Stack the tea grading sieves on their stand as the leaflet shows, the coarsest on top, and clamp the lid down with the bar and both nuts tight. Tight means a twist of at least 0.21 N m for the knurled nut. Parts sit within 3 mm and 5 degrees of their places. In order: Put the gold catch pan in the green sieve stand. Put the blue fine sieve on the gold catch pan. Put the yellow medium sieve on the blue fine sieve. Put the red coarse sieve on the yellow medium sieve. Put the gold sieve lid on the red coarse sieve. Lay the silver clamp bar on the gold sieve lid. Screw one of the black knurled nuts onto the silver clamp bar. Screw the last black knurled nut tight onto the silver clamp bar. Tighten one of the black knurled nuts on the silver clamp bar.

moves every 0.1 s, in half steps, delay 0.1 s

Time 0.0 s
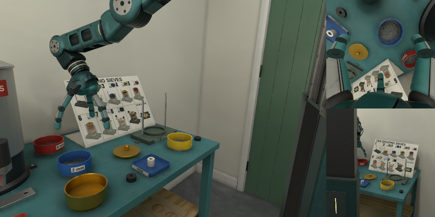C514 R437554410500600500409500541148t500416653i573542653m427542653e478471394

hold
R500504497500494500500t500506500i495497500m505497500
R501508494501486502500t500512500i490494500m510494500
R500518490501472504500t500511500i490494500m510494500
R502530483502454506500t500504500i499500500m501500500
R504536475505438506500t500505501i491495502m509495502
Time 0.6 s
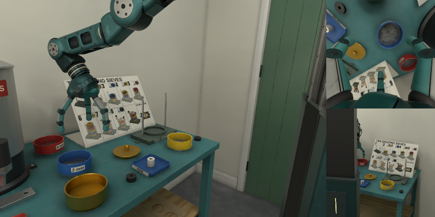C514 R438557407497600500402497521129t500427653i563536653m437536653e480474391

R504538469506428505500t500496500i498499500m502499500
R506534465505424504500t500501499
R508526461504422499500t500501500i500500499m500500499
R513516458503420498500t500515501i484491501m516491501
R518506457502420496500t500502500i501500499m499500499
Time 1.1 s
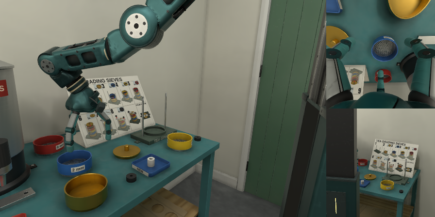C514 R439565398495600501412496452118t500431653i558533653m442533653e489488378

R527496452504420495500t500508500i491495500m509495500
R532484446504420495500t500494499i509505499m491505499
R540474440501422494500
R546466435499422496500i507504499m493504499
R554462432499420498500i503502499
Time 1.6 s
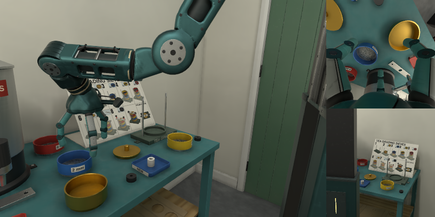C514 R449560383499600500468500405122t500430653i560535653m440535653e509501367

R560458430499420498500
R564454429499420498500
R565454426499420498500
R563456428500424500500
R560456430499426498500
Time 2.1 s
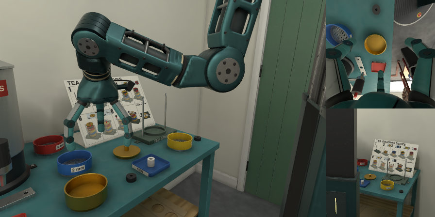C514 R465548364499600501539501408124t500430653i561535653m440535653e534508365

R553464440499436498500
R541474452497450500500
R529482466497466500500
R517490480499480498500
R507496490499490498500
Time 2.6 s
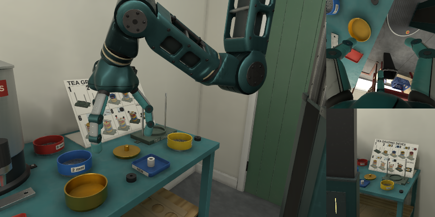C514 R475541353499600501573501432124t500430653i561535653m440535653e543508368

hold
hold
hold
B505500499
B518500497
B534500493
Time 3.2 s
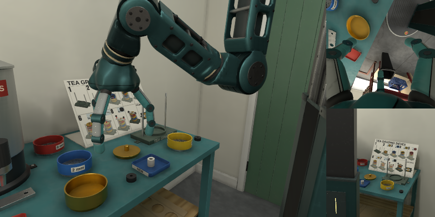C514 R475541353499600500574501433124t500430653i561535653m440535653e541508369

B546500491
B549500490
B544500491
B532500493
B515500496
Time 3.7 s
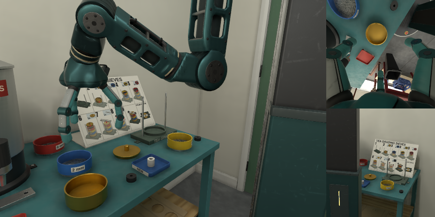C514 R452541366500600500572500431124t500430653i561535653m440535653e520508379

hold
hold
hold
hold
hold
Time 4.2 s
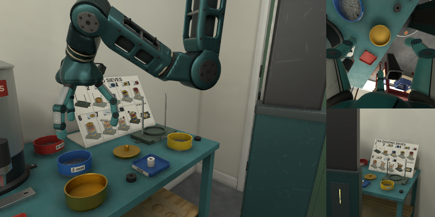C514 R452540366499600500572501430124t500430653i561535653m440535653e520508379

hold
hold
hold
R502502499
R498514501e500512500
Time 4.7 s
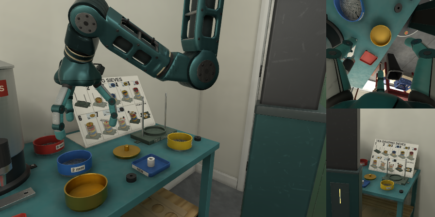C514 R452541366500600500572500430124t500430653i561535653m440535653e520508379

R498528501e500528500
R498540501e500540500
R500550500e503542500
R502550499e504542502
R502544499e501542502
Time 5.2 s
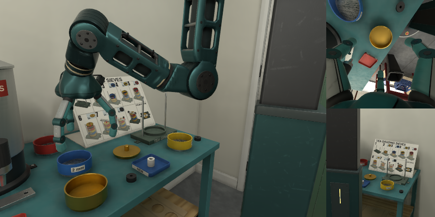C514 R452551367500600500572500430124t500430653i561535653m440535653e521518380

R500542500e500542500
R498542501e500542500
R498542501e500542500
R500540500e500542500
R502540499e500542500
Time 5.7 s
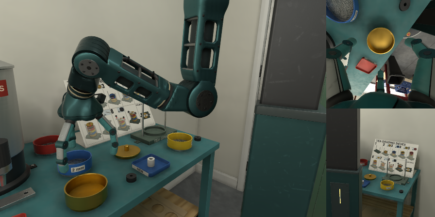C514 R452562367500600500572500430124t500430653i561535653m440535653e521529380

R500538500e500542500
R500532500e496542498
R500520500e495534497
hold
hold
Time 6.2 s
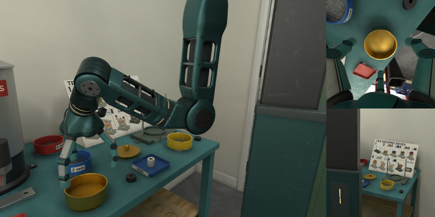C514 R452570367500600500572500430124t500430653i561535653m440535653e520538379

hold
hold
hold
R500508500
R500518500
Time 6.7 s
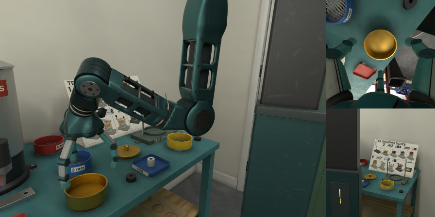C514 R452571367500600500572500430124t500430653i561535653m440535653e520538379

R499530498
R499538498
R500546500
R500546500
R500540500
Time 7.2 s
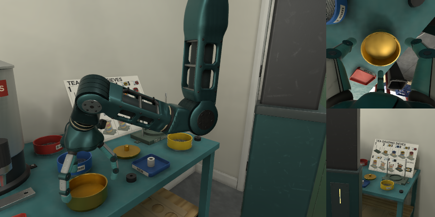C514 R451581366500600500572500430124t500430653i561535653m440535653e523538381

R502532499
R500522500
R500514500
hold
hold
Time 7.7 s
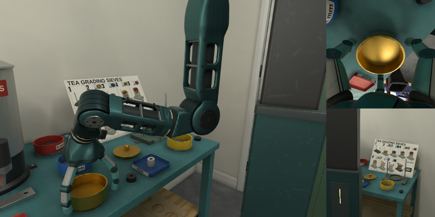C514 R452587366500600500572500430124t500430653i561535653m440535653e524538381

hold
Rt500508500i495497500m505497500
Rt500513500i490495500m510495500
Rt500512500i490494500m510494500
Rt500498500i499499500m501499500
Rt500499500i497498501m503498501
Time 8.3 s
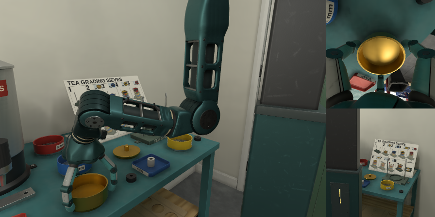C514 R452586366500600500572500430104t500440653i553531652m448530652e524538381

Rt500503500i492495501m508496501
Rt500511500i486492500m514492500
Rt500511500i486492499m514492499
Ri486492499
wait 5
R500490503
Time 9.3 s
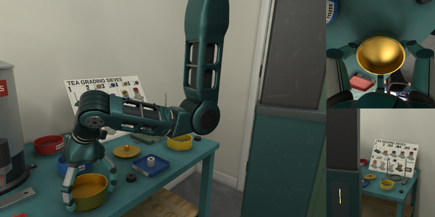C514 R452586366500600500572500430101t500441653i551529653m450529653e524538381

R499478508499502498500
R500460523499504498500
R500444541500508500500
R500432570503516500500
R499428591503520500500
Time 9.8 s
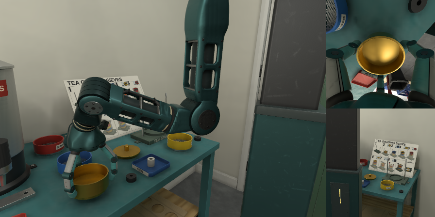C514 R452577373500600500568500427101t500441653i551529653m450529653e523538380

R500432605503522500500
R501436615503524500500
R504438620506526501500
R507438620506526501500
R509438619507526502500
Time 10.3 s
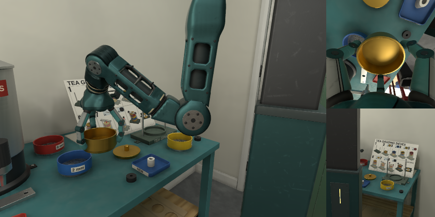C514 R452559402499600502551502414101t500441653i551529653m450529653e515538381

R509438619508528501500
R512440619510528502500
R516440618510526502500
R522440619508526504500
R524442619507528502500
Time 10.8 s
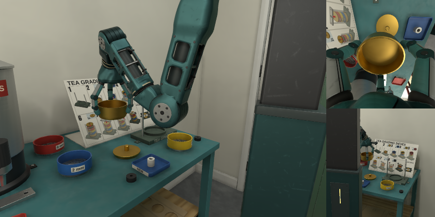C514 R456543434498600508528508404101t500441653i551529653m450529653e500535392

R527446617505528503500
R531450614505526503500
R536458612505526503500
R540468607505526503500
R546484602503526503500
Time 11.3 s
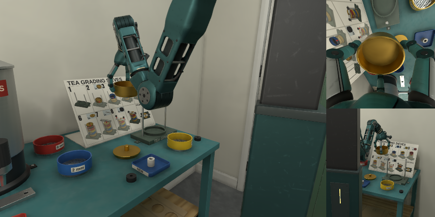C514 R465530465497599512503512401101t500441653i551529653m450529653e494527412

R554504595500524503500
R557532580496520501500
R555558558494518499500
R550582534494512499500
R547598514494508499500
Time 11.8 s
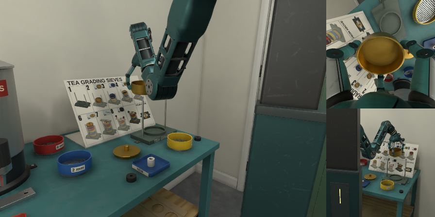C514 R479538486498600509484508402101t500441653i551529653m450529653e501526419

R542606494493504498500
R534606485493502498500
R527600483493500498500
R521586485494500499500
R516568487496500498500
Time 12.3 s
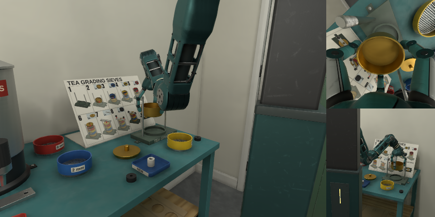C514 R489565484500600502482502402101t500441653i551529653m450529653e509532408

R510552490497500500500
R505532491i486493499m514493499
R503516495500500500500i486494499m514493499
R500506497i486494499m514493499
R500502500i486494499m514494499
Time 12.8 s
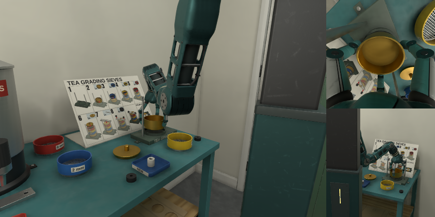C514 R491575482500600500482500402101t500441653i551529653m450529653e511534405

Ri486494499m514494499
Ri486494499m514494499
Ri486494499m514494499
R499504498i486494499m514494499
R500508497i486494499m514494499
R502510499i486494499m514494499
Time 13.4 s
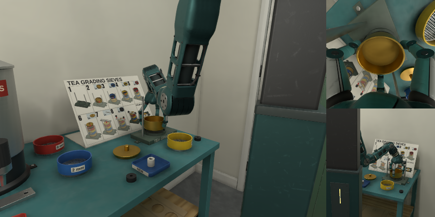C514 R491577482500600500482500402101t500441653i551529653m450529653e511534405

R501510502i486494499m514494499
R500510500i486494499m514494499
R500508500i486494499m514494499
R500510500i486494499m514494499
R500510500i486494499m514494499
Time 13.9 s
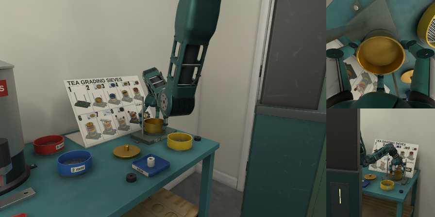C514 R491580482500600500482500402101t500441653i551529653m450529653e511534404

R500510500t500509499i486494499m514494499
R500508500i486494499m514494499
Ri486494499m514494499
Ri486494500m514494499
Ri486494499m514494499
Ri486494499m514494499
R500504500t500507500i489495500m510495500
Rt500502500i496498500m504498500
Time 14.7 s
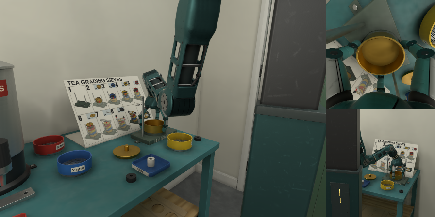C514 R491581482500600500482500402101t500441652i551529653m450529653e511534404

R500502500t500499500i501500500m499500500
R500500500t500499500i501501500m499501500
Rt500498500i502501500m498501500
R500498500t500498500i502501500m498501500
R500496500t500494500i505503500m495503500
R500488500t500491500i508505500m492505500
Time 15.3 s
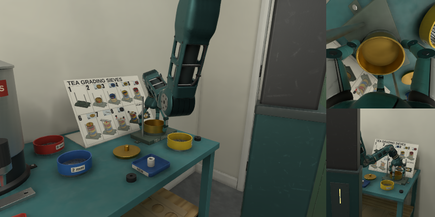C514 R491581482500600500482500402108t500437652i554531653m447531653e511534404

R499478498
R496456498500502500500
R492436496501506502500
R484412493501508502500
R473398483500510503500
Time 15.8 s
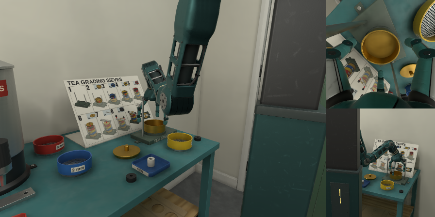C514 R489567481499600501478501402124t500430652i561535653m440535653e510533406

R456396468
R443406451
R429432431499490498500
R420460413499476498500
R415492399499464498500
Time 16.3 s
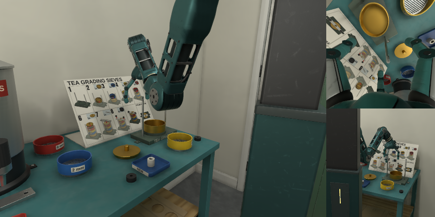C514 R473546466499600502483501401124t500430652i561535653m440535653e501531407

R416514390499456498500
R418526386497450500500
R421530386497450500500
R421534386497448500500
R422538388497448500500
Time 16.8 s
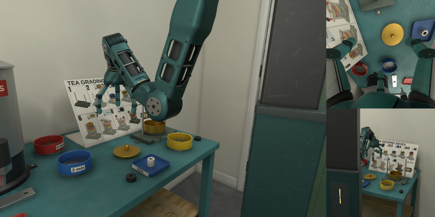C514 R451552437500600501526501404124t500430652i561535653m440535653e501535392

R424542387497448500500
R425544388498450501500
R433548398498454501500
R441550408498460501500
R457550431498470501500
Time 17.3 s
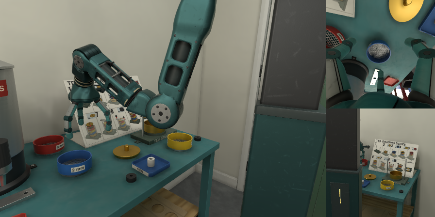C514 R433563409501600501564500423124t500430652i561535653m440535653e502536384

R471544454498480501500
R484532477498488501500
R492518491
R499508498
hold
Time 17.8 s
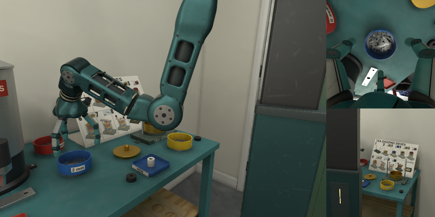C514 R429571403500600500572500430124t500430652i561535653m440535653e502536382

hold
hold
R500508500
R500516500
R500528500
R500538500
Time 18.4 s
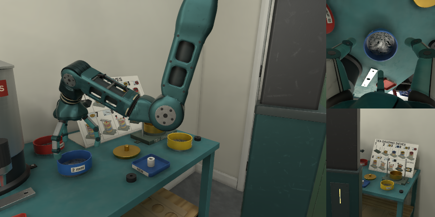C514 R429574403500600500572500430124t500430652i561535653m440535653e504536382

R502544499
R502546499498500501500
R500540500
R500532500
R500522500
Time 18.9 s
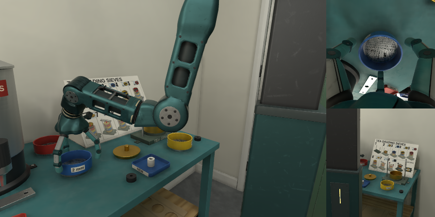C514 R429585403500600499572499430124t500430652i561535653m440535653e506537382

R500512500
hold
R500502500
hold
hold
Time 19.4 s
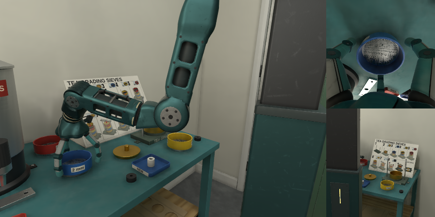C514 R429587403500600499572500430124t500430652i561535653m440535653e506537382

Rt500507500i498499500m502499500
Rt500512500i493496500m507496500
Rt500513500i490494500m510494500
Ri490494500m510494500
Rt500497500i498499500m502499500
Rt500499501i496497501m505497501
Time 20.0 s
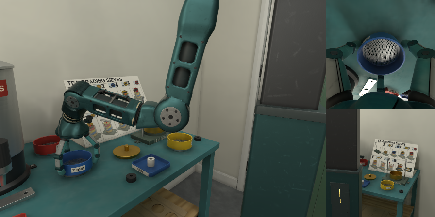C514 R429587403500600499572500430105t500440652i553530653m448530653e507537382

Rt500505501i491495501m510494501
Ri490494500m510494500
Rt500510499i486492499m514492499
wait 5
R498490501
R499478506
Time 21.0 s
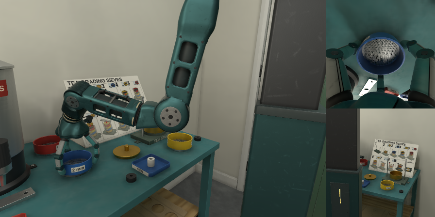C514 R429586403500600499572500430101t500442652i551529653m449529653e506537382

R505460522501504502500
R510444544502508499500
R515436570502512499500
R517434591500516500500
R523438608500518500500
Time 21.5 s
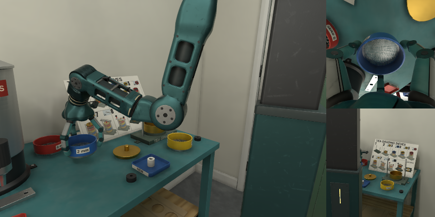C514 R432572417500600500565500424101t500442652i551529653m449529653e503536385

R525442616502518499500
R529450618500520497500
R532452619502520499500
R534454619502520499500
R538458614503522497500
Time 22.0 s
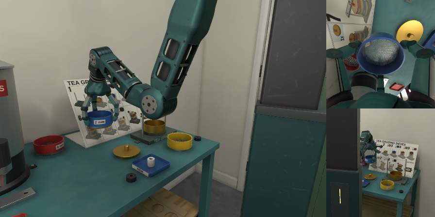C514 R440558449500600500551500414100t500442652i551529653m449529653e495532399

R542462613503522497500
R548466608503522500500
R559472602503524500500
R568482594504528499500i486494499m514493499
R579492582504532499500i486494499m514493499
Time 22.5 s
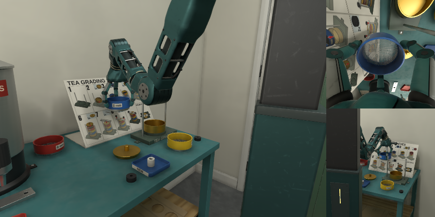C514 R454551477501600501530501405100t500442652i551529653m449529653e494526414

R591504568503534500500i486494499m514493499
R601520542501538502500i486494499m514493499
R605534518501540502500i486494499m514493499
R596544495500538500500i486494499m514493499
R583550479498532501500i486494499m514493499
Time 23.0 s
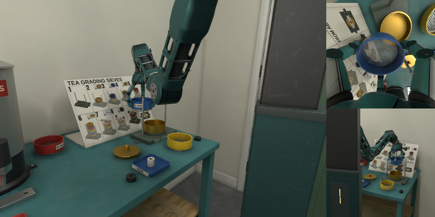C514 R480557486500600501496501400100t500442652i551529653m449529653e504529414

R562546475498524501500i486494499m514493499
R541538480500516500500i486494499m514493499
R521526488499510498500i486494499m514493499
R509516492i486494499m514493499
R503506497i486494499m514493499
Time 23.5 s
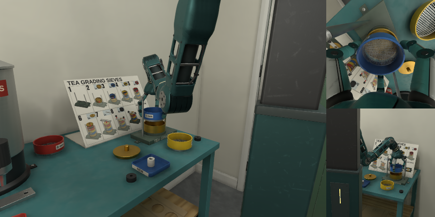C514 R490566482500600500482500402100t500442652i551529653m449529653e510533407

Ri486494499m514493499
Ri486494499m514493499
Ri486494499m514493499
Ri486494499m514493499
R502504499i486495499m514493499
R503508500i486495499m514493499
R503510500i486495499m514493499
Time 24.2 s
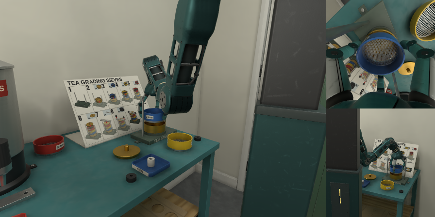C514 R491567482500600500482500402100t500442652i551529653m449529653e510533407

R502510499i486495499m514493499
R500510500i486495499m514493499
R500510500i486495499m514493499
R500508500i486495500m514493499
R500510500i486495500m514494499
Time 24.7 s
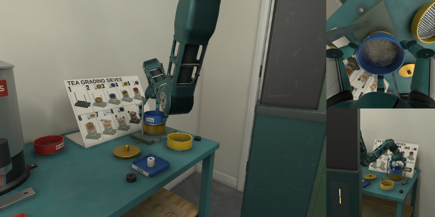C514 R491570482500600500482500402100t500442652i551529652m449529653e511533406

R500510500i486495500m514494499
R500510500i486495499m514494499
R500510500i486495499m514494499
R502508499i486495499m514494499
R502504499i486495499m514494499
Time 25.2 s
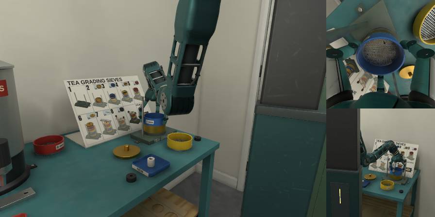C514 R491573482500600500482500402101t500442652i551529652m449529652e511533405

Ri486495500m514494500
Ri486495500m514494500
Ri486495500m514494500
R500506497t500507500i488496500m512495500
R500504497t500503500i496499500m504498500
Rt500499500i501500500m499500500
R500502500t500499500i501501500m499501500
R500500500t500498500i502501500m499501500
Rt500498500i502501500m498501500
R500496500t500495500i504502500m496503500
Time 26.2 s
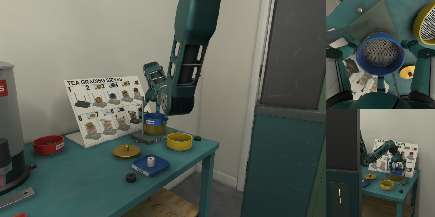C514 R491573482500600500482500402106t500439652i553530652m447531652e511534405

R500490500t500490500i508505500m491505500
R500480500m493504500
R500462500
R500440500502500499500
R501416502
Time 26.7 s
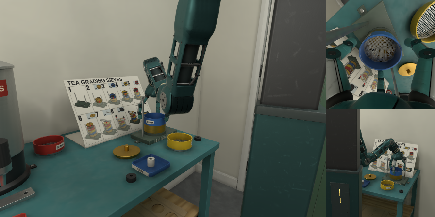C514 R491564482500600501482501402124t500430652i560535652m439535652e510533407

R501400502503502497500
R509392495504504499500
R521398485504504499500
R542426469504508499500
R560460454503512500500
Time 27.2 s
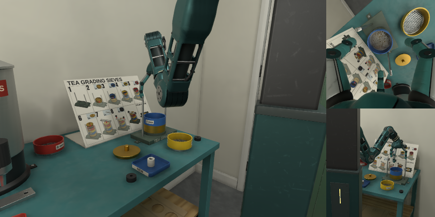C514 R496539479501600506478506403124t500429652i561535652m439535652e508529415

R569504439498514501500
R571544429496516501500
R565574427496516501500
R556590429496514501500
R545594438494512499500
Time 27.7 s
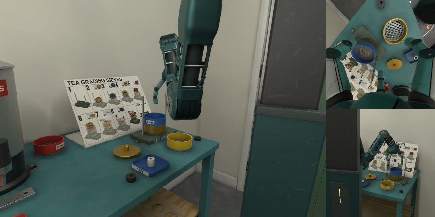C514 R513551461500600504465503406124t500429652i561535652m439535652e518537393

R537592447494510499500
R525576464496508501500
R515558477497506500500
R507538489
R503522495
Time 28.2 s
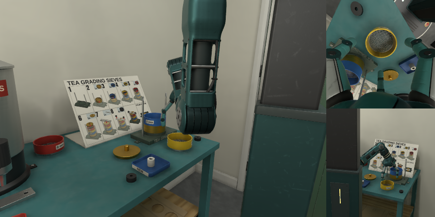C514 R519569452500600500459500409124t500429652i561535652m439535652e521538376

hold
R500502500
hold
hold
R500506500
R500516500
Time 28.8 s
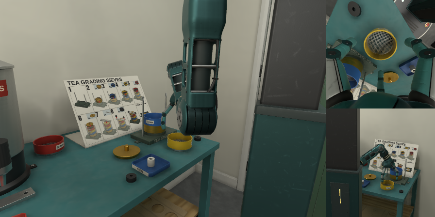C514 R519571452500600500459500409124t500429652i561535652m439535652e521538375

R500528500
R500538500
R500544500
R498544501
R500538500
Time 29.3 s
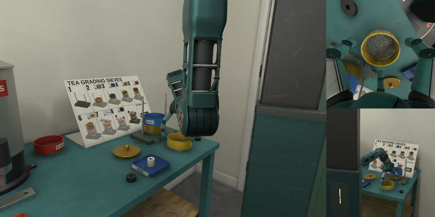C514 R519581452500600500459500409124t500429652i561535652m439535652e522538372

R500532500
R500522500
R500512500
R500506500
hold
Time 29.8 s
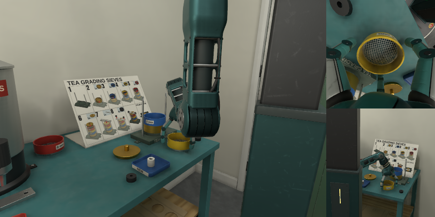C514 R519586452500600500459500409124t500429652i561535652m439535652e522538371

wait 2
Rt500507500i495497500m505497500
Rt500513500i490494500m510494500
Ri489494500m510494500
Rt500508500i495497500m504497500
Rt500499500
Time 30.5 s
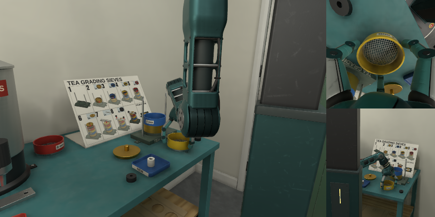C514 R519586452500600500459500409104t500440652i552530652m448530652e522538371

Rt500496500i495497500m506497500
Rt500500501i489494500m511493500
Rt500505501i486492500m515492500
hold
hold
hold
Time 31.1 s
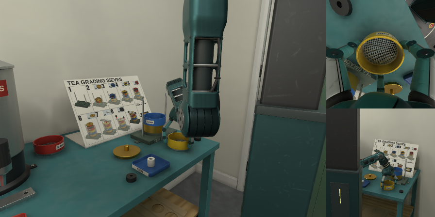C514 R519586452500600500459500409101t500439653i550529652m450529653e522538371

hold
R500490500
R498478501i487493499
R495454509500498500500
R488430517500496500500
R481408528500494500500
R478396536500492500500
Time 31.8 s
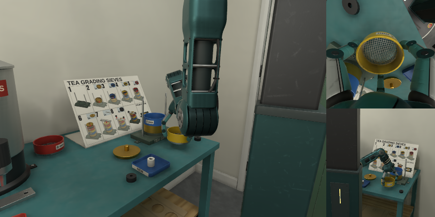C514 R518575455500600501461501408101t500439653i550529652m450529653e521538378

R471392544502492499500
R465396549502490499500
R456400554503488497500
R448408557503488497500
R440426559502488499500
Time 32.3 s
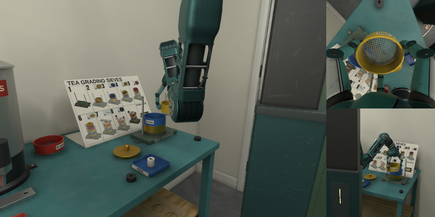C514 R508547467501600503469504405101t500439653i550529652m450529653e514534405

R434452558500488500500
R436492552497488500500
R446528541497490500500
R465558526497492503500
R483570511498496504500
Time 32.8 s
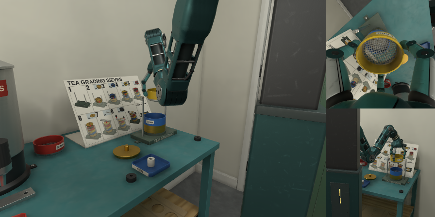C514 R492543481502600502479502402101t500439653i550529652m450529653e506529416

R495566504498498504500
R500552500
R500534500
R500520500
R500508500
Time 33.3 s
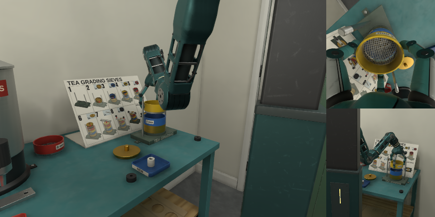C514 R491557482500600500481500402101t500439653i550529652m450529653e509531411

hold
hold
hold
R502502499
R500504497498498501500
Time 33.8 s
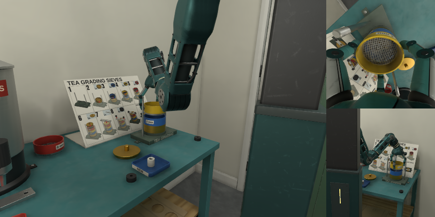C514 R491558482500600500481500402101t500439653i550529652m450529653e509532410

R501508494
R502508496500500500500
R500508497
R500508500
R500510500
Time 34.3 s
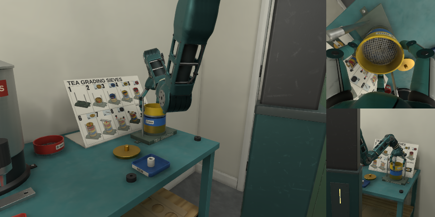C514 R491560481500600500481500402101t500439653i550529652m450529653e509532409

R500510500
R500508500
R500508500i487493500
R500508500i487493500
R500508500i487493500
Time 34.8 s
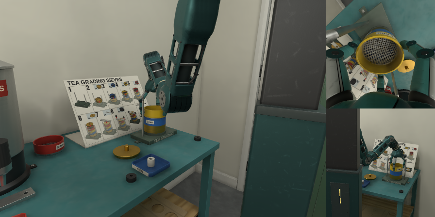C514 R491563481500600500481500402101t500439653i550529653m450529653e510532408

R500506500
R500504500i487493499m513494499
Ri487493499m513494499
hold
Rm513494500
R500504500t500503500i491495500m509496500
Rt500501500i497499500m503499500
R499502498t500499500i501500500m499500500
Rt500499500i501501500m499501500
R500500500t500498500i502501500m498501500
R502498499t500497500i502501500m498501500
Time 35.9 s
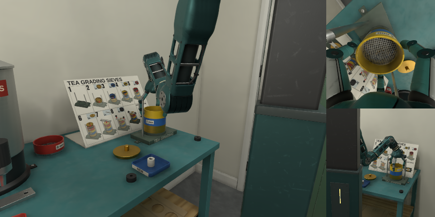C514 R491563481500600500481500402104t500438653i552530652m449530653e510533408

R502494499t500494500i506503500m494503500
R499488498t500492499i509505500m491505500
R496478501t500495499
R489460499500498500500
R476444496500494500500
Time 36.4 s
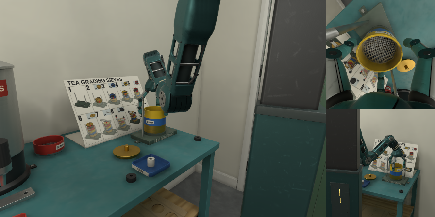C514 R491560481500600500481500402123t500430653i560535653m440535653e509532410

R457428491500488497500
R439418485500484497500
R421418476500480497500
R410426468500476497500
R399442458500472497500
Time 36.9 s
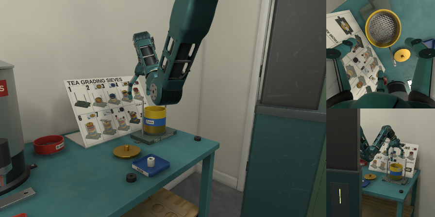C514 R475540477502600501495501400124t500430652i561535652m439535653e497526417

R395458446500468497500
R393480435500464497500
R393496425502462499500
R396512419502462499500
R401522416503462500500
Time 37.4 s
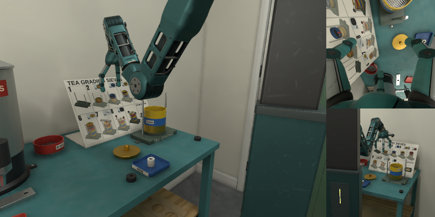C514 R447533460504600504527502404124t500430652i561535652m439535653e483523410

R404532416503462500500
R405536417504462499500
R402540420505462496500
R401544426503464497500
R400552440500464500500
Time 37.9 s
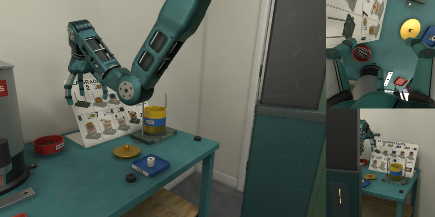C514 R421542439505599509559504419124t500430652i561535652m439535653e477524397

R402560458497466500500
R407564480494468502500
R418566500489472506500
R434564514488480507500
R452558523489488506500
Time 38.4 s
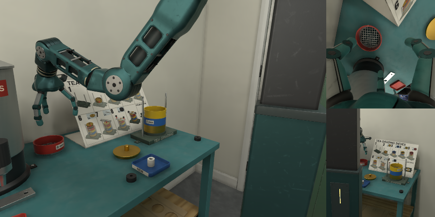C514 R396559431503600505580501440124t500430652i561535652m439535653e468518398

R469546522492492506500
R483536517
R493526511498498504500
R498516507
hold
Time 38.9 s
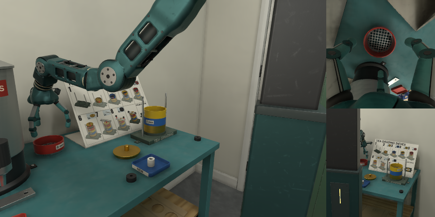C514 R390569434500600500583500444124t500430652i561535652m439535653e466515401

hold
R498500501
R498506501
R500514503
R498528504
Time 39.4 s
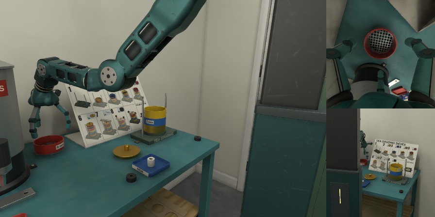C514 R390571435500600500583500444124t500430652i561535652m439535653e466515401

R497540505
R499548506
R499548506
R500542503
R498534501
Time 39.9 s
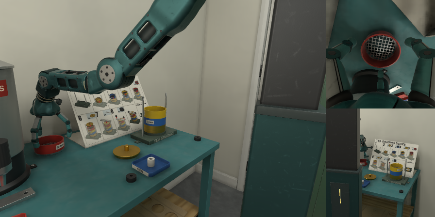C514 R389582436500600500583500444124t500430652i561535652m439535653e464513402

R500524500
R500512500
R500506500
hold
hold
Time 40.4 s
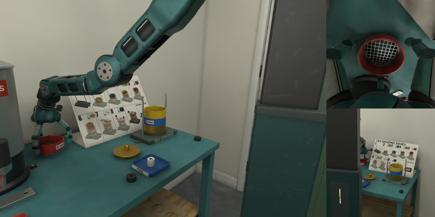C514 R389587436500600500583500444124t500430652i561535652m439535653e463512403

hold
Rt500509500i495497500m504498500
Rt500514500i490494500m509495500
Ri490494500m510494500
Rt500499500i499500500m501500500
Rt500497501i497498501m503498501
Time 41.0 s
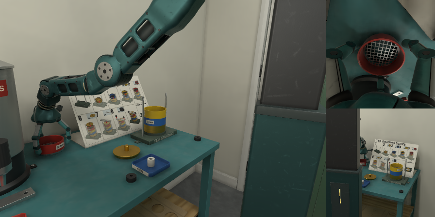C514 R389587436500600500583500444104t500442652i552530652m447531653e463512403

Rt500502501i492496501m508495501
Rt500509500i486492500m514492500
Rt500509499
Rt500509499i487492499m514492499
hold
Rt500508500
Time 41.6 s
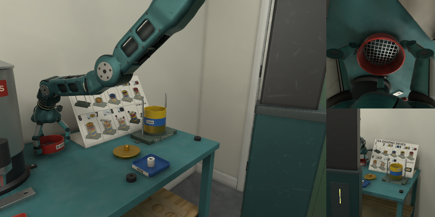C514 R389587436500600500583500444101t500443653i550529653m448530653e463512403

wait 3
R500494500
R502488499
R505478496
R508470491502498499500
R519462479506498495500
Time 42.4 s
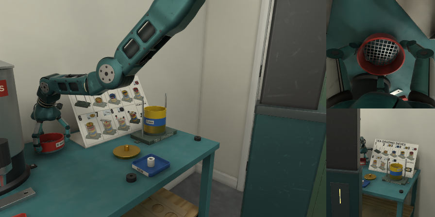C514 R390582435500600500583501445100t500443653i550529653m448530653e466514401

R535460470511496494500
R555460463514498491500
R572458465514502491500
R587452481511510494500
R594446501506518498500
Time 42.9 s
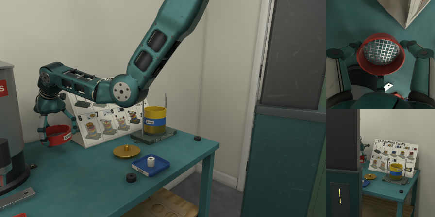C514 R406571428505599511582502443100t500443653i550529653m448530653e480526392

R593442525501526502500
R588440545498530504500
R583438561495532504500
R579438572494534505500
R576442585494536505500
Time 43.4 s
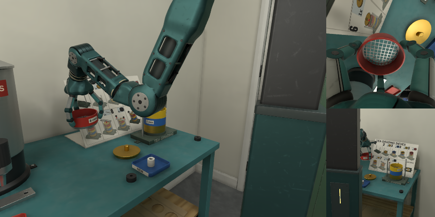C514 R429555440503600508564505424100t500442653i550529653m448530653e490531395

R575446593493536503500
R573452603494536502500
R571456607496536501500
R573464606496534501500
R575472602498532501500
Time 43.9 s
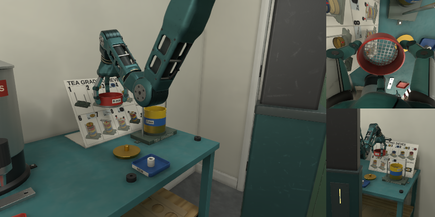C514 R449543466501600502536501407100t500442653i550529653m448530653e490526411

R582482595500532500500
R588492583502532499500i487494499m514493499
R599502562500536500500i487494499m514493499
R605508541500538500500i487494499m514493499
R604518514500538500500i487494499m514493499
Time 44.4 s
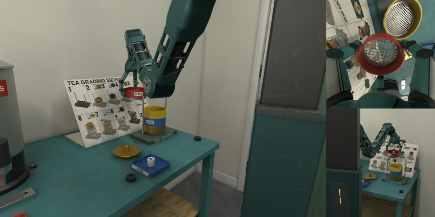C514 R474542486501600500504500400100t500442653i550529653m449530653e499524421

R592524493500534500500i487494499m514493499
R570528482500528500500i487494499m514493499
R546526478500520500500i487494499m514493499
R526520484500512500500i487494499m514493499
R512512493i487494499m514493499
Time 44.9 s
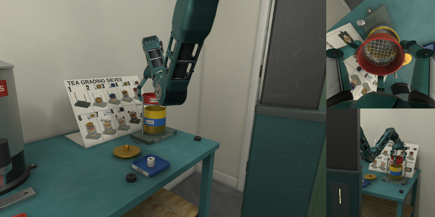C514 R490548482500600500482500402100t500442653i550529653m449530653e507529415

Ri487494499m514493499
R500502500499500498500i487494500m514493500
Ri487494500m514494500
Ri487494500m514494500
Ri487494499m514493500
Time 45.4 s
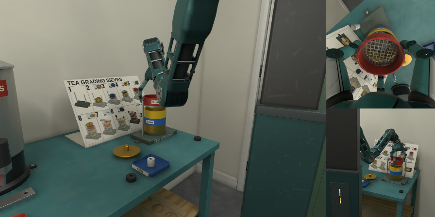C514 R491549482500600500481500402101t500442653i550529653m448530653e507529415

R502502499i487494499m514493500
R502508499501500502500i487494499m514493500
R502510499i487494499m514493499
R502510499i487494499m514493499
R500510500i487494499m514493499
R500510500i487494499m514494499
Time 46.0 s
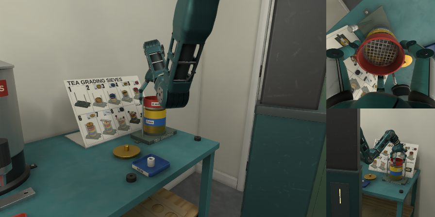C514 R491552482500600500481500402100t500442653i550529653m448530653e508530413

R500508500i487494499m514494499
R500508500i487495500m514494500
R500508500i487495500m514494500
R500510500i486495499m514494500
R500510500i486495499m514494500
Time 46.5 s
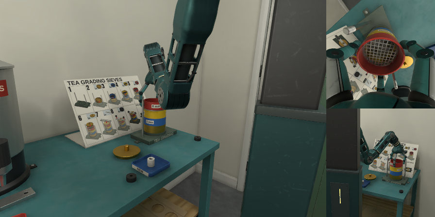C514 R491554482500600500481500402101t500442653i550529653m448530653e508531412

R499510498i486495499m514494500
Ri487495500m514494500
Ri487495500m514494500
R500500500i487495500m514494500
Ri486495500m514494500
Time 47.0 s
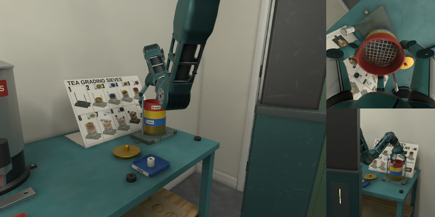C514 R491555482500600500481500402101t500442653i550529653m448530653e508531412

Ri486495499m514494499
Ri486495499m514494499
Ri486495499m514494499
Ri486495500m514494500
Rt500504500i493497500m508496500
Rt500501500i499500500m501500500
R500498500t500499500i501500500m499500500
Rt500498500i501501500m499501500
R500496500t500498500i502501500m498501500
Rt500497500i502501500m498501500
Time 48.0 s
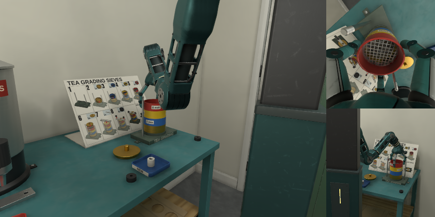C514 R491555482500600500481500402105t500440653i552530653m446531653e508531412

R500494500t500492500i507504500m493504500
R500486500t500491500i508505500m493504500
R496470498502498499500
R492450496502496499500t500496500
R481434489502492499500
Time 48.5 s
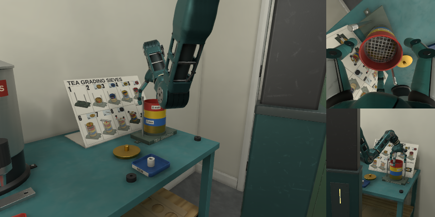C514 R490548482500600501483501402123t500431653i560535653m439535653e507530414

R464430481503486497500
R444444466503482497500
R427478448502478499500
R416514434498476501500
R414544425496478501500
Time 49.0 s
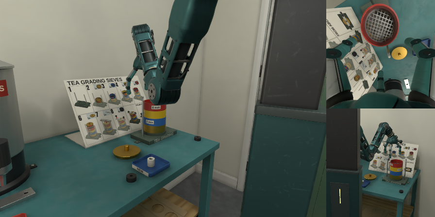C514 R475539471501600503500503400124t500430653i560535653m439535653e499529413

R417560423496480501500
R424562425496482501500
R435554432497484503500
R449542446498486501500
R467530462498490501500
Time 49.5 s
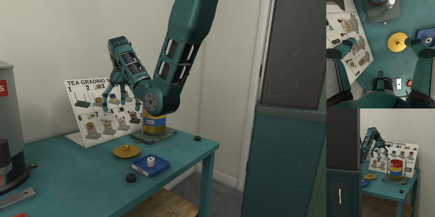C514 R456553452501600501516501401124t500430653i560535653m439535653e499533399

R482518478
R492508491498498501500
R496502498
hold
hold
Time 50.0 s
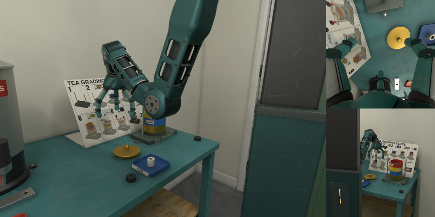C514 R453556449500600500519500402124t500430653i560535653m439535653e499533397

hold
B496500502
B485500509
B469499519
B457499526
R510494493 B455499526
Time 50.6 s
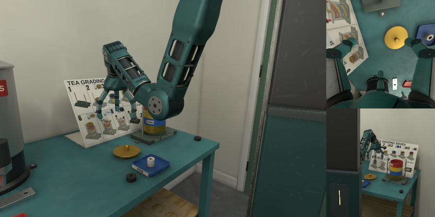C514 R457556443501600499522499403124t500430653i560535653m439535653e508533391

R506496495 B464499522
B479500514
hold
hold
hold
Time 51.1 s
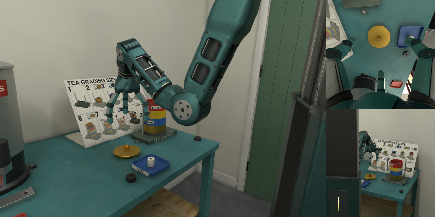C514 R466556432500600500527500404124t500430653i560535653m439535653e517534385

hold
R508496497
hold
hold
hold
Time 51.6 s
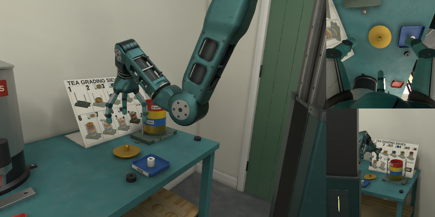C514 R466555433500600500527500404124t500430653i560535653m439535653e517534385

hold
R502500499
R502510499
R502526499
R503546501
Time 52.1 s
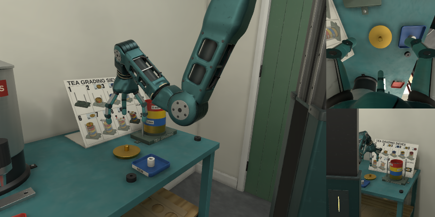C514 R466557433500600500527500404124t500430653i560535653m439535653e518534384

R501560502
R501560502
R502552499
R502534499
R500518500501500502500
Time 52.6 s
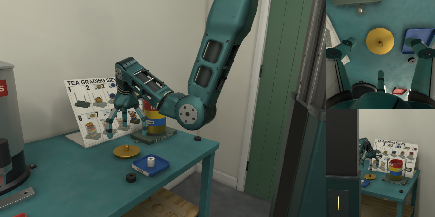C514 R467572433500600499527499404124t500430653i560535653m439535653e523536381

hold
hold
hold
R500508500t500506500i496498500m505497500
R500520500t500512500i491495500m509495500
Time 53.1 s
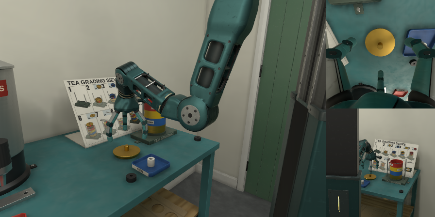C514 R466573433500600500527500404123t500431653i560535653m440535653e523536381

R498532501t500512500i490494500m510494500
R499542503i490494500m510494500
R499546503t500504500i490494500m510494500
R498540501t500503500i490494500m510494500
R500528500t500505500i490494500m510494500
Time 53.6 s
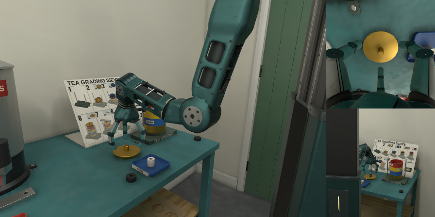C514 R466584433500600500527500404091t500443653i545526653m455526653e525536380

R500516500t500507500i490494500m510494500
R500506500t500508500i490494500m510494500
Rt500510500i489494500m511494500
Rt500512500i489494500m511494500
R500500500t500512500i490494500m510494500
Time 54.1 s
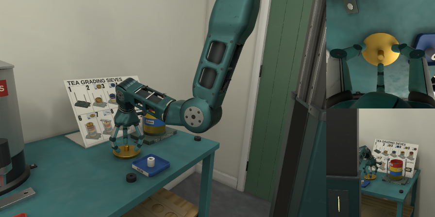C514 R466586433500600500527500404059t500456653i530517653m470517653e525536379

Rt500513500i494497500m505497500
Rt500513500i493496500m507496500
Rt500513500i490494500m510494500
Rt500514500i489494500m511494500
Rt500514499i490494499m510494499
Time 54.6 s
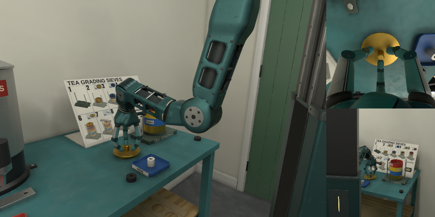C514 R466586433500600500527500404026t500476653i517510653m482510653e525536379

Rt500507499i494497499m505497499
Rt500506500m501499500
Rt500502498i495497497m505497497
Rt500507496i489494494m511494494
Rt500511494i483490490m517490490
Rt500511494
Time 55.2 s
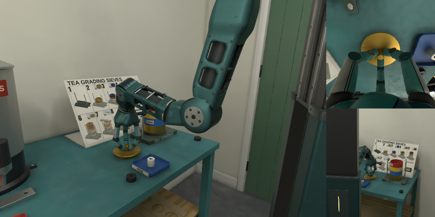C514 R466586433500600500527500404014t500485652i513507652m487508652e525536379

hold
hold
hold
R500490500
R503478501
R511456505500502500500
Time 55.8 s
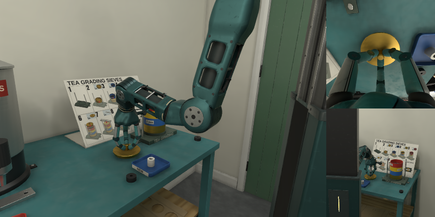C514 R466584433500600500527500404013t500485651i512507652m487507652e525536379

R524436510500506500500
R538416518502508499500
R553406525502510499500
R566400533502512499500
R573402540502514499500
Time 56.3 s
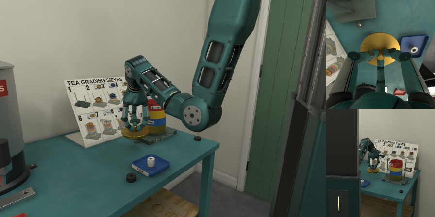C514 R478562439499600501519502402013t500485651i512507652m487507652e525536382

R576406548502516499500
R574410554502516499500
R568420565502516499500
R557434578501516497500
R538452593499516498500
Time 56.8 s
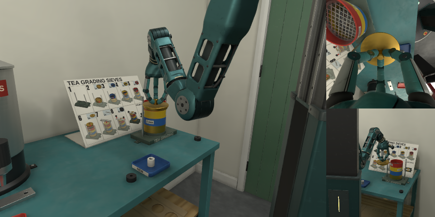C514 R496540454500600503505503400013t500485651i512507652m487507652e521531398

R516468603499514498500
R491488602499512498500
R473504593497512499500
R466514568
R468518546500506500500
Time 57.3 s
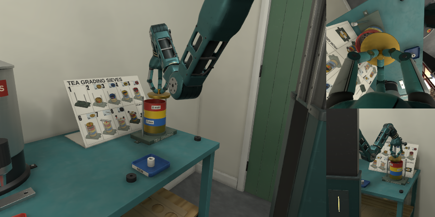C514 R494538479500600500494500400013t500485651i512507652m487507652e516521415

R480516523
R489510509
hold
R497502499
hold
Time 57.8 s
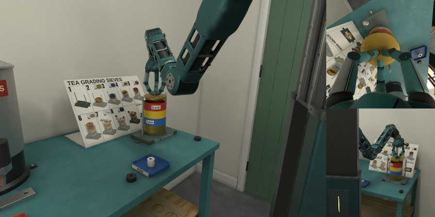C514 R491540482500600500493500400013t500485651i512507652m487507652e515520416

hold
hold
R501502497501500502500
R502508496
R502510496
R501508497
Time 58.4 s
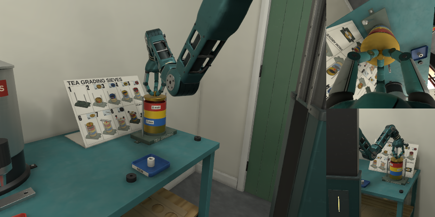C514 R491541482500600500493500400013t500485651i512507652m487507652e516521415

R500508500
R500510500
R502510499
R502510499
R500510500
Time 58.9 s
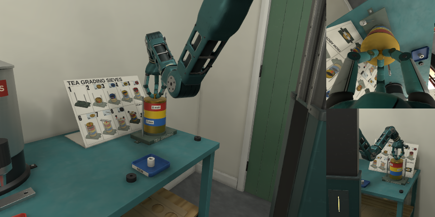C514 R491544482500600500493500400013t500485651i512507652m487507652e516522414

R500510500
R499506498
hold
hold
R500500500
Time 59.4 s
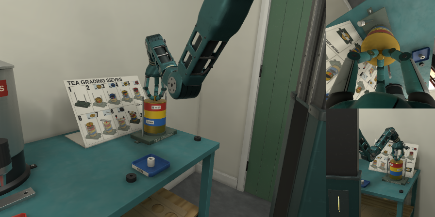C514 R491546481500600500493500400014t500484652i513507652m487508652e516522413

Rt500509496i487493492m514491492
Rt500504498i494497497m506496497
Rt500499500i501500500m499500500
R500498500t500499500
Rt500498500i501501500m499501500
R500496500t500498500i502501500m498501500
Rt500496500i504502500m496502500
R499488498t500490500i510506500m491505500
R495482496t500484501i514508500m487508500
R478476486500498500500t500481501i517510500m484509500
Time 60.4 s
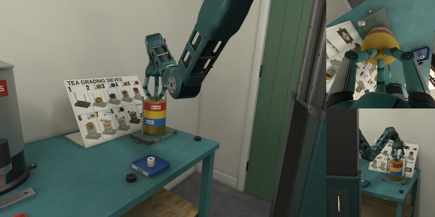C514 R491544481500600500493500400030t500476652i519511652m480511652e516521414

R461476471500496500500t500481500i517510500m483510500
R437488453500494500500t500481500i517510500m483510500
R419506436497490499500t500482500i517510500m483510500
R412526422497486499500t500482500i517510500m483510500
R410540413500486500500t500482500i517510500m483510500
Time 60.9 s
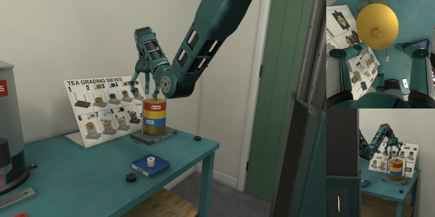C514 R476541470500600500499500400088t500447653i544526653m456526653e508522408

R413548406500484500500t500483500i516509500m484510500
R418550403500480500500t500482500i516509500m484509500
R422552401500478500500t500484500i516509500m484509500
R425554399498478501500
R428556396498478501500t500496500
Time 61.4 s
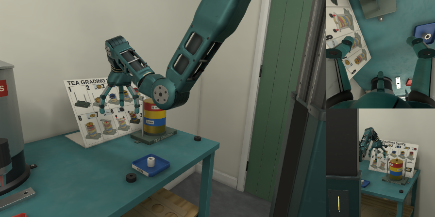C514 R453555444501600500516500401146t500419653i570540653m430540653e504527392

R430556395498478501500t500498500
R431552394500476500500
R430550393500476500500
R432552391498474501500
R433550393498474501500
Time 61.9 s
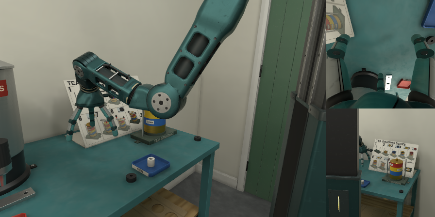C514 R434569416501600501537500407148t500416653i573542653m427542653e501528380

R440546400499476503500
R448540408499478503500
R460532426499482503500
R469522444498486501500
R481514465498490501500
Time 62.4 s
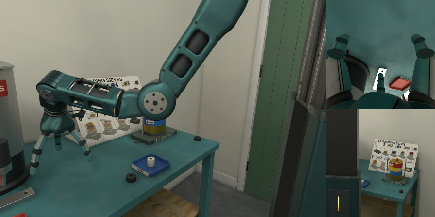C514 R420580392501600501555500417148t500416653i573542653m427542653e495526372

R491508480
hold
R499500498498500501500
hold
hold
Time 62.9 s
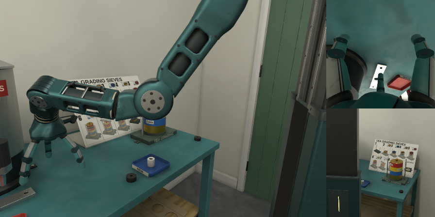C514 R418582388500600500558500419148t500416653i573542653m427542653e495525371

R500506500
R502512499
R502518499500498500500
R502524499
R502524499
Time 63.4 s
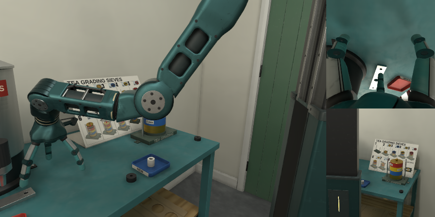C514 R419585387500600500559500419148t500416653i573542653m427542653e495525371

R500518500
R502512503
R506508508501500502500
R512506514
R517502518
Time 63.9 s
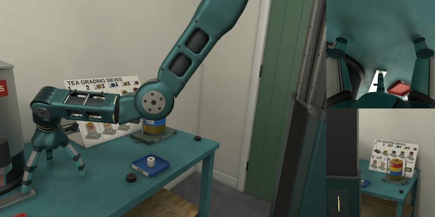C514 R419589388499600500559500419148t500416653i573542653m425543652e496526371

R523500523
R526502528m503498501
R527502533
R528502534m504498501
R528502534
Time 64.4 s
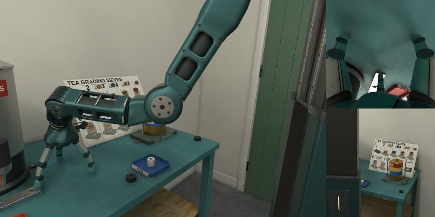C514 R426589395499600500559500419148t500416653i573542653m426543652e503530374

R528500534m501499500
R528500534m499501500
R527500533
R528500534
R528500534
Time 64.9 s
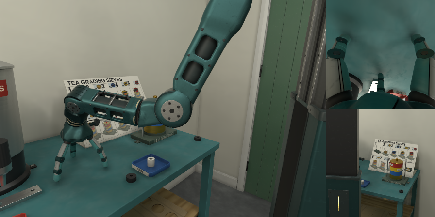C514 R433589405499600500559500419148t500416653i573542653m427542653e509532376

R529500533
R527498533
R528500534
R528500534
R528500534
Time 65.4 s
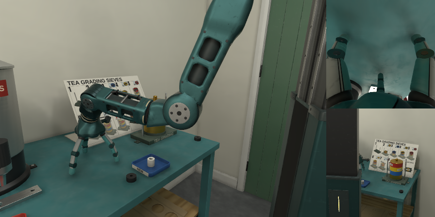C514 R441589414500600500559500419148t500416653i573542653m427542653e515534378

R527500533
R526498531
R523496528
R518488519
R512478511
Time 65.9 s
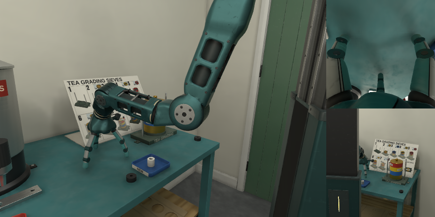C514 R448588422499600500559500419148t500416653i573542653m427542653e518535380

R505478504
R501482502
R500490500
hold
hold
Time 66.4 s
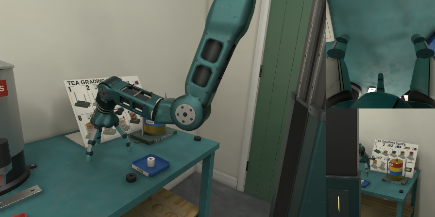C514 R449584423499600500559500419148t500416653i573542653m427542653e518535380

R494500492
R486500483
R472500468
R460502452
R450502440
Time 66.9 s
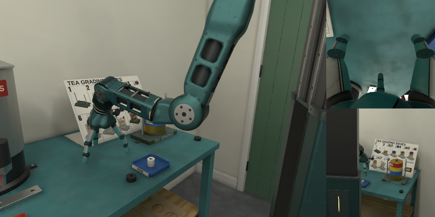C514 R445584418500600500559500419148t500416653i573542653m427542653e515534379

R443500432499500498500
R442500431
R444500431
R448502434
R453504440
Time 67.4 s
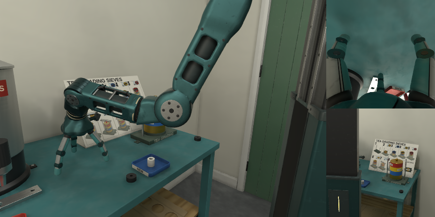C514 R430584400501600500559500419148t500416653i573542653m427542653e504530375

R463506452
R473506467
R482504481
R489502491
R495502496
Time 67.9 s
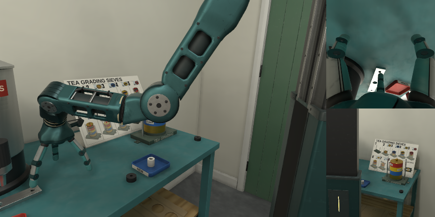C514 R422586390501600500559499419148t500416653i573542653m427542653e498527372

hold
hold
hold
R501504502
R499506503501502502500
R499508503
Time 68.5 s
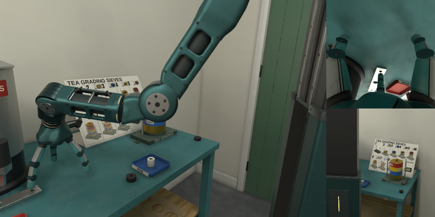C514 R421587390500600500558500419148t500416653i573542653m427542653e498527372

R500508500
R500508500
R500508500
R500508500
R500508500
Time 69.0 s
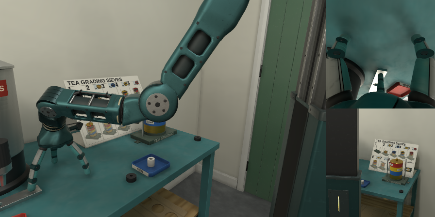C514 R421589390500600500558500419148t500416653i573542653m427542653e498527372

R500508500
R500500500
hold
hold
hold
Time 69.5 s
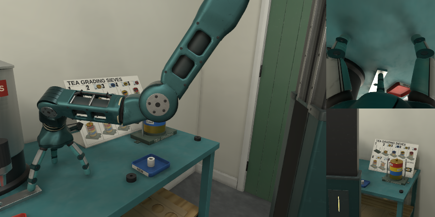C514 R421589390499600500558500419148t500416653i573542653m427542653e498527372

Rm501499500
hold
hold
R500504500
R500506500
R501506502
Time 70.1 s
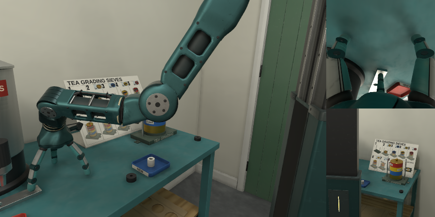C514 R421589390499600500558500419148t500416653i573542653m427542652e498527372

R505506504
R507504507
R509504511
R514504517m504498502
R519504521
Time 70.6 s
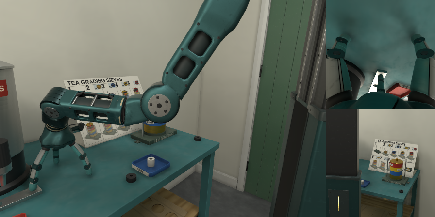C514 R423589392499600499558500419148t500416653i573542653m424544651e499528373

R522504526m506497503
R523506528m506496503
R523506528m507496504
R525504527m508495504
R526506528m509495504
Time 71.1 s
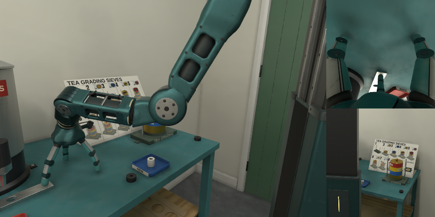C514 R429589399499600499558500418148t500416653i573542653m423544651e505530375

R526506528m510494504
R527506530
R527506530m510494504
R527506530
R526506528m510494504
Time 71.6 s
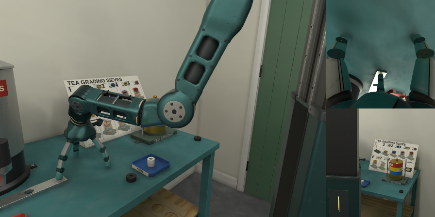C514 R435589406498600498558500418148t500416653i573542653m425543652e510532377

R527506530
R526506528m511494504
R526506528
R527506530
R527506530
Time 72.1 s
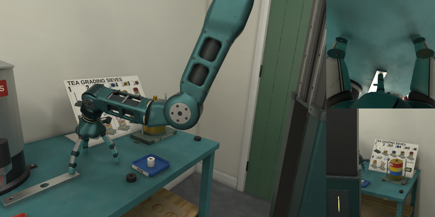C514 R441589413498600498558500418148t500416653i573542653m426542652e514534378

R526506528
R526506528m511494504
R526506528
R524506525
R519506521
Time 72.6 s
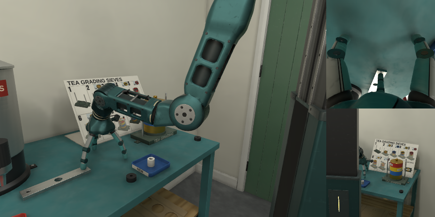C514 R447589420498600498558500418148t500416653i573542653m427542652e518535379

R513506515
R508506509
R506506506m510494503
hold
hold
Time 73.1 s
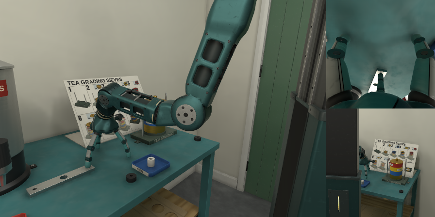C514 R448589422498600498558500418148t500416653i573542653m428542652e519535380

hold
R504502502t500505500i496497500m508496501
R503494501t500511500i491495500m510494501
R499482498503502498500t500511499i491495499m511494500
R492472491503506498500t500509499i491495499m510494499
R479466473502518499500t500506499i491495499m509495499
R468468456502532499500t500506500i490494500m510494500
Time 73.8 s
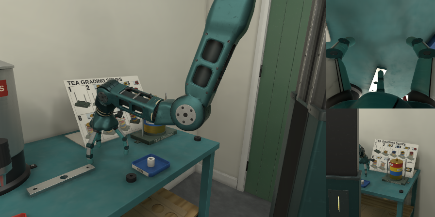C514 R448585420500600500555500416124t500429652i561535652m441534652e517534379

R454476439500544500500t500506500i489494500m511494500
R443482425500554500500t500507500i489494500m511494500
R437484417499558498500t500508500i489494500m510494500
R437482417500558500500t500508500i491495500m505497500
R444484424500552500500t500509500i495497500m504497500
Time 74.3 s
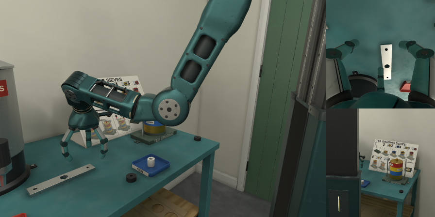C514 R434579402500600500512500401093t500439652i546526652m456525652e499528374

R452486436500546500500t500509500i496498500
R467488455499534498500t500509500
R479492473499520498500t500500501i495497500m504498500
R491498487498508501500t500504500i490494499m510494499
R498498497498502501500t500501500i499499500m501499500
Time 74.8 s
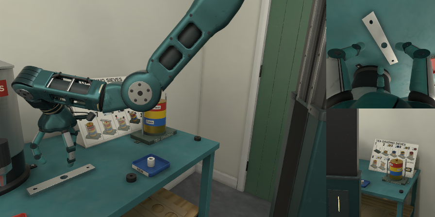C514 R424576389500600501481501402079t500449653i540523652m460523652e487520370

Rt500508499i495497499m505497499
Rt500502500i506503501m495503501
R500502500
R500510500
R502520499i502501500
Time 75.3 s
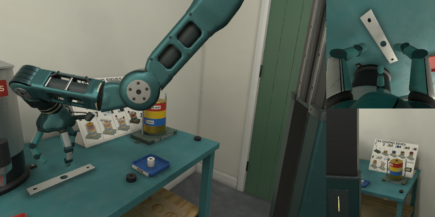C514 R424576389500600500480500402076t500453652i540523653m461523653e487520370

R502536499
R501548497
R499550498
R499544498498502501500
R500532500
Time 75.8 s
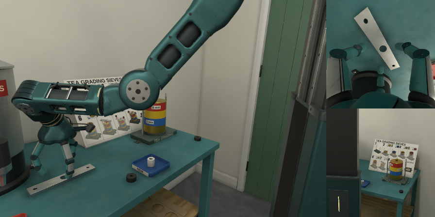C514 R424587388500600500480500402077t500453652i541523653m460523653e486519370

R500518500
hold
hold
hold
Rt500506500i495497500m505497500
Rt500511500i490494500m510494500
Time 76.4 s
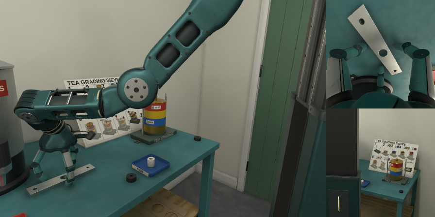C514 R424590388500600500479499402077t500453652i541523653m460523653e485519370

Rt500512500i489494500m511494500
Rt500512500i489494500m511494500
Rt500512500i489494500m511494500
Rt500505499i494496498m507496498
R500502500t500510496i486492494m513492494
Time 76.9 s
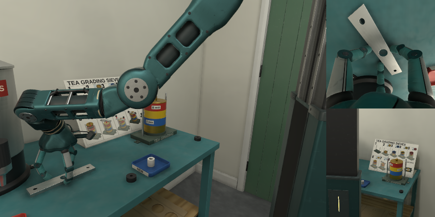C514 R424590388500600499479499402048t500469653i529517654m473516653e485519370

Rt500515493i478487489m520489490
Ri477487489m519489490
Ri477487490
Rm515492493
hold
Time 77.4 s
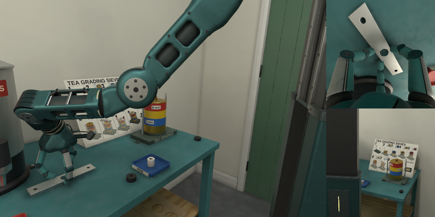C514 R424590388500600499479499402039t500475650i530517652m479512650e485519370

hold
R503490501
R505478504
R514456517501498502500
R529438533
R548424554502496499500
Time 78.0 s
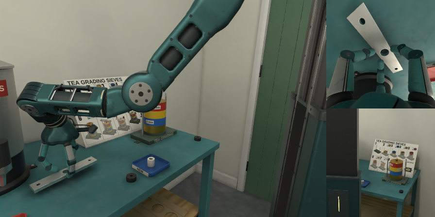C514 R428582392499600500480500402037t500476650i531518653m482511649e491523372

R562420571502494499500
R573424584502494499500
R580430591504494499500
R581430592504494499500
R580430591506494501500
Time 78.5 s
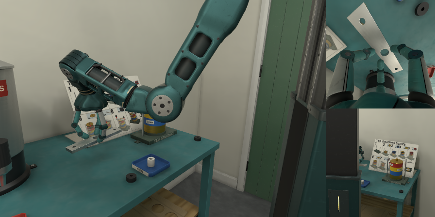C514 R447562414499600502486502401037t500476650i531518653m482511649e504530379

R580430591507496500500
R578430592509498499500
R575430594509498499500
R569432596507498500500
R563438597
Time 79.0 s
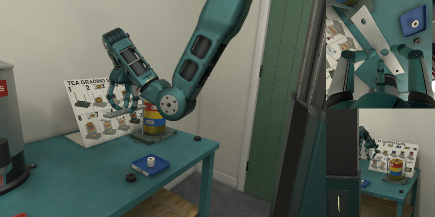C514 R468543439498600508489508401035t500479649i530518653m482510649e509530389

R558444601502502499500
R555454607499504498500
R554464613496504498500
R550480614493506500500
R546492609493508500500
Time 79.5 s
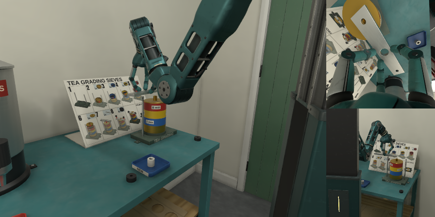C514 R483533467499600505486505401035t500479649i530518653m482510649e510522409

R535504588494506499500
R523512564494504499500
R512514535
R506510516500502500500
hold
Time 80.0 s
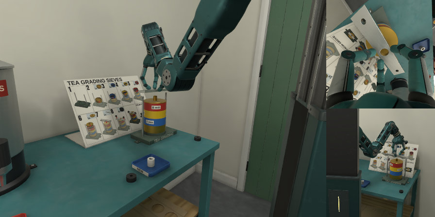C514 R489536483500600500482500402035t500479649i530518653m482510649e512517419

hold
hold
hold
hold
R498502501504502502500
R499506503505502504500
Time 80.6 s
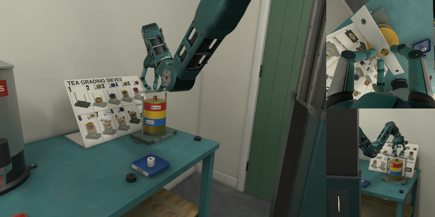C514 R489536483499600501481501402035t500479649i530518653m482510649e512517418

R499506503503504505500
R499506503503504505500
R499508503505504504500
R499508503505502504500
R498508501
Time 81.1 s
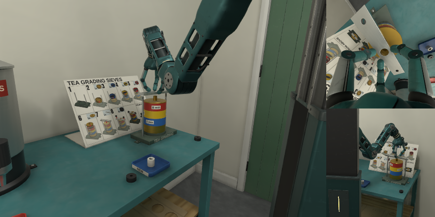C514 R489538484495600506478504402035t500479649i530518653m482510649e514519416

R500510500501500502500t500505498
R500512500
R500498500
R499492503
hold
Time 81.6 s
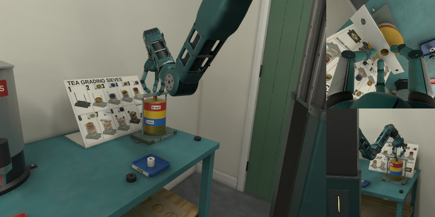C514 R489539484494600506478505403034t500480649i531518653m482510649e514520416

hold
hold
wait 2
R501502502500500500500
R501504502
R500506500
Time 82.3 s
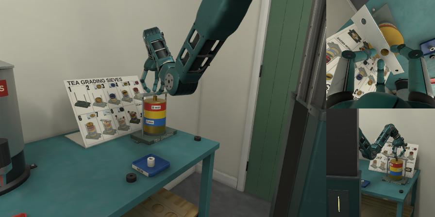C514 R489539484494600506478505403034t500480649i531518653m482510649e514520416

hold
R501504502
R501502502
R501502502
R501504502
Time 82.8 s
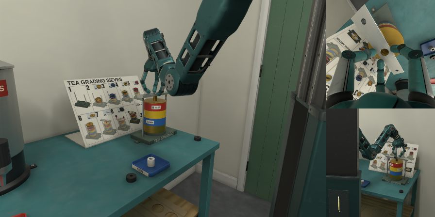C514 R489540484494600506478505403034t500480649i531518653m482510649e514520415

hold
hold
R501502502
hold
R499502503
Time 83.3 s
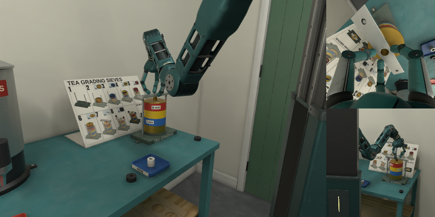C514 R489541484494600506478505403034t500480649i531518653m482510649e515520415

R499502503
R499502503
hold
R499502503
R499502503
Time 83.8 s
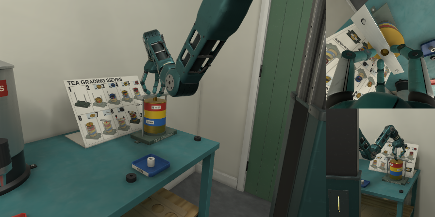C514 R489541484495600506478504403034t500480649i531518653m482510649e515520415

R499502503
R499502503
R499502503
R499502503
R499502503
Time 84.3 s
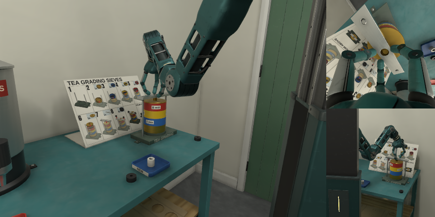C514 R489542484494600506478504403034t500480649i531518653m482510649e515521415

R499502503
R499502503
R499504503
hold
hold
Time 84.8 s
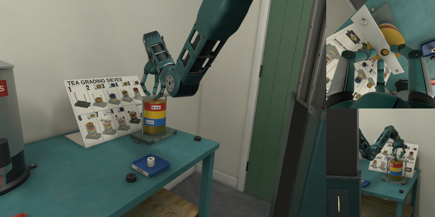C514 R489542484494600506478504403034t500480649i531518653m482510649e515521415

R499502503
hold
R499502503
R499502503
R499504503
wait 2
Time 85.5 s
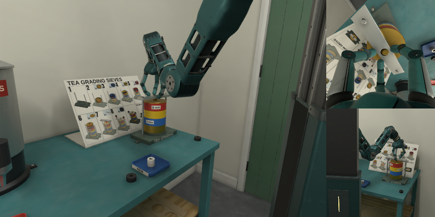C514 R489543484494600506478504403034t500480649i531518653m482510649e515521414

R499502503
R499504503
hold
hold
R499502503
R499504503
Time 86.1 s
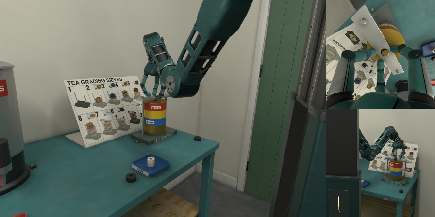C514 R489544484494600506478504403034t500480649i531518653m482510649e515521414

hold
hold
R498502504
R498504504
hold
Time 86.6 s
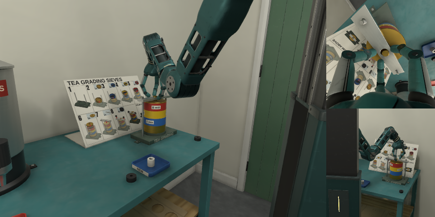C514 R489544484495600506478504403034t500480649i531518653m482510649e515521414

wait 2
R498504504
hold
R499504503
R498504501
hold
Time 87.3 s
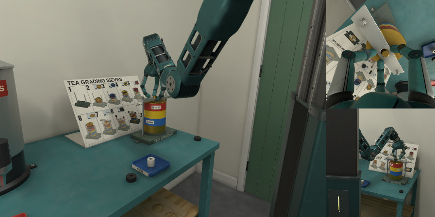C514 R489545484495600506478505403034t500480649i531518653m482510649e515522414

R498502501
R498504501
R500504500501500497500
R500504500501498497500
R500506500501498497500
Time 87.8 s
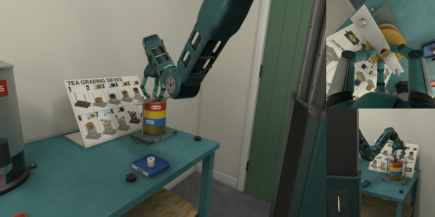C514 R489545484496600507478505403034t500480648i531518653m482510649e515522413

hold
hold
R500506500500500500500
hold
R500504500498500501500
R501502502
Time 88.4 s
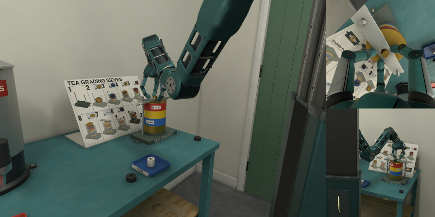C514 R489546484495600507478506403034t500480648i531518653m483510649e515522413

hold
R502500499
R501498497
R499500498
R497502499
R500504500
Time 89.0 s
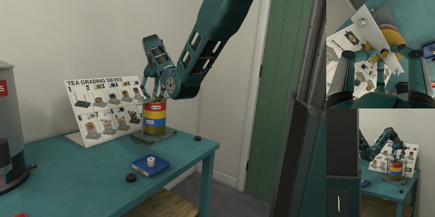C514 R489546484495600507478506403034t500480648i531518653m483510649e515522413

R497504499
hold
R497502499
R498500501
R497500502
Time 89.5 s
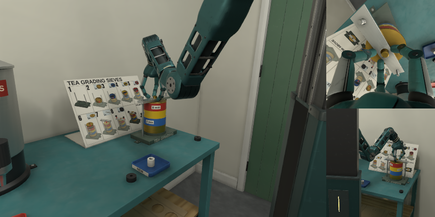C514 R488546484495600507478506403034t500480648i531518653m483510649e515522413

R498498504
R501498504
R498500501
hold
R497502499
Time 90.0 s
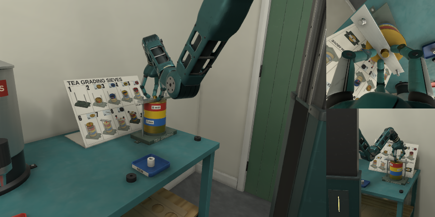C514 R488546484496600507478505403034t500480648i531518653m483510649e515522413

R497504499
hold
R498504501500500500500
R499502503
R502502503
R502500503
R503498501
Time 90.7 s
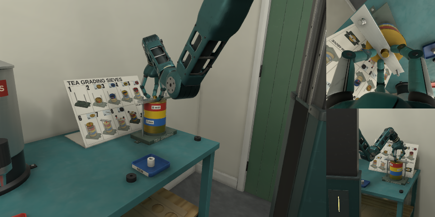C514 R489546484495600507478505403034t500480648i531518653m483510649e515522413

hold
R504498499
R504496499
R504498499
R502500499
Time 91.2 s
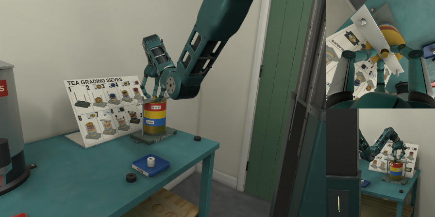C514 R489545484495600507478505403034t500480648i531518653m483510649e516522413

R500504500
R501506502
R501506502
R500508500
hold
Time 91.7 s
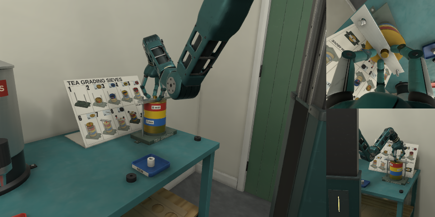C514 R489546484495600507478506403034t500480648i531518652m483510649e516522413

R500504500
R499504498
R496502498
R496500498
R494500499
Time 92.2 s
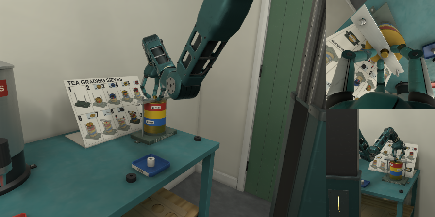C514 R489546483495600507478506403034t500480648i531518653m483510649e515522413

hold
R496496501
R496498501
R496502501
R498504501
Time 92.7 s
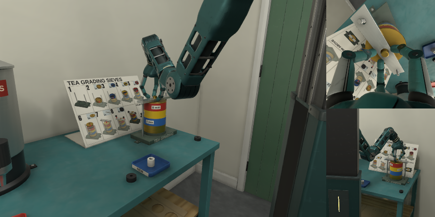C514 R488546483496600507477506403034t500480648i531518653m483510649e515522413

R498506501
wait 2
R498506501
R498504501
R496502505
hold
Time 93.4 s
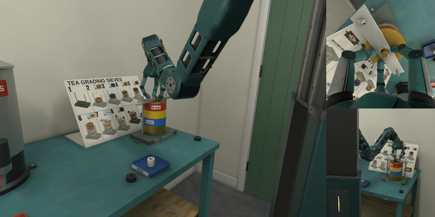C514 R488546483496600507478505403034t500480648i531518653m483510649e515522413

R497500507
R497498507
R498500504
R499502503
hold
R499504503
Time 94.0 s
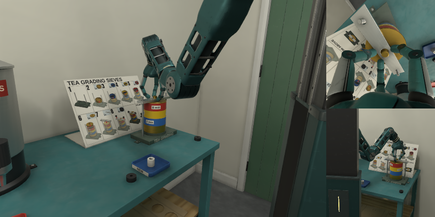C514 R488546484495600507478505403034t500480648i531518653m483510649e515522413

hold
R501502504
R501500504
R502502503
R501502502
R501504502
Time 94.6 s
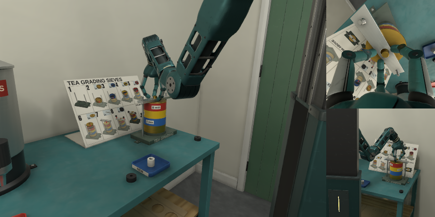C514 R489546484495600507478506403034t500480648i531518652m483510649e515522413

R500506500
R501504502
R502502503
R503502505
R506500506
R505498504
R503500501
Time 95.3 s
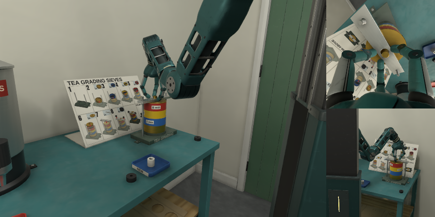C514 R489546484495600506478505403034t500480648i531518653m483510649e515522413

R503502501
hold
R503504501
hold
R504502499
R507502500
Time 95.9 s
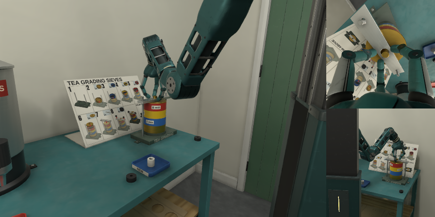C514 R489546484495600507478505403034t500480648i531518653m483510649e515522413

R504502502
R501504502
hold
R501506502
hold
R501504502
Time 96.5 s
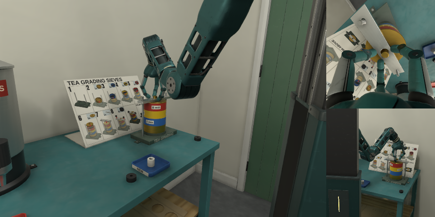C514 R489546484495600507478506403034t500480648i531518652m483510649e515522413

R504502499
R506502498
R504500499
R503498498
R503500498
R503502498
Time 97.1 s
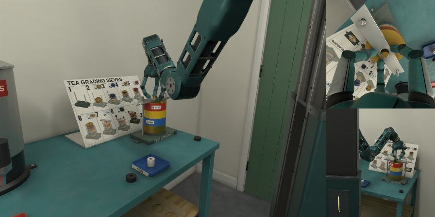C514 R489546484495600507478506403034t500480648i531518653m483510649e516522413

R502504499
hold
R502506499
R501504497
R501502494
hold
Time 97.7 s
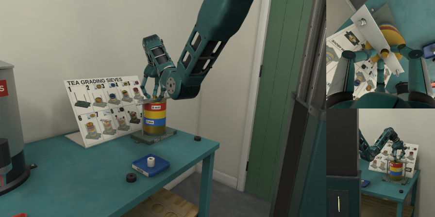C514 R489546483495600507477506403034t500480648i531518653m483510649e516522413

R500502493
R498500494
R499500496
R501502497
R500504500
hold
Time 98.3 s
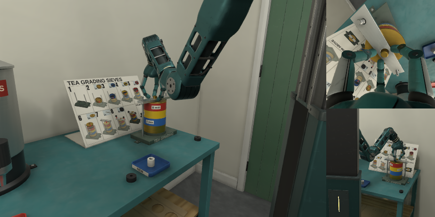C514 R489546483495600507477506403034t500480648i531518652m483510649e515522412

R499506498
R499504498
R496502498
hold
R493498497
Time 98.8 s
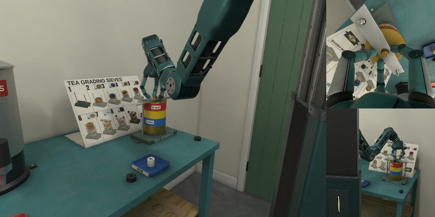C514 R489546483495600507477506403034t500480648i531518653m483510649e515522412

R494498499
R497500499
R498502501
hold
R498504501
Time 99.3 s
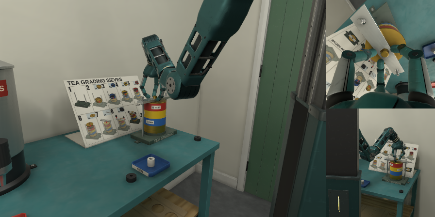C514 R488546483495600507478506403034t500480648i531518653m483510649e515522413

R497504499
R494502502
hold
R494500502
R493498504
R495498503
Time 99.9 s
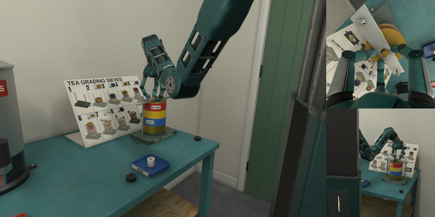C514 R488546483496600506477505403034t500480648i531518653m483510649e515522413

R497500502
R498502501
hold
R498504501
R498502504
R496500508
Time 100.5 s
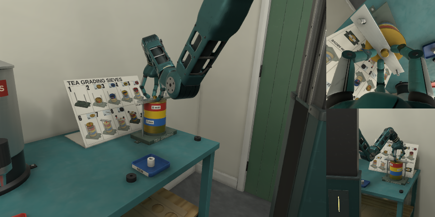C514 R488546483495600507478505403034t500480648i531518653m483510649e515522413

hold
R497498509
R497496509
R496498505
R497500502
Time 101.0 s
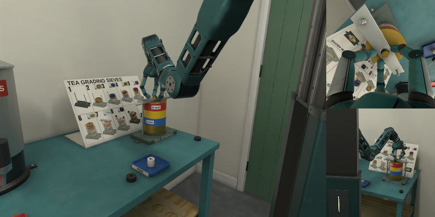C514 R488546484496600506478505403033t500481648i531518653m483510649e515522413

R498502501
hold
R497504502
R498502504
R499500506
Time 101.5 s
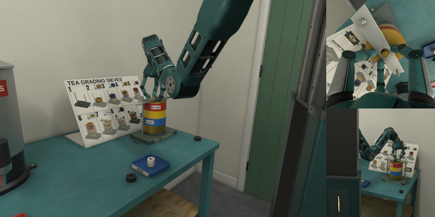C514 R488546484495600506477505403033t500481648i531518653m483510649e515522413

hold
R499502503
hold
R499504503
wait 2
R502502506
R503500508
R504498509
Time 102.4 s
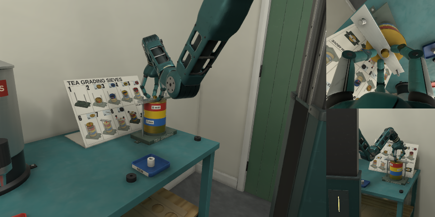C514 R489546484495600506478505403033t500481648i531518653m483510649e515522413

R503498505
R501500502
hold
R501502502
R501504502
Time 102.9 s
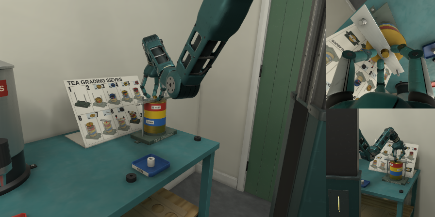C514 R489546484495600506478505403033t500481648i531518653m483510649e515522413

hold
hold
R502504503t500501499i478487491m507496496
Rt500491502i489493496m496502500
R502502503t500480504i502501499m484509503
R501500502t500477504i506504500m480512504
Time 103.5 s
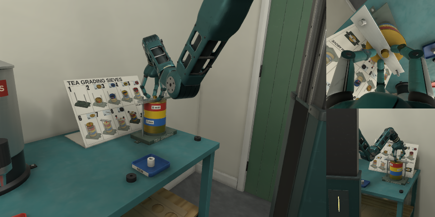C514 R489546484495600506477505403041t500473650i531518652m479512649e515522413

Rt500482503i508505501m480512504
R499496503t500492501m490506502
R500490500t500498500m497502500
R505480497
R517468493499502498500i500500499
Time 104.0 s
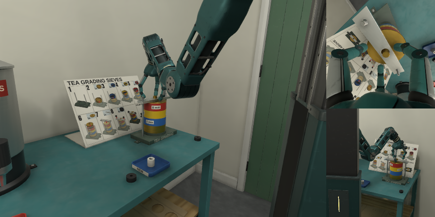C514 R489543484495600507478506403071t500456652i538522653m462522653e515521414

R535462488496504498500i499500500
R563470482493506497500
R587486475493508497500
R602512473492508496500
R608534474493510497500
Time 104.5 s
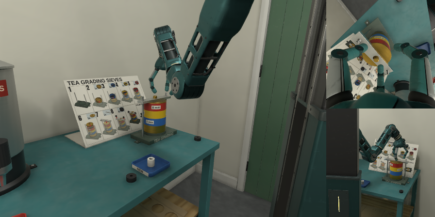C514 R507539479498600502472502404071t500456652i538522653m462522652e522524414

R605556478496512498500
R599572482498512497500
R589586486498510497500
R580592487499510498500
R567594489502508499500
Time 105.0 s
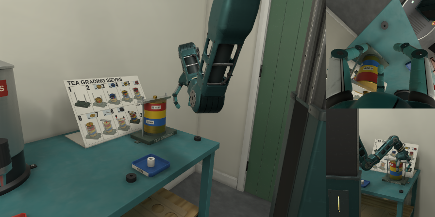C514 R533558474499600499463499407071t500456652i538522653m462522652e535532400

R557590491502508499500
R539574493
R521556496
R511536498501502497500
R504520499
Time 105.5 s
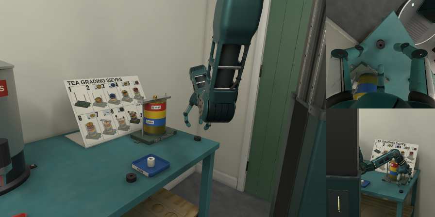C514 R542576472500600500459500409071t500456652i538522653m462522652e538535392

R500508500
R500502500
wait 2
R500508500t500505500i495497500m505497500
R498518501501500502500t500510500m509495500
R497532499t500505500m504497500
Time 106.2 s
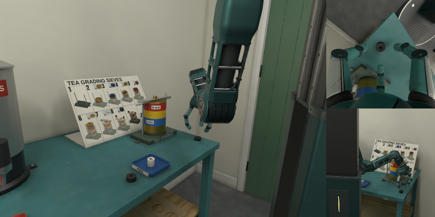C514 R542578472500600500459500409066t500459652i536521653m464521653e538535392

R497540499t500505500i495497500m504497500
R499544498i497498499
R500540500t500508498i491495497m509495497
R500528500t500501500i498499500m502499500
R501516502t500507498i491495497m509495497
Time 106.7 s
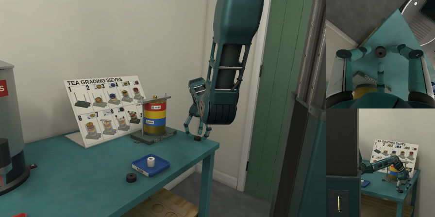C514 R542589472500600500459500409047t500468652i528516651m473516651e539535390

Rt500498501i502501501m497502501
Ri502501501
hold
Rm498501501
Rt500502500i498499500m501499500
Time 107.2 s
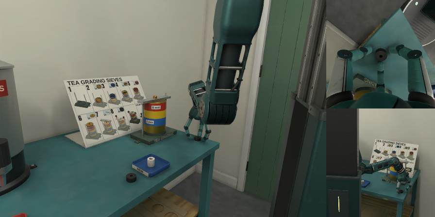C514 R542590472500600500459500409050t500467652i528516652m471517652e539535390

Rt500508500i493496500m507496500
Rt500512500i490494500m510494500
Ri491495500m510495500
Rt500503499i495497498m504498499
Rt500501500i499499500m500500501
Rt500504499i495497498m504497498
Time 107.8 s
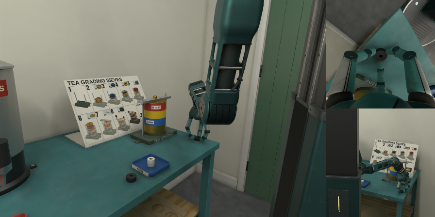C514 R542590472500600500459500409030t500477652i520511652m480512652e539535390

Rt500508497i490494496m510494496
Rt500508497
hold
hold
Ri490494495
Rt500507497m510494495
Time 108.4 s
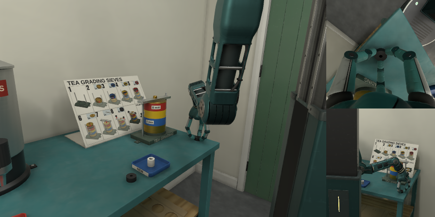C514 R542590472500600500459500409027t500479652i519511652m481511652e539535390

hold
Rt500508497
Ri489494495
R499490498m511494495
R496476498500498500500
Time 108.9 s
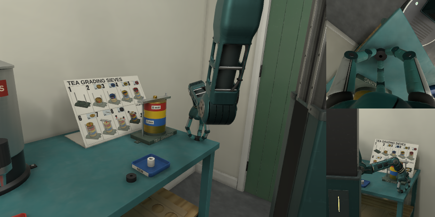C514 R542590472500600500459500409026t500479652i518511652m481511652e539536390

R483452497500496500500t500509496i488493494
R471430496500492500500
R452408493500488500500t500510496i487493494m512493494
R436394490497484499500m513493494
R422392487497480499500
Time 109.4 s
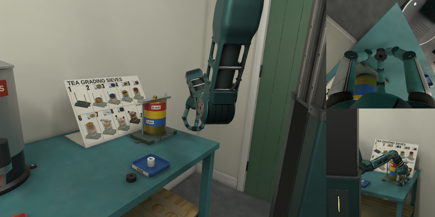C514 R534572471500600501465501406026t500480652i518511652m481511652e536535393

R412394487498478501500
R405400487498476501500
R401406489498476501500
R395416491497476499500
R389426493497474499500
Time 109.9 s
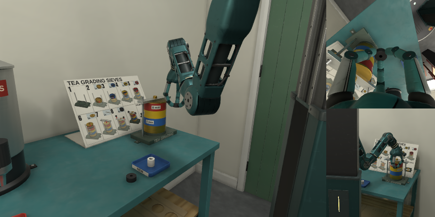C514 R510545468500600501485501401026t500479652i518511652m481511652e524529404

R386440495498474501500
R390456494498476501500
R408474496498480501500
R431488498499484503500
R458498499501490502500
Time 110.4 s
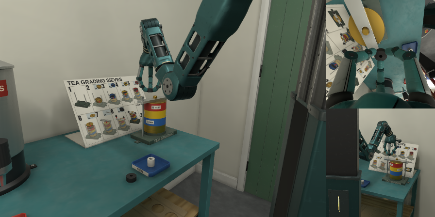C514 R482533467501600500507500400026t500479652i518511652m481511652e510521411

R483502499
R494502499
hold
hold
hold
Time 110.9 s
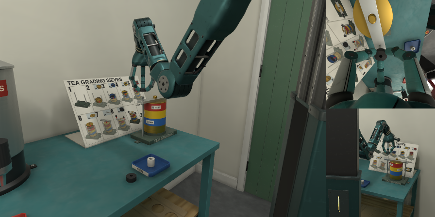C514 R478533467500600500510500400026t500479652i518511652m481511652e509521410

R501504502
R501508502498498501500
R501510502
R500512500500500500500
R498512501
R498512501
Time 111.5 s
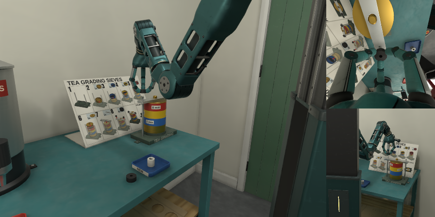C514 R479536467500600500510500401026t500479652i518511652m481511652e510522410

R499510503
R501510502
R500510500
R500510500
R500510500
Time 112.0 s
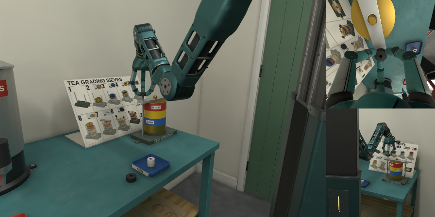C514 R478539467500600500510500401026t500479652i518511652m481511652e511523409

R500510500
R500510500
R500510500
R500510500
R500510500
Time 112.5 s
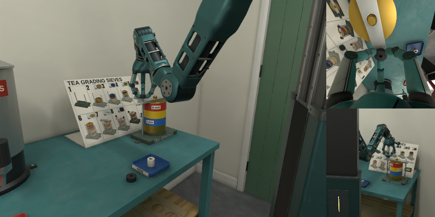C514 R478541467500600500510500401026t500479652i518511652m481511652e512524408

R500508500
hold
R500502500
Rm512494495
hold
Rt500505498i493496497m506497498
R500500500t500499500i499500500m501500500
Ri501500500m499500500
Rt500499500i501501500m499501500
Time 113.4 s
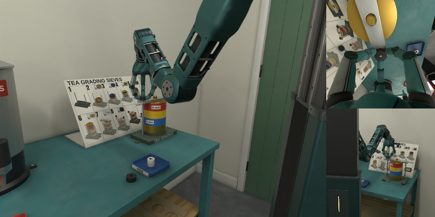C514 R478542467500600500510500401029t500478652i520511652m480512652e512524407

R500504500t500498500i502501500m498501500
Rt500497500i502501500m498501500
R482502488t500494500i505503500m495503500
R454500468m497502500
R461500466t500496500
R503500483
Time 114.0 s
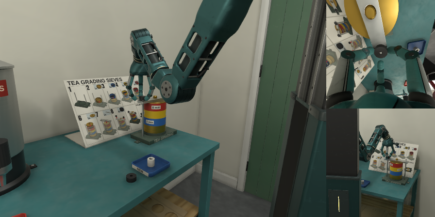C514 R473543463500600500510500401040t500472652i525514652m475514652e509524405

R540500499m499500500
R553500508
R558502507
R560502500t500508498
R538500506t500508498
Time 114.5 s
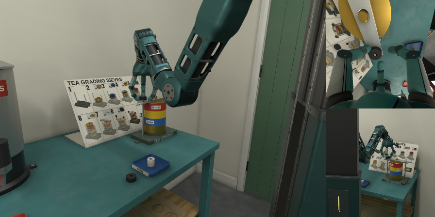C514 R483543464500600500510500401044t500467653i525514652m475515652e516527404

R500500524t500503500
R472500538t500500501
R469500543
R469500547t500499500
R473502549m507496498
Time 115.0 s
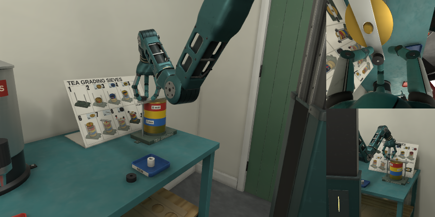C514 R481543470500600499511499401046t500471653i525515652m469518654e512523410

R476500528m508496498
R477498487m503499499
R478498457m500500501
R479498451m499501501
R474500447
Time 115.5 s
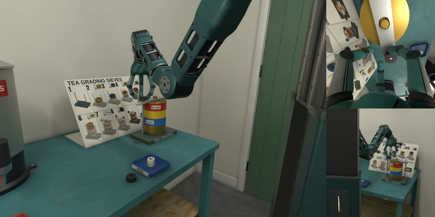C514 R476543471500600500510500401046t500471652i530518653m475514652e510522409

R470500448i492496498
R487502463i491495498
R520502487i496498499
R548500504i499500500
R553500508i501501501
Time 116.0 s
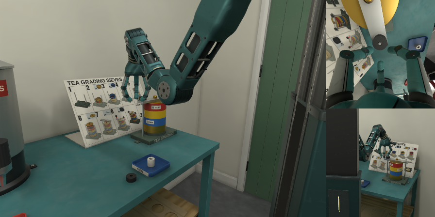C514 R474543462500600500510500401041t500471652i524514652m475515653e511525404

R559502506
R561502498t500507498
R539500505t500508498
R501498526t500502500
R473500539
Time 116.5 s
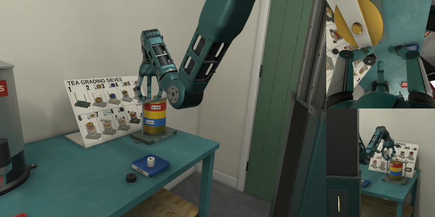C514 R486543464499600500510500401041t500472652i525515653m475515653e516526405

R469502543
R469502547t500499500
R471502551m508496498
R476500528m508495498
R479498487m503498499
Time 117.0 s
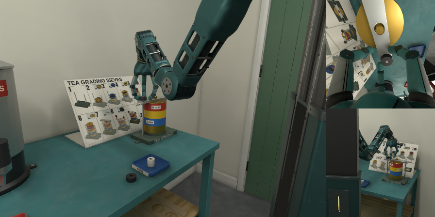C514 R478543475500600499510499401043t500471652i525515653m474515653e511521412

R478498457m500500499
R478498450m499501500
R474502447i497498499
R471502450i493496498
R474502462i492495497
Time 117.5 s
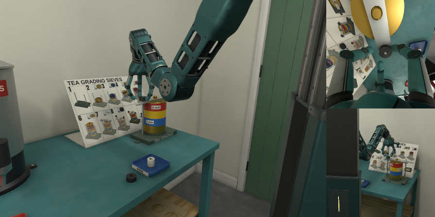C514 R473543465500600500510500401045t500471652i529517654m475514652e509524405

R488500482i497498499
Ri500500499
Ri501501500
hold
hold
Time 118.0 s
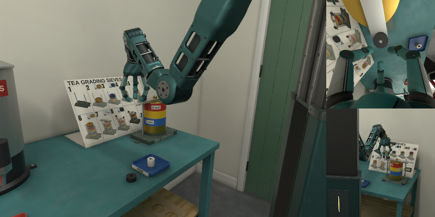C514 R471543461500600500510500401042t500471652i525514652m475514652e508524404

R519500504
R543500507
R553500508
R552500506i500500501
R558502500
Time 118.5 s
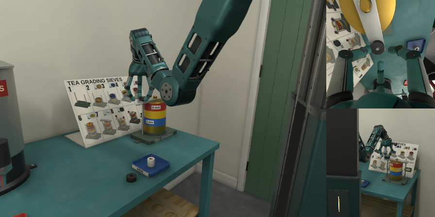C514 R478543463499600500511501401046t500465654i525514652m475514652e513526404

R552502499t500508498
R519500514
R485500532t500501500
R467500541
R467500544
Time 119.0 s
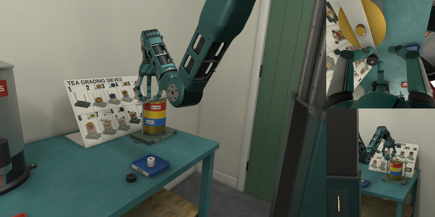C514 R484543467500600499510499401044t500472652i525514653m472516653e514525407

R471500551m505497499
R474500544m507496499
R477500508m505497499
R479498468m501499500
R479498451
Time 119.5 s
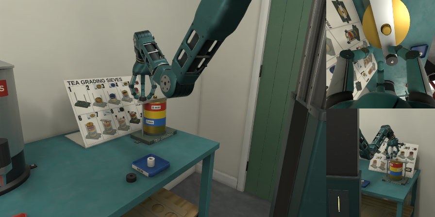C514 R476543474500600499510499401041t500471652i525514653m475514652e510522410

R477500451
R471500450i495497498
R473502453i492495497
R502502474
R537502497i498499500
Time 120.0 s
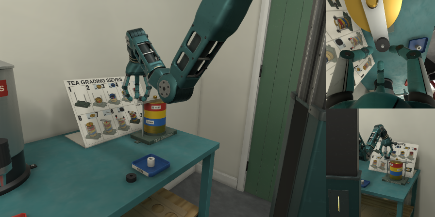C514 R471543462500600500510500401041t500471653i525515652m475514653e509525404

R553500508i501500501
R555498507
R559502502
R552502499t500508498
R519498514t500506498
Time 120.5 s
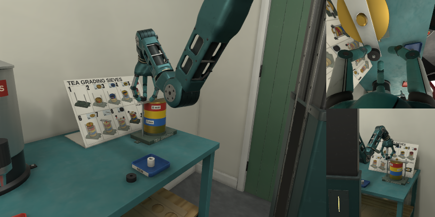C514 R484543464499600500510500401043t500469653i525514653m475514653e516527404

R483498533t500501500
R469500543t500499500
R468500546
R471500551
R474500544m508496498
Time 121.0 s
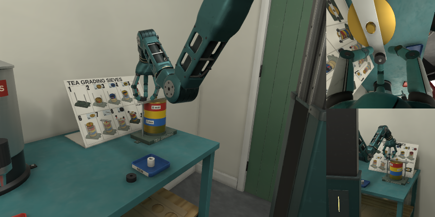C514 R480543471500600499511499401046t500471652i525514653m469518654e512522411

R477500508
R479500468m501499499
R479498451m499500500
R478500450
R473502449
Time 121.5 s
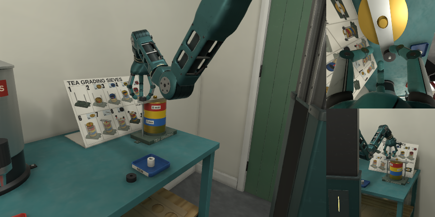C514 R475543470500600500510500401046t500471652i532518654m475514652e510523408

R470502452i492495497
R480502470i493496497
Ri498499499
hold
Ri501501501
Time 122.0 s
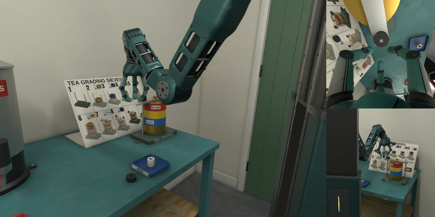C514 R470543461500600500510500401041t500471652i524514651m475514652e508524404

hold
R500500500
R511500502
R534498504
R549498505
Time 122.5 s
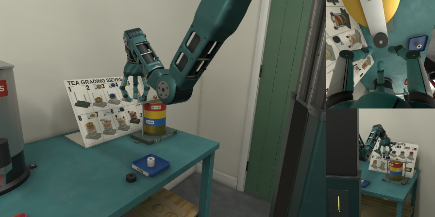C514 R472543462500600500510500401042t500471652i525515652m475514652e510525404

R549500505
R555502504499502498500
R558502497t500508498
R538500506t500508498
R501500526t500503499
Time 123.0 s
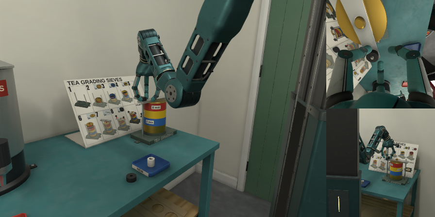C514 R486543463499600500510500400042t500471652i525515652m475514652e516527404

R473502539t500500501
R467502541t500499501
R469500547
R471500551t500499500m507496499
R476500528m508496498
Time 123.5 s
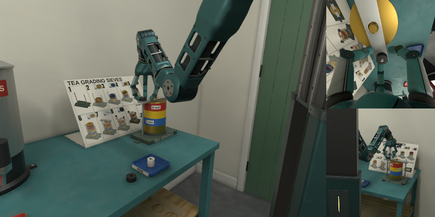C514 R479543473500600499510499401044t500471653i525515652m471517653e511522411

R477500487m503498499
R477498458m500500499
R479498451m499501500
R474500447
R468500449i492496498
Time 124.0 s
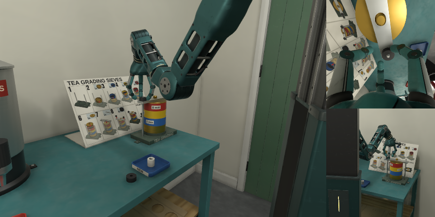C514 R475543468500600500510500400047t500471653i532518654m475514652e509523407

R486502461i491495498
R522502486i496498499
R547500502i499500500
R553500508i501501500
R558500504t500503499
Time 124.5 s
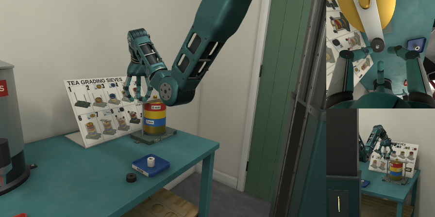C514 R476543463499600500510501401045t500465654i524514652m475514652e512526404

R559500499t500508498
R528500505t500509498
R473500521t500504499
R446500524t500500501
R465500516t500498500
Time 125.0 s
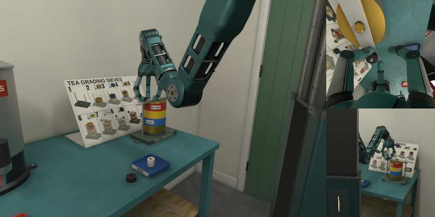C514 R481543466499600500510500400041t500472652i525514652m475514652e513525406

R489500505
Rt500499500
hold
R502500499
R500500500t500497500i503502500m497502500
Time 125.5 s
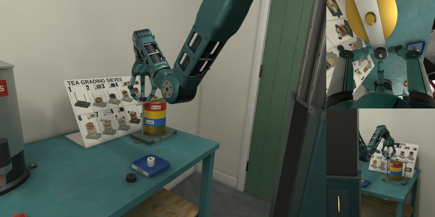C514 R478543467500600500510500400042t500470653i525514652m475514652e512524407

R500492500t500496500i504502500m496502500
R498482494
R494470477503496501500
R488464457503492501500
R481474428502490499500
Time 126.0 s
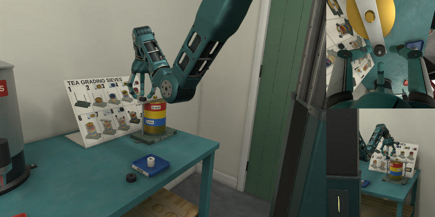C514 R477539464499600501512501401050t500467653i529517652m471517652e510524406

R476492407502488499500
R481516392500484500500
R490536384500484500500
R497552384497486499500
R501562386497486499500
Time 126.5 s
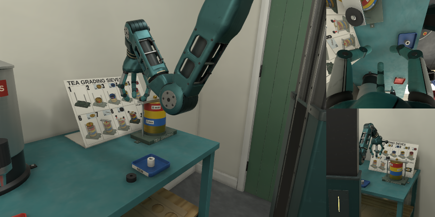C514 R473541437499600503524503403050t500466653i529517652m471517652e515532388

R505566388497486499500
R509568388497488499500
R511568391497488499500
R512568393497486499500
R513570405497486499500
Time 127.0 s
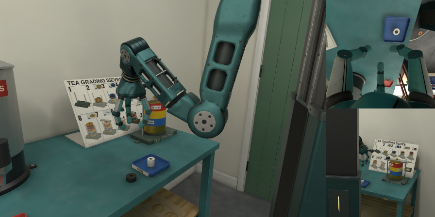C514 R475559407500600502536501407050t500466653i529517652m471517652e535538371

R510572418497488499500
R506564441498492501500
R505552461498496501500
R504534481
R500520493
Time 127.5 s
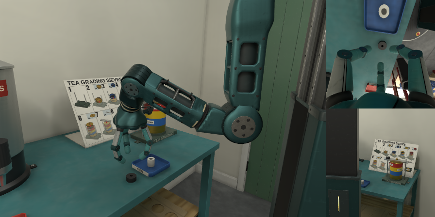C514 R477575390500600501543501410050t500466653i529517652m471517652e547538369

R499508498
hold
R500500500
hold
R501502502
R501508502
R500518500
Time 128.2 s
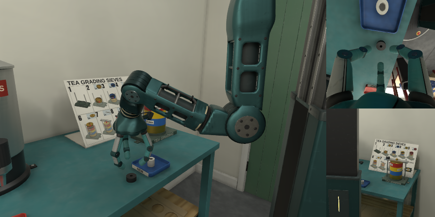C514 R477577390500600500543500410050t500466653i529517652m471517652e548538369

R500530500
R502540499
R502544499498500501500
R501540502
R501528502
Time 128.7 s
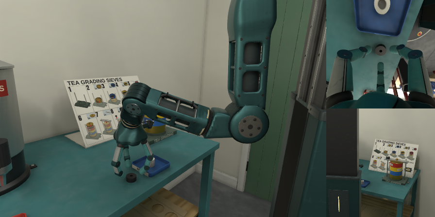C514 R477587389500600500543500410050t500466653i529517652m471517652e550537369

R500516500
R500508500
hold
R500500500
hold
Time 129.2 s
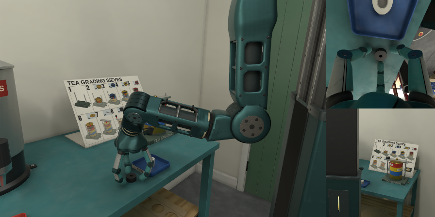C514 R477590390500600500543500410050t500467653i529517652m471517652e551537369

Rt500503500i498499500m502499500
Rt500509500i493496500m506496500
Rt500512500i490494500m509495500
Rt500507500i491495500m510495500
Rt500505500i496498500m504498500
Rt500503500i497498500m504498500
Rt500504498i496498498m503498498
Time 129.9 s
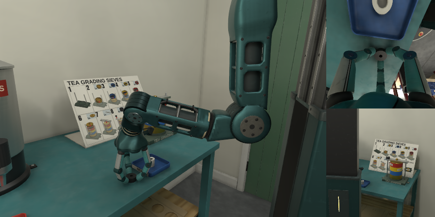C514 R477590390500600500543500410030t500477653i520512653m480512652e551537369

Rt500508497i490494496m509495496
Rt500511495i486492493m513492493
hold
hold
hold
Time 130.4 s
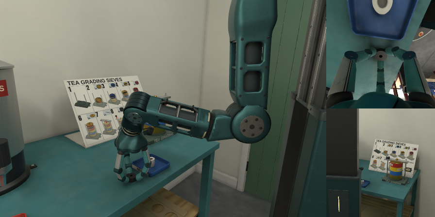C514 R477590390500600500543500410026t500479652i519511652m481511651e551537369

R500490500
R499478503
R499458510500502500500
R501438523499506498500
R502420542499514498500
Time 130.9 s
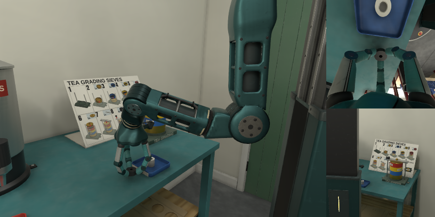C514 R477582392500600499541500409026t500479652i519511652m481511651e549538368

R503412563502518499500
R509414585502522499500
R516420603501524497500
R522428615501524497500
R528438621502522499500
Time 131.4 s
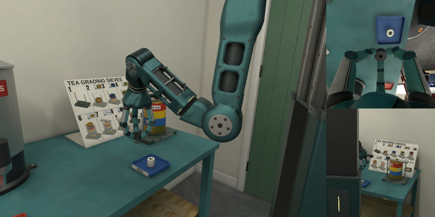C514 R480560415500600499522499403026t500479652i518511652m481511651e533538373

R533444625502520499500
R536446625502518499500
R535448628502518499500
R536452625502518499500
R536454622502518499500
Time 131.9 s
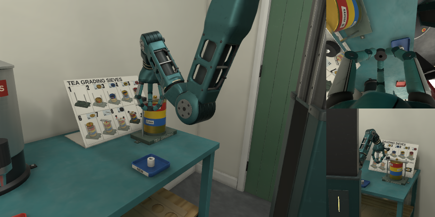C514 R490545449500600499505499400026t500479652i518511652m481511651e521532394

R535454621503518498500
R535456621502516499500
R533460620503514501500
R530466617503514501500
R526474608503512501500
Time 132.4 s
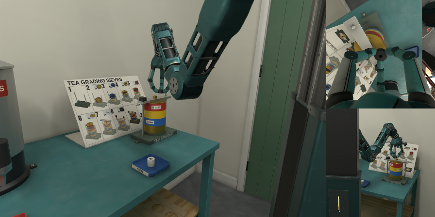C514 R499534481500600499491499400026t500479652i518511652m481511651e518520418

R521486589503510501500
R516496567502508499500i487494494m512494495
R507502539i487494494m512494495
R502504518503502501500i487494494m512494495
R499504506i487494494
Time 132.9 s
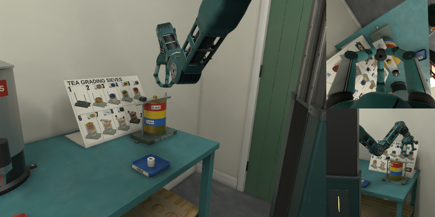C514 R503533497500600500485500401026t500479652i518511652m481511652e519512428

Ri487494494
Ri487494494
Ri487494494
Ri487494494
R500504500i487494494
R502508499i487495494
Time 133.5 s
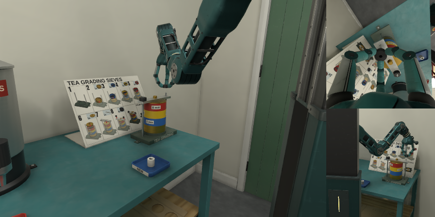C514 R503533497500600500484500401026t500479652i518511652m481511652e519512427

R503510501i487495494
R503510501i487495494m512494495
R502510499i487495494
R502510499i487495494
R502510499i487495494
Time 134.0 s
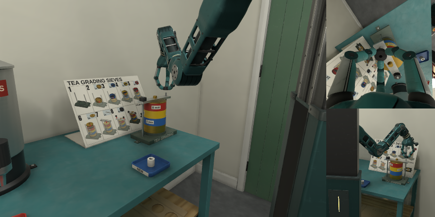C514 R504536497500600500484500401026t500479652i518511652m481511652e520513426

R502510499i487495494m512494494
R502508499i487495494m512494494
R500508500i487495494m512494494
R500510500i487495494m512494495
R500510500i487495494m512494495
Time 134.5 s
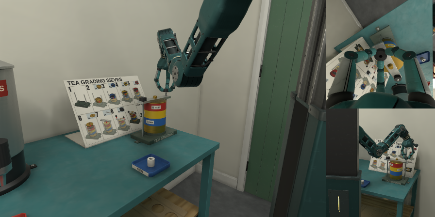C514 R504539497500600500484500401026t500479652i518511652m481511652e520514425

R500510500i487495494m512494495
R500508500i487495494m512494495
R500508500i487495494m512494494
R500510500i487495494m512494494
R500510500i487495494m512494494
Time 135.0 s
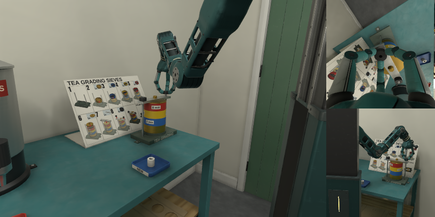C514 R504541497500600500484500401026t500479652i518511652m481511652e520515424

R500508500i487495494m512494495
Ri487496494m512494495
R500502500i487496494m512494495
Ri487496494m512494494
Ri487496494m512494494
Rt500507497i490497496m509496496
Rt500503499i497499499m503498499
R502498499t500499500i501500500m499500500
Rt500499500i501501500
R500502500t500498500i502501500m499501500
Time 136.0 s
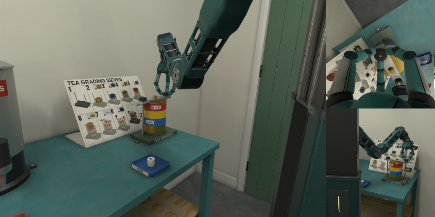C514 R504542497500600500484500401030t500478652i519511652m479512652e521516424

Rt500498500i502501500m498501500
R493502497t500494500i504503500m495503500
R464500486
R443500476t500496500i504502500m497502500
R474498479
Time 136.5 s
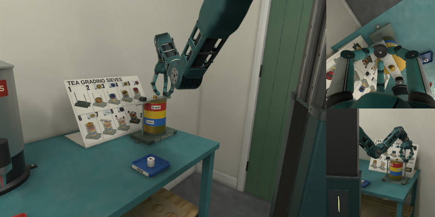C514 R498543494500600500484500401041t500472652i524514652m475515652e517516422

R523500487
R548500492498500501500
R555500492
R560502486
R553502486t500509498
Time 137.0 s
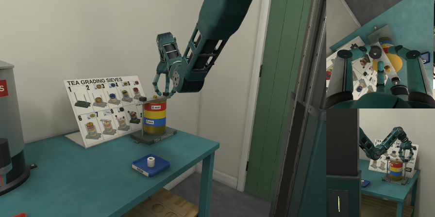C514 R507543492500600500485500401045t500466654i525514652m475515652e522519420

R524498510t500507498
R493500536t500501499
R479502548t500499500
R480502549
R486502555m505497500
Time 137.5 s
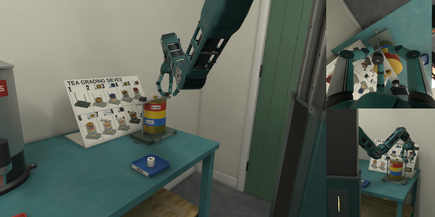C514 R507543499500600499485499401046t500471652i525515652m469518653e522514426

R487500549m507496499
R480498513
R472498476m501499500
R468500456
R467500457
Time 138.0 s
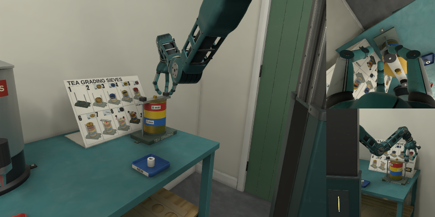C514 R502543501500600500484500401045t500471652i530517653m475514652e519513427

R459500457i495497499
R463500462i493496499
R495502475
R534500487i499499500
R553500493
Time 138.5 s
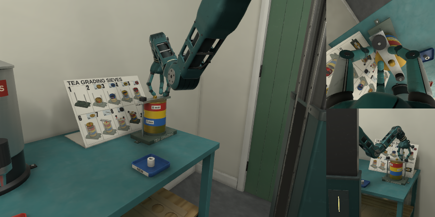C514 R498543493500600500485500401041t500470652i524514652m475514653e518517422

R556500494
R558502485
R552500484t500508498
R523498509t500507498
R492500534t500501500
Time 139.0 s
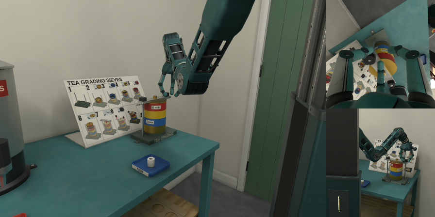C514 R511542492500600500484500401041t500472652i525514652m475514653e524519421

R479502548
R480502549
R486500555
R487500549m507496498
R481500515
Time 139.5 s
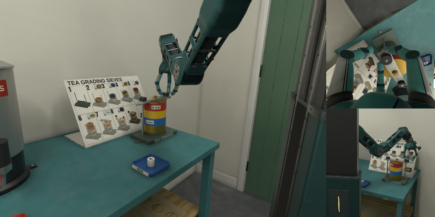C514 R506543504500600499485499401042t500471652i525514652m474515653e521511429

R472500476m501499499
R469500458m499500500
R467498457
R459500457
R458500463i494496498
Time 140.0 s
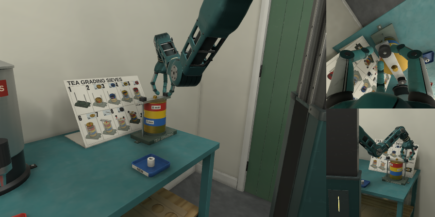C514 R498543496500600500485500401044t500471652i529517653m475514652e518515424

R473502477
R493500493i499499499
Ri501500500
hold
hold
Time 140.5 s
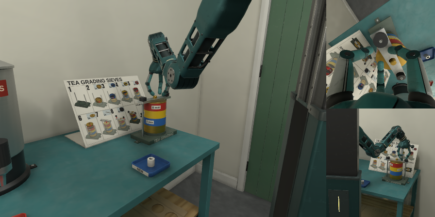C514 R495543493500600500484500401042t500471652i525515652m475514652e516516422

hold
R519500497
R542502494
R550502493
R554500490
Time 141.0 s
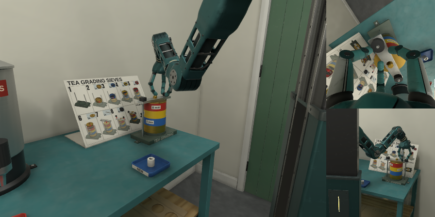C514 R500543493499600501485501401045t500466654i525515652m475514652e519517421

R559504484
R552504484t500509498
R524500508t500508498
R495500535t500501499
R479502548t500499500
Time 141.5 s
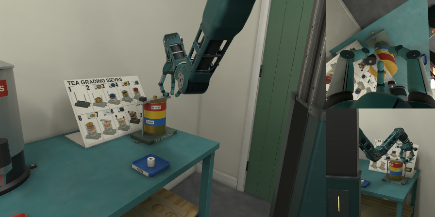C514 R510543494500600500485500401041t500473652i525515652m475515652e524518422

R479500551
R485500556
R486500551m507496499
R480500513
R472498476m501499500
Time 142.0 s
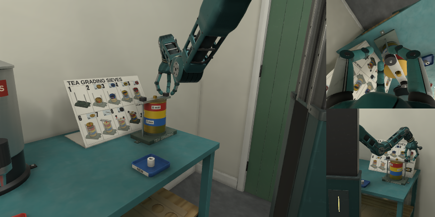C514 R504543505500600499485499401042t500471652i525515652m475514652e520511429

R468500459
R465500459
R458500456i494497499
R462500461i492495498
R497502473
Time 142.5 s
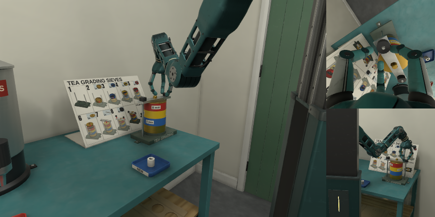C514 R496543494500600500485500401042t500471652i526515652m475514652e517515423

R534502487i499499500
R553500493
R556498494
R560502486
R552500484t500509498
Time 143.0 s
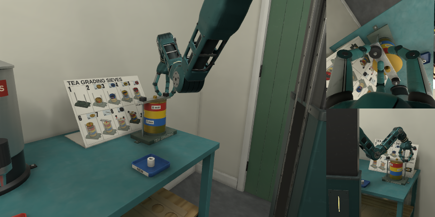C514 R507543492500600500485500401045t500466653i525514652m475514652e523519420

R524498508t500507498
R493500536t500501500
R480502549
R479500551t500498501
R483500554
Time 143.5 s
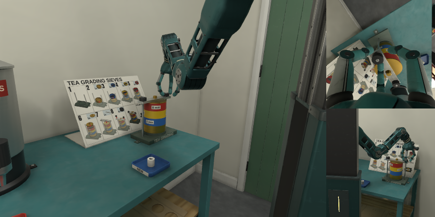C514 R507543499500600499485499401046t500471652i525514652m469518654e522515426

R486500548m507496498
R480500513
R472498476m501499500
R468500459
R465500459
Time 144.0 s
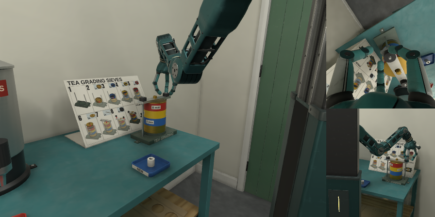C514 R502543501500600500484500401046t500471653i530517654m475514652e519513427

R459502457
R457502461i492496498
R473502475
Ri499499500
hold
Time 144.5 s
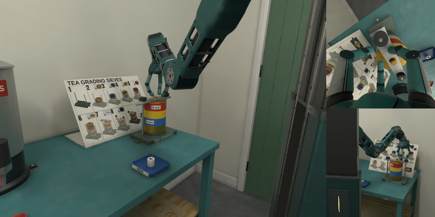C514 R494543493500600500485500401041t500471653i524514652m475514653e516516422

hold
R501500502
hold
R510500501
R532500498
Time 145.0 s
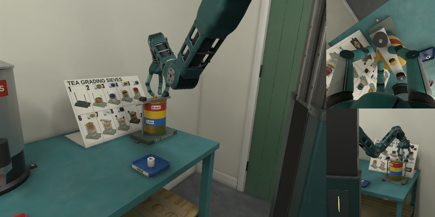C514 R495543493500600500484500401042t500471653i525514653m475514653e516516422

R547500495
R550500493
R557502491t500503499
R557502484t500508498
R540500495t500508498
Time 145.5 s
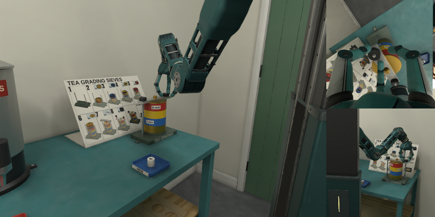C514 R508543492500600500485500401043t500469653i525514653m475514653e523519420

R507498522t500503499
R486500543
R477502549t500499501
R481500554
R486500555t500499500m506496498
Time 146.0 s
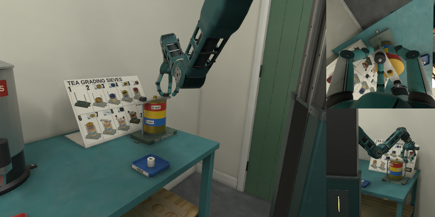C514 R506543500500600499485499401045t500471653i525514653m470517654e522514427

R485498534m507496498
R476498492m502499499
R470500462
R468500456m499501500
R461500456
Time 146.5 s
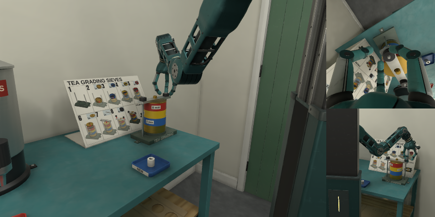C514 R502543500500600500484500401046t500471652i531518654m475514652e519513426

R456500460i494496498
R476502468i493496497
R517502482i497498499
R545500492i499500500
R552500494
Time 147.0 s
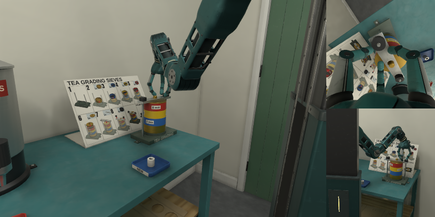C514 R499543493499600501485500401043t500468653i524514652m475515652e519517421

R558502490i501500500
R559502484t500507498
R538500496t500508498
R507498524
R486502543t500500501
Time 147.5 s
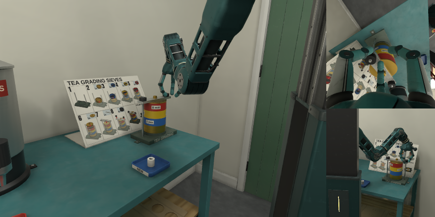C514 R510543493500600500485500401041t500472652i525515652m475515652e524518422

R480502549t500499501
R482498556m503498500
R486498558m507496499
R483500533m507496499
R474500491m503498500
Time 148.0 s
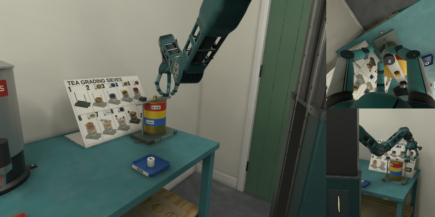C514 R505543505500600499485499401042t500471653i525515652m475515653e521510430

R467498462m500500499
R467498457m499501500
R458500456i498499500
R452500453i494496499
R479500473i491495498
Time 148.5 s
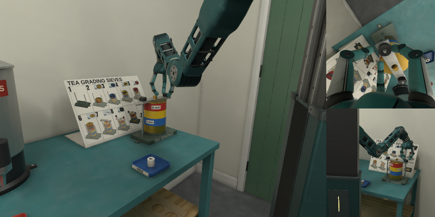C514 R497543495500600500485500401044t500471653i528516653m475515652e517515423

R535502505i495497499
R559500520500488500500i499500500
R539500515500466500500
R511500505500462500500i501501500
R496500498500478500500
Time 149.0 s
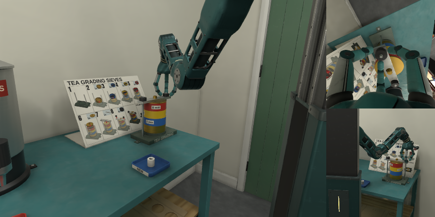C514 R504543497500600500503500400042t500471653i525514652m475515653e522516424

hold
R499500498
hold
Rt500506500i495497500m505497500
R503500501500504500500t500512500i490494500m510494500
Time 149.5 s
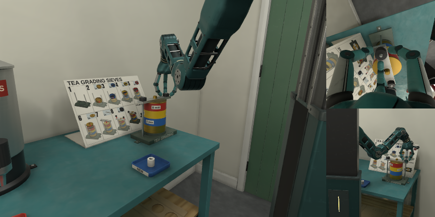C514 R504543497500600500506500400040t500472653i525514652m475514653e522517423

R500502500t500512500i490494500m511494500
R500502500500504500500t500504498i496498498m505497498
R502502499500512500500t500507495i491495494m510494494
R502502499500528500500t500513492i483490489m518490489
R500500500500548500500t500517491i480488488m521488487
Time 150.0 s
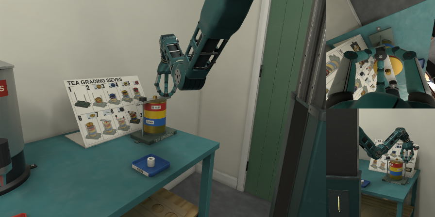C514 R504544497500600500494500400027t500479652i519511651m481511652e522516423

R500498500500566500500t500516493i481489490
R500498500500578500500m520488489
R500498500500580500500
R500498500500582500500
R500498500500582500500
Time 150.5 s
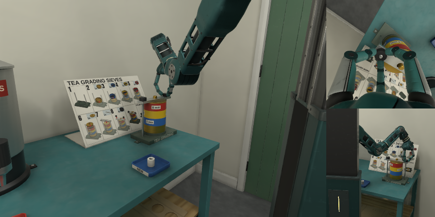C514 R504544497499600500432500426026t500480652i518511651m481511652e516511427

R500498500500582500500
R500498500500584500500
R500498500499566498500
R500498500499534498500
hold
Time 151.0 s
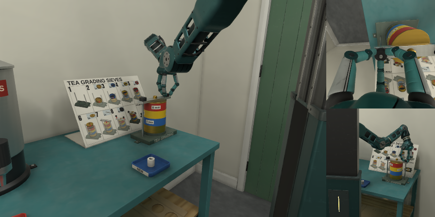C514 R504544497500600500403500477025t500480651i518511651m481511652e512502434

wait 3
R500496500t500508497i490494495m510494495
Rt500500501i499500500m501500500
R500496500t500499500i501500500m499500500
R500494500501500502500t500499500i501501500m499501500
R499490498500494500500t500498499i501501500m498501500
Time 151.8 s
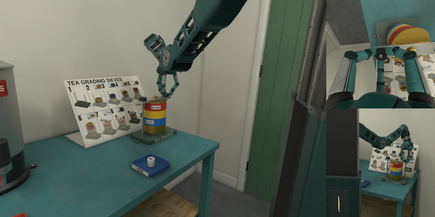C514 R504543497500600500403500477029t500478653i520512652m480512652e512502434

R495484496500484500500t500498499i502501499
R487474492502466499500t500494500i504502500m496502500
R479464483502448499500m496502500
R466458470502434499500i503502501
R454462456499428498500t500498500
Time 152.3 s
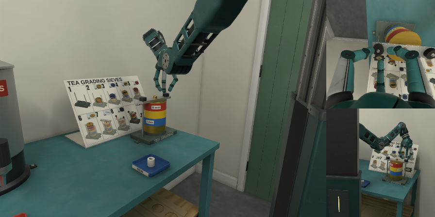C514 R501536494500600501414501449039t500472652i524514652m476514652e511507429

R439474442499424498500
R430490429500424500500
R433506422498426501500
R440516422498430501500
R459522436498444501500
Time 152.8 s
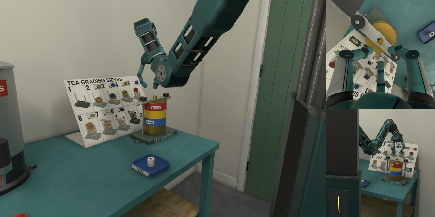C514 R484533477500600501467501406041t500471652i525514652m475514652e507517415

R474526450497456499500
R487520470497472499500
R494512484498484501500
R498506494
hold
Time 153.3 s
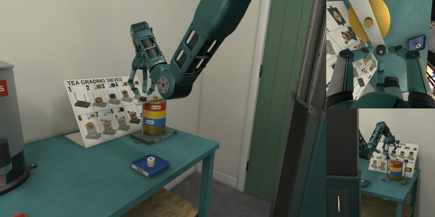C514 R479537467500600500497500400041t500471652i525514652m475514652e509522409

hold
hold
R498504501
R498510501
R497518499
R499524498
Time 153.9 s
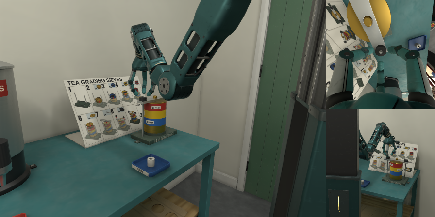C514 R478539467500600500496500400041t500471652i525514652m475514652e510523408

R500520500
R500514500
hold
R500502500500492500500
R500500500500458500500
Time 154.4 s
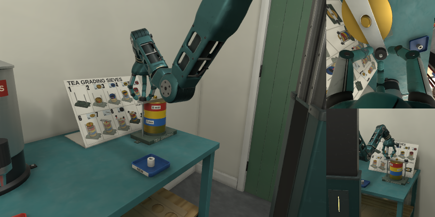C514 R478543467500600500497500400041t500471652i525514652m475514652e511524407

R500500500500426500500
R500498500500444500500
R500500500501478502500
R500500500501496502500
hold
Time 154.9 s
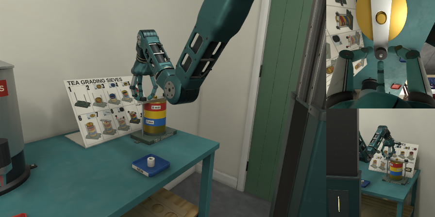C514 R478543467500600500534500406041t500471652i525514652m475514652e514525407

Rt500502500i498499500m502499500
R500500500500502500500t500507500i493496500m507496500
R500500500500504500500t500511500i490494500m510494500
R500500500t500508500i493496500m507496500
R500500500500506500500t500503498i494497497m505497497
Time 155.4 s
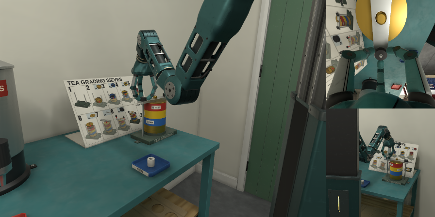C514 R478543467500600500533500406028t500478652i520511653m481511653e514525407

R500502500499520498500t500508495i486492492m513493492
R500502500499536498500t500514492i479488487m520488487
R500500500500556500500t500515493
R500498500500570500500
R500498500500576500500
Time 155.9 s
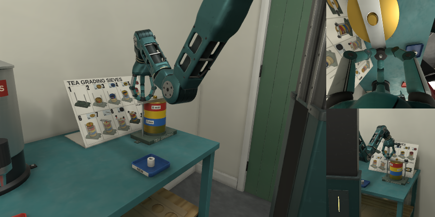C514 R478543467500600500501500400026t500479651i518511652m482510651e510524407

R500498500500578500500
R500498500500578500500
R500498500502574499500
R500498500502548499500
hold
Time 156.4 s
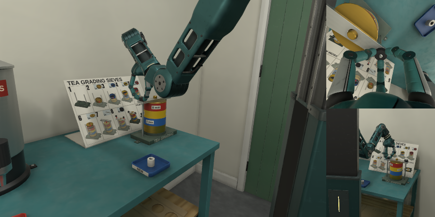C514 R478543467500600500438500421026t500479651i518511652m482510651e505519410

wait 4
R500496500
hold
hold
Rt500507497i490494495m510494495
R500494500t500499500i499500500m501500500
Ri501500500m499500500
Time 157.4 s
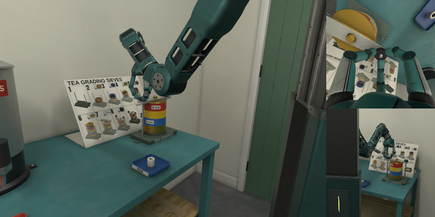C514 R478543467500600500437500423027t500478651i519511652m481511652e504519410

R500494500t500499500i501501500m499501500
R500492500t500498499i501501499m499501499
R500490500t500497499i501501499m498501499
R500480500t500491501i508505500m492505501
R500478500t500485502i513507501m487507501
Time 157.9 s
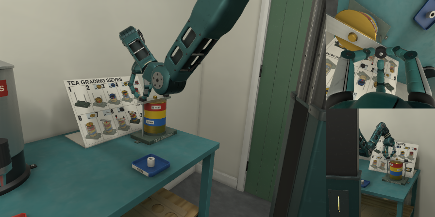C514 R478540467500600501436500423035t500474651i522513652m478513651e504518411

R500486500t500481502i516509501m484509501
Rt500483500i515509500m485509500
Rt500489500
R500500500
hold
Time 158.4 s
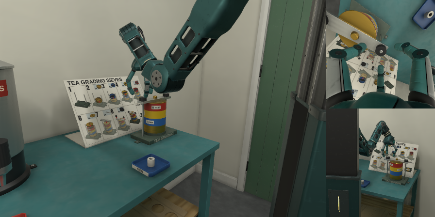C514 R478538467500600500436500423078t500452652i541524653m460523652e503517412

hold
R497496499500492500500
R495492496500484500500
R490488492500468500500
R481484489500454500500
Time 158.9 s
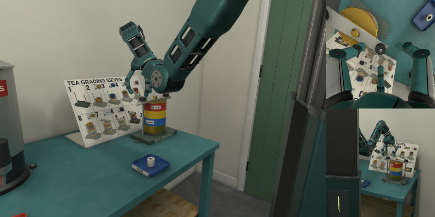C514 R477537467500600500446500416080t500452653i542524652m459524652e503518411

R468480481500442500500
R459478475500434500500
R458480473500436500500
R460484476498446501500
R471490481498462501500
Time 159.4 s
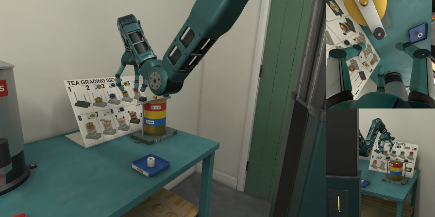C514 R467532461500600500498500400080t500452653i542524652m459524652e501518408

R483494490500478500500
R492498496500490500500
hold
hold
hold
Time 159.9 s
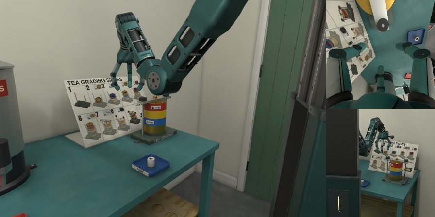C514 R465531459500600500509500400080t500452653i542524652m459524652e500518408

hold
hold
hold
hold
hold
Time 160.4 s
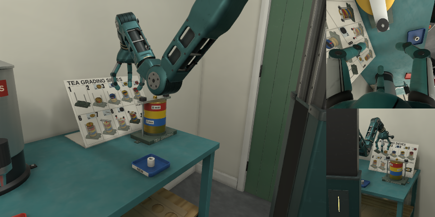C514 R465531459500600500509500400080t500452653i542524652m459524652e501518408

hold
hold
hold
hold
hold
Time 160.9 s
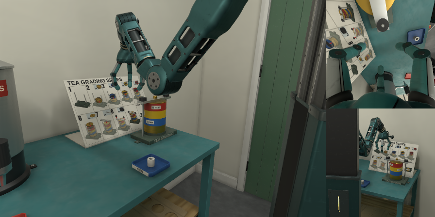C514 R465531459500600500509500400080t500452653i542524652m459524652e501518408

done
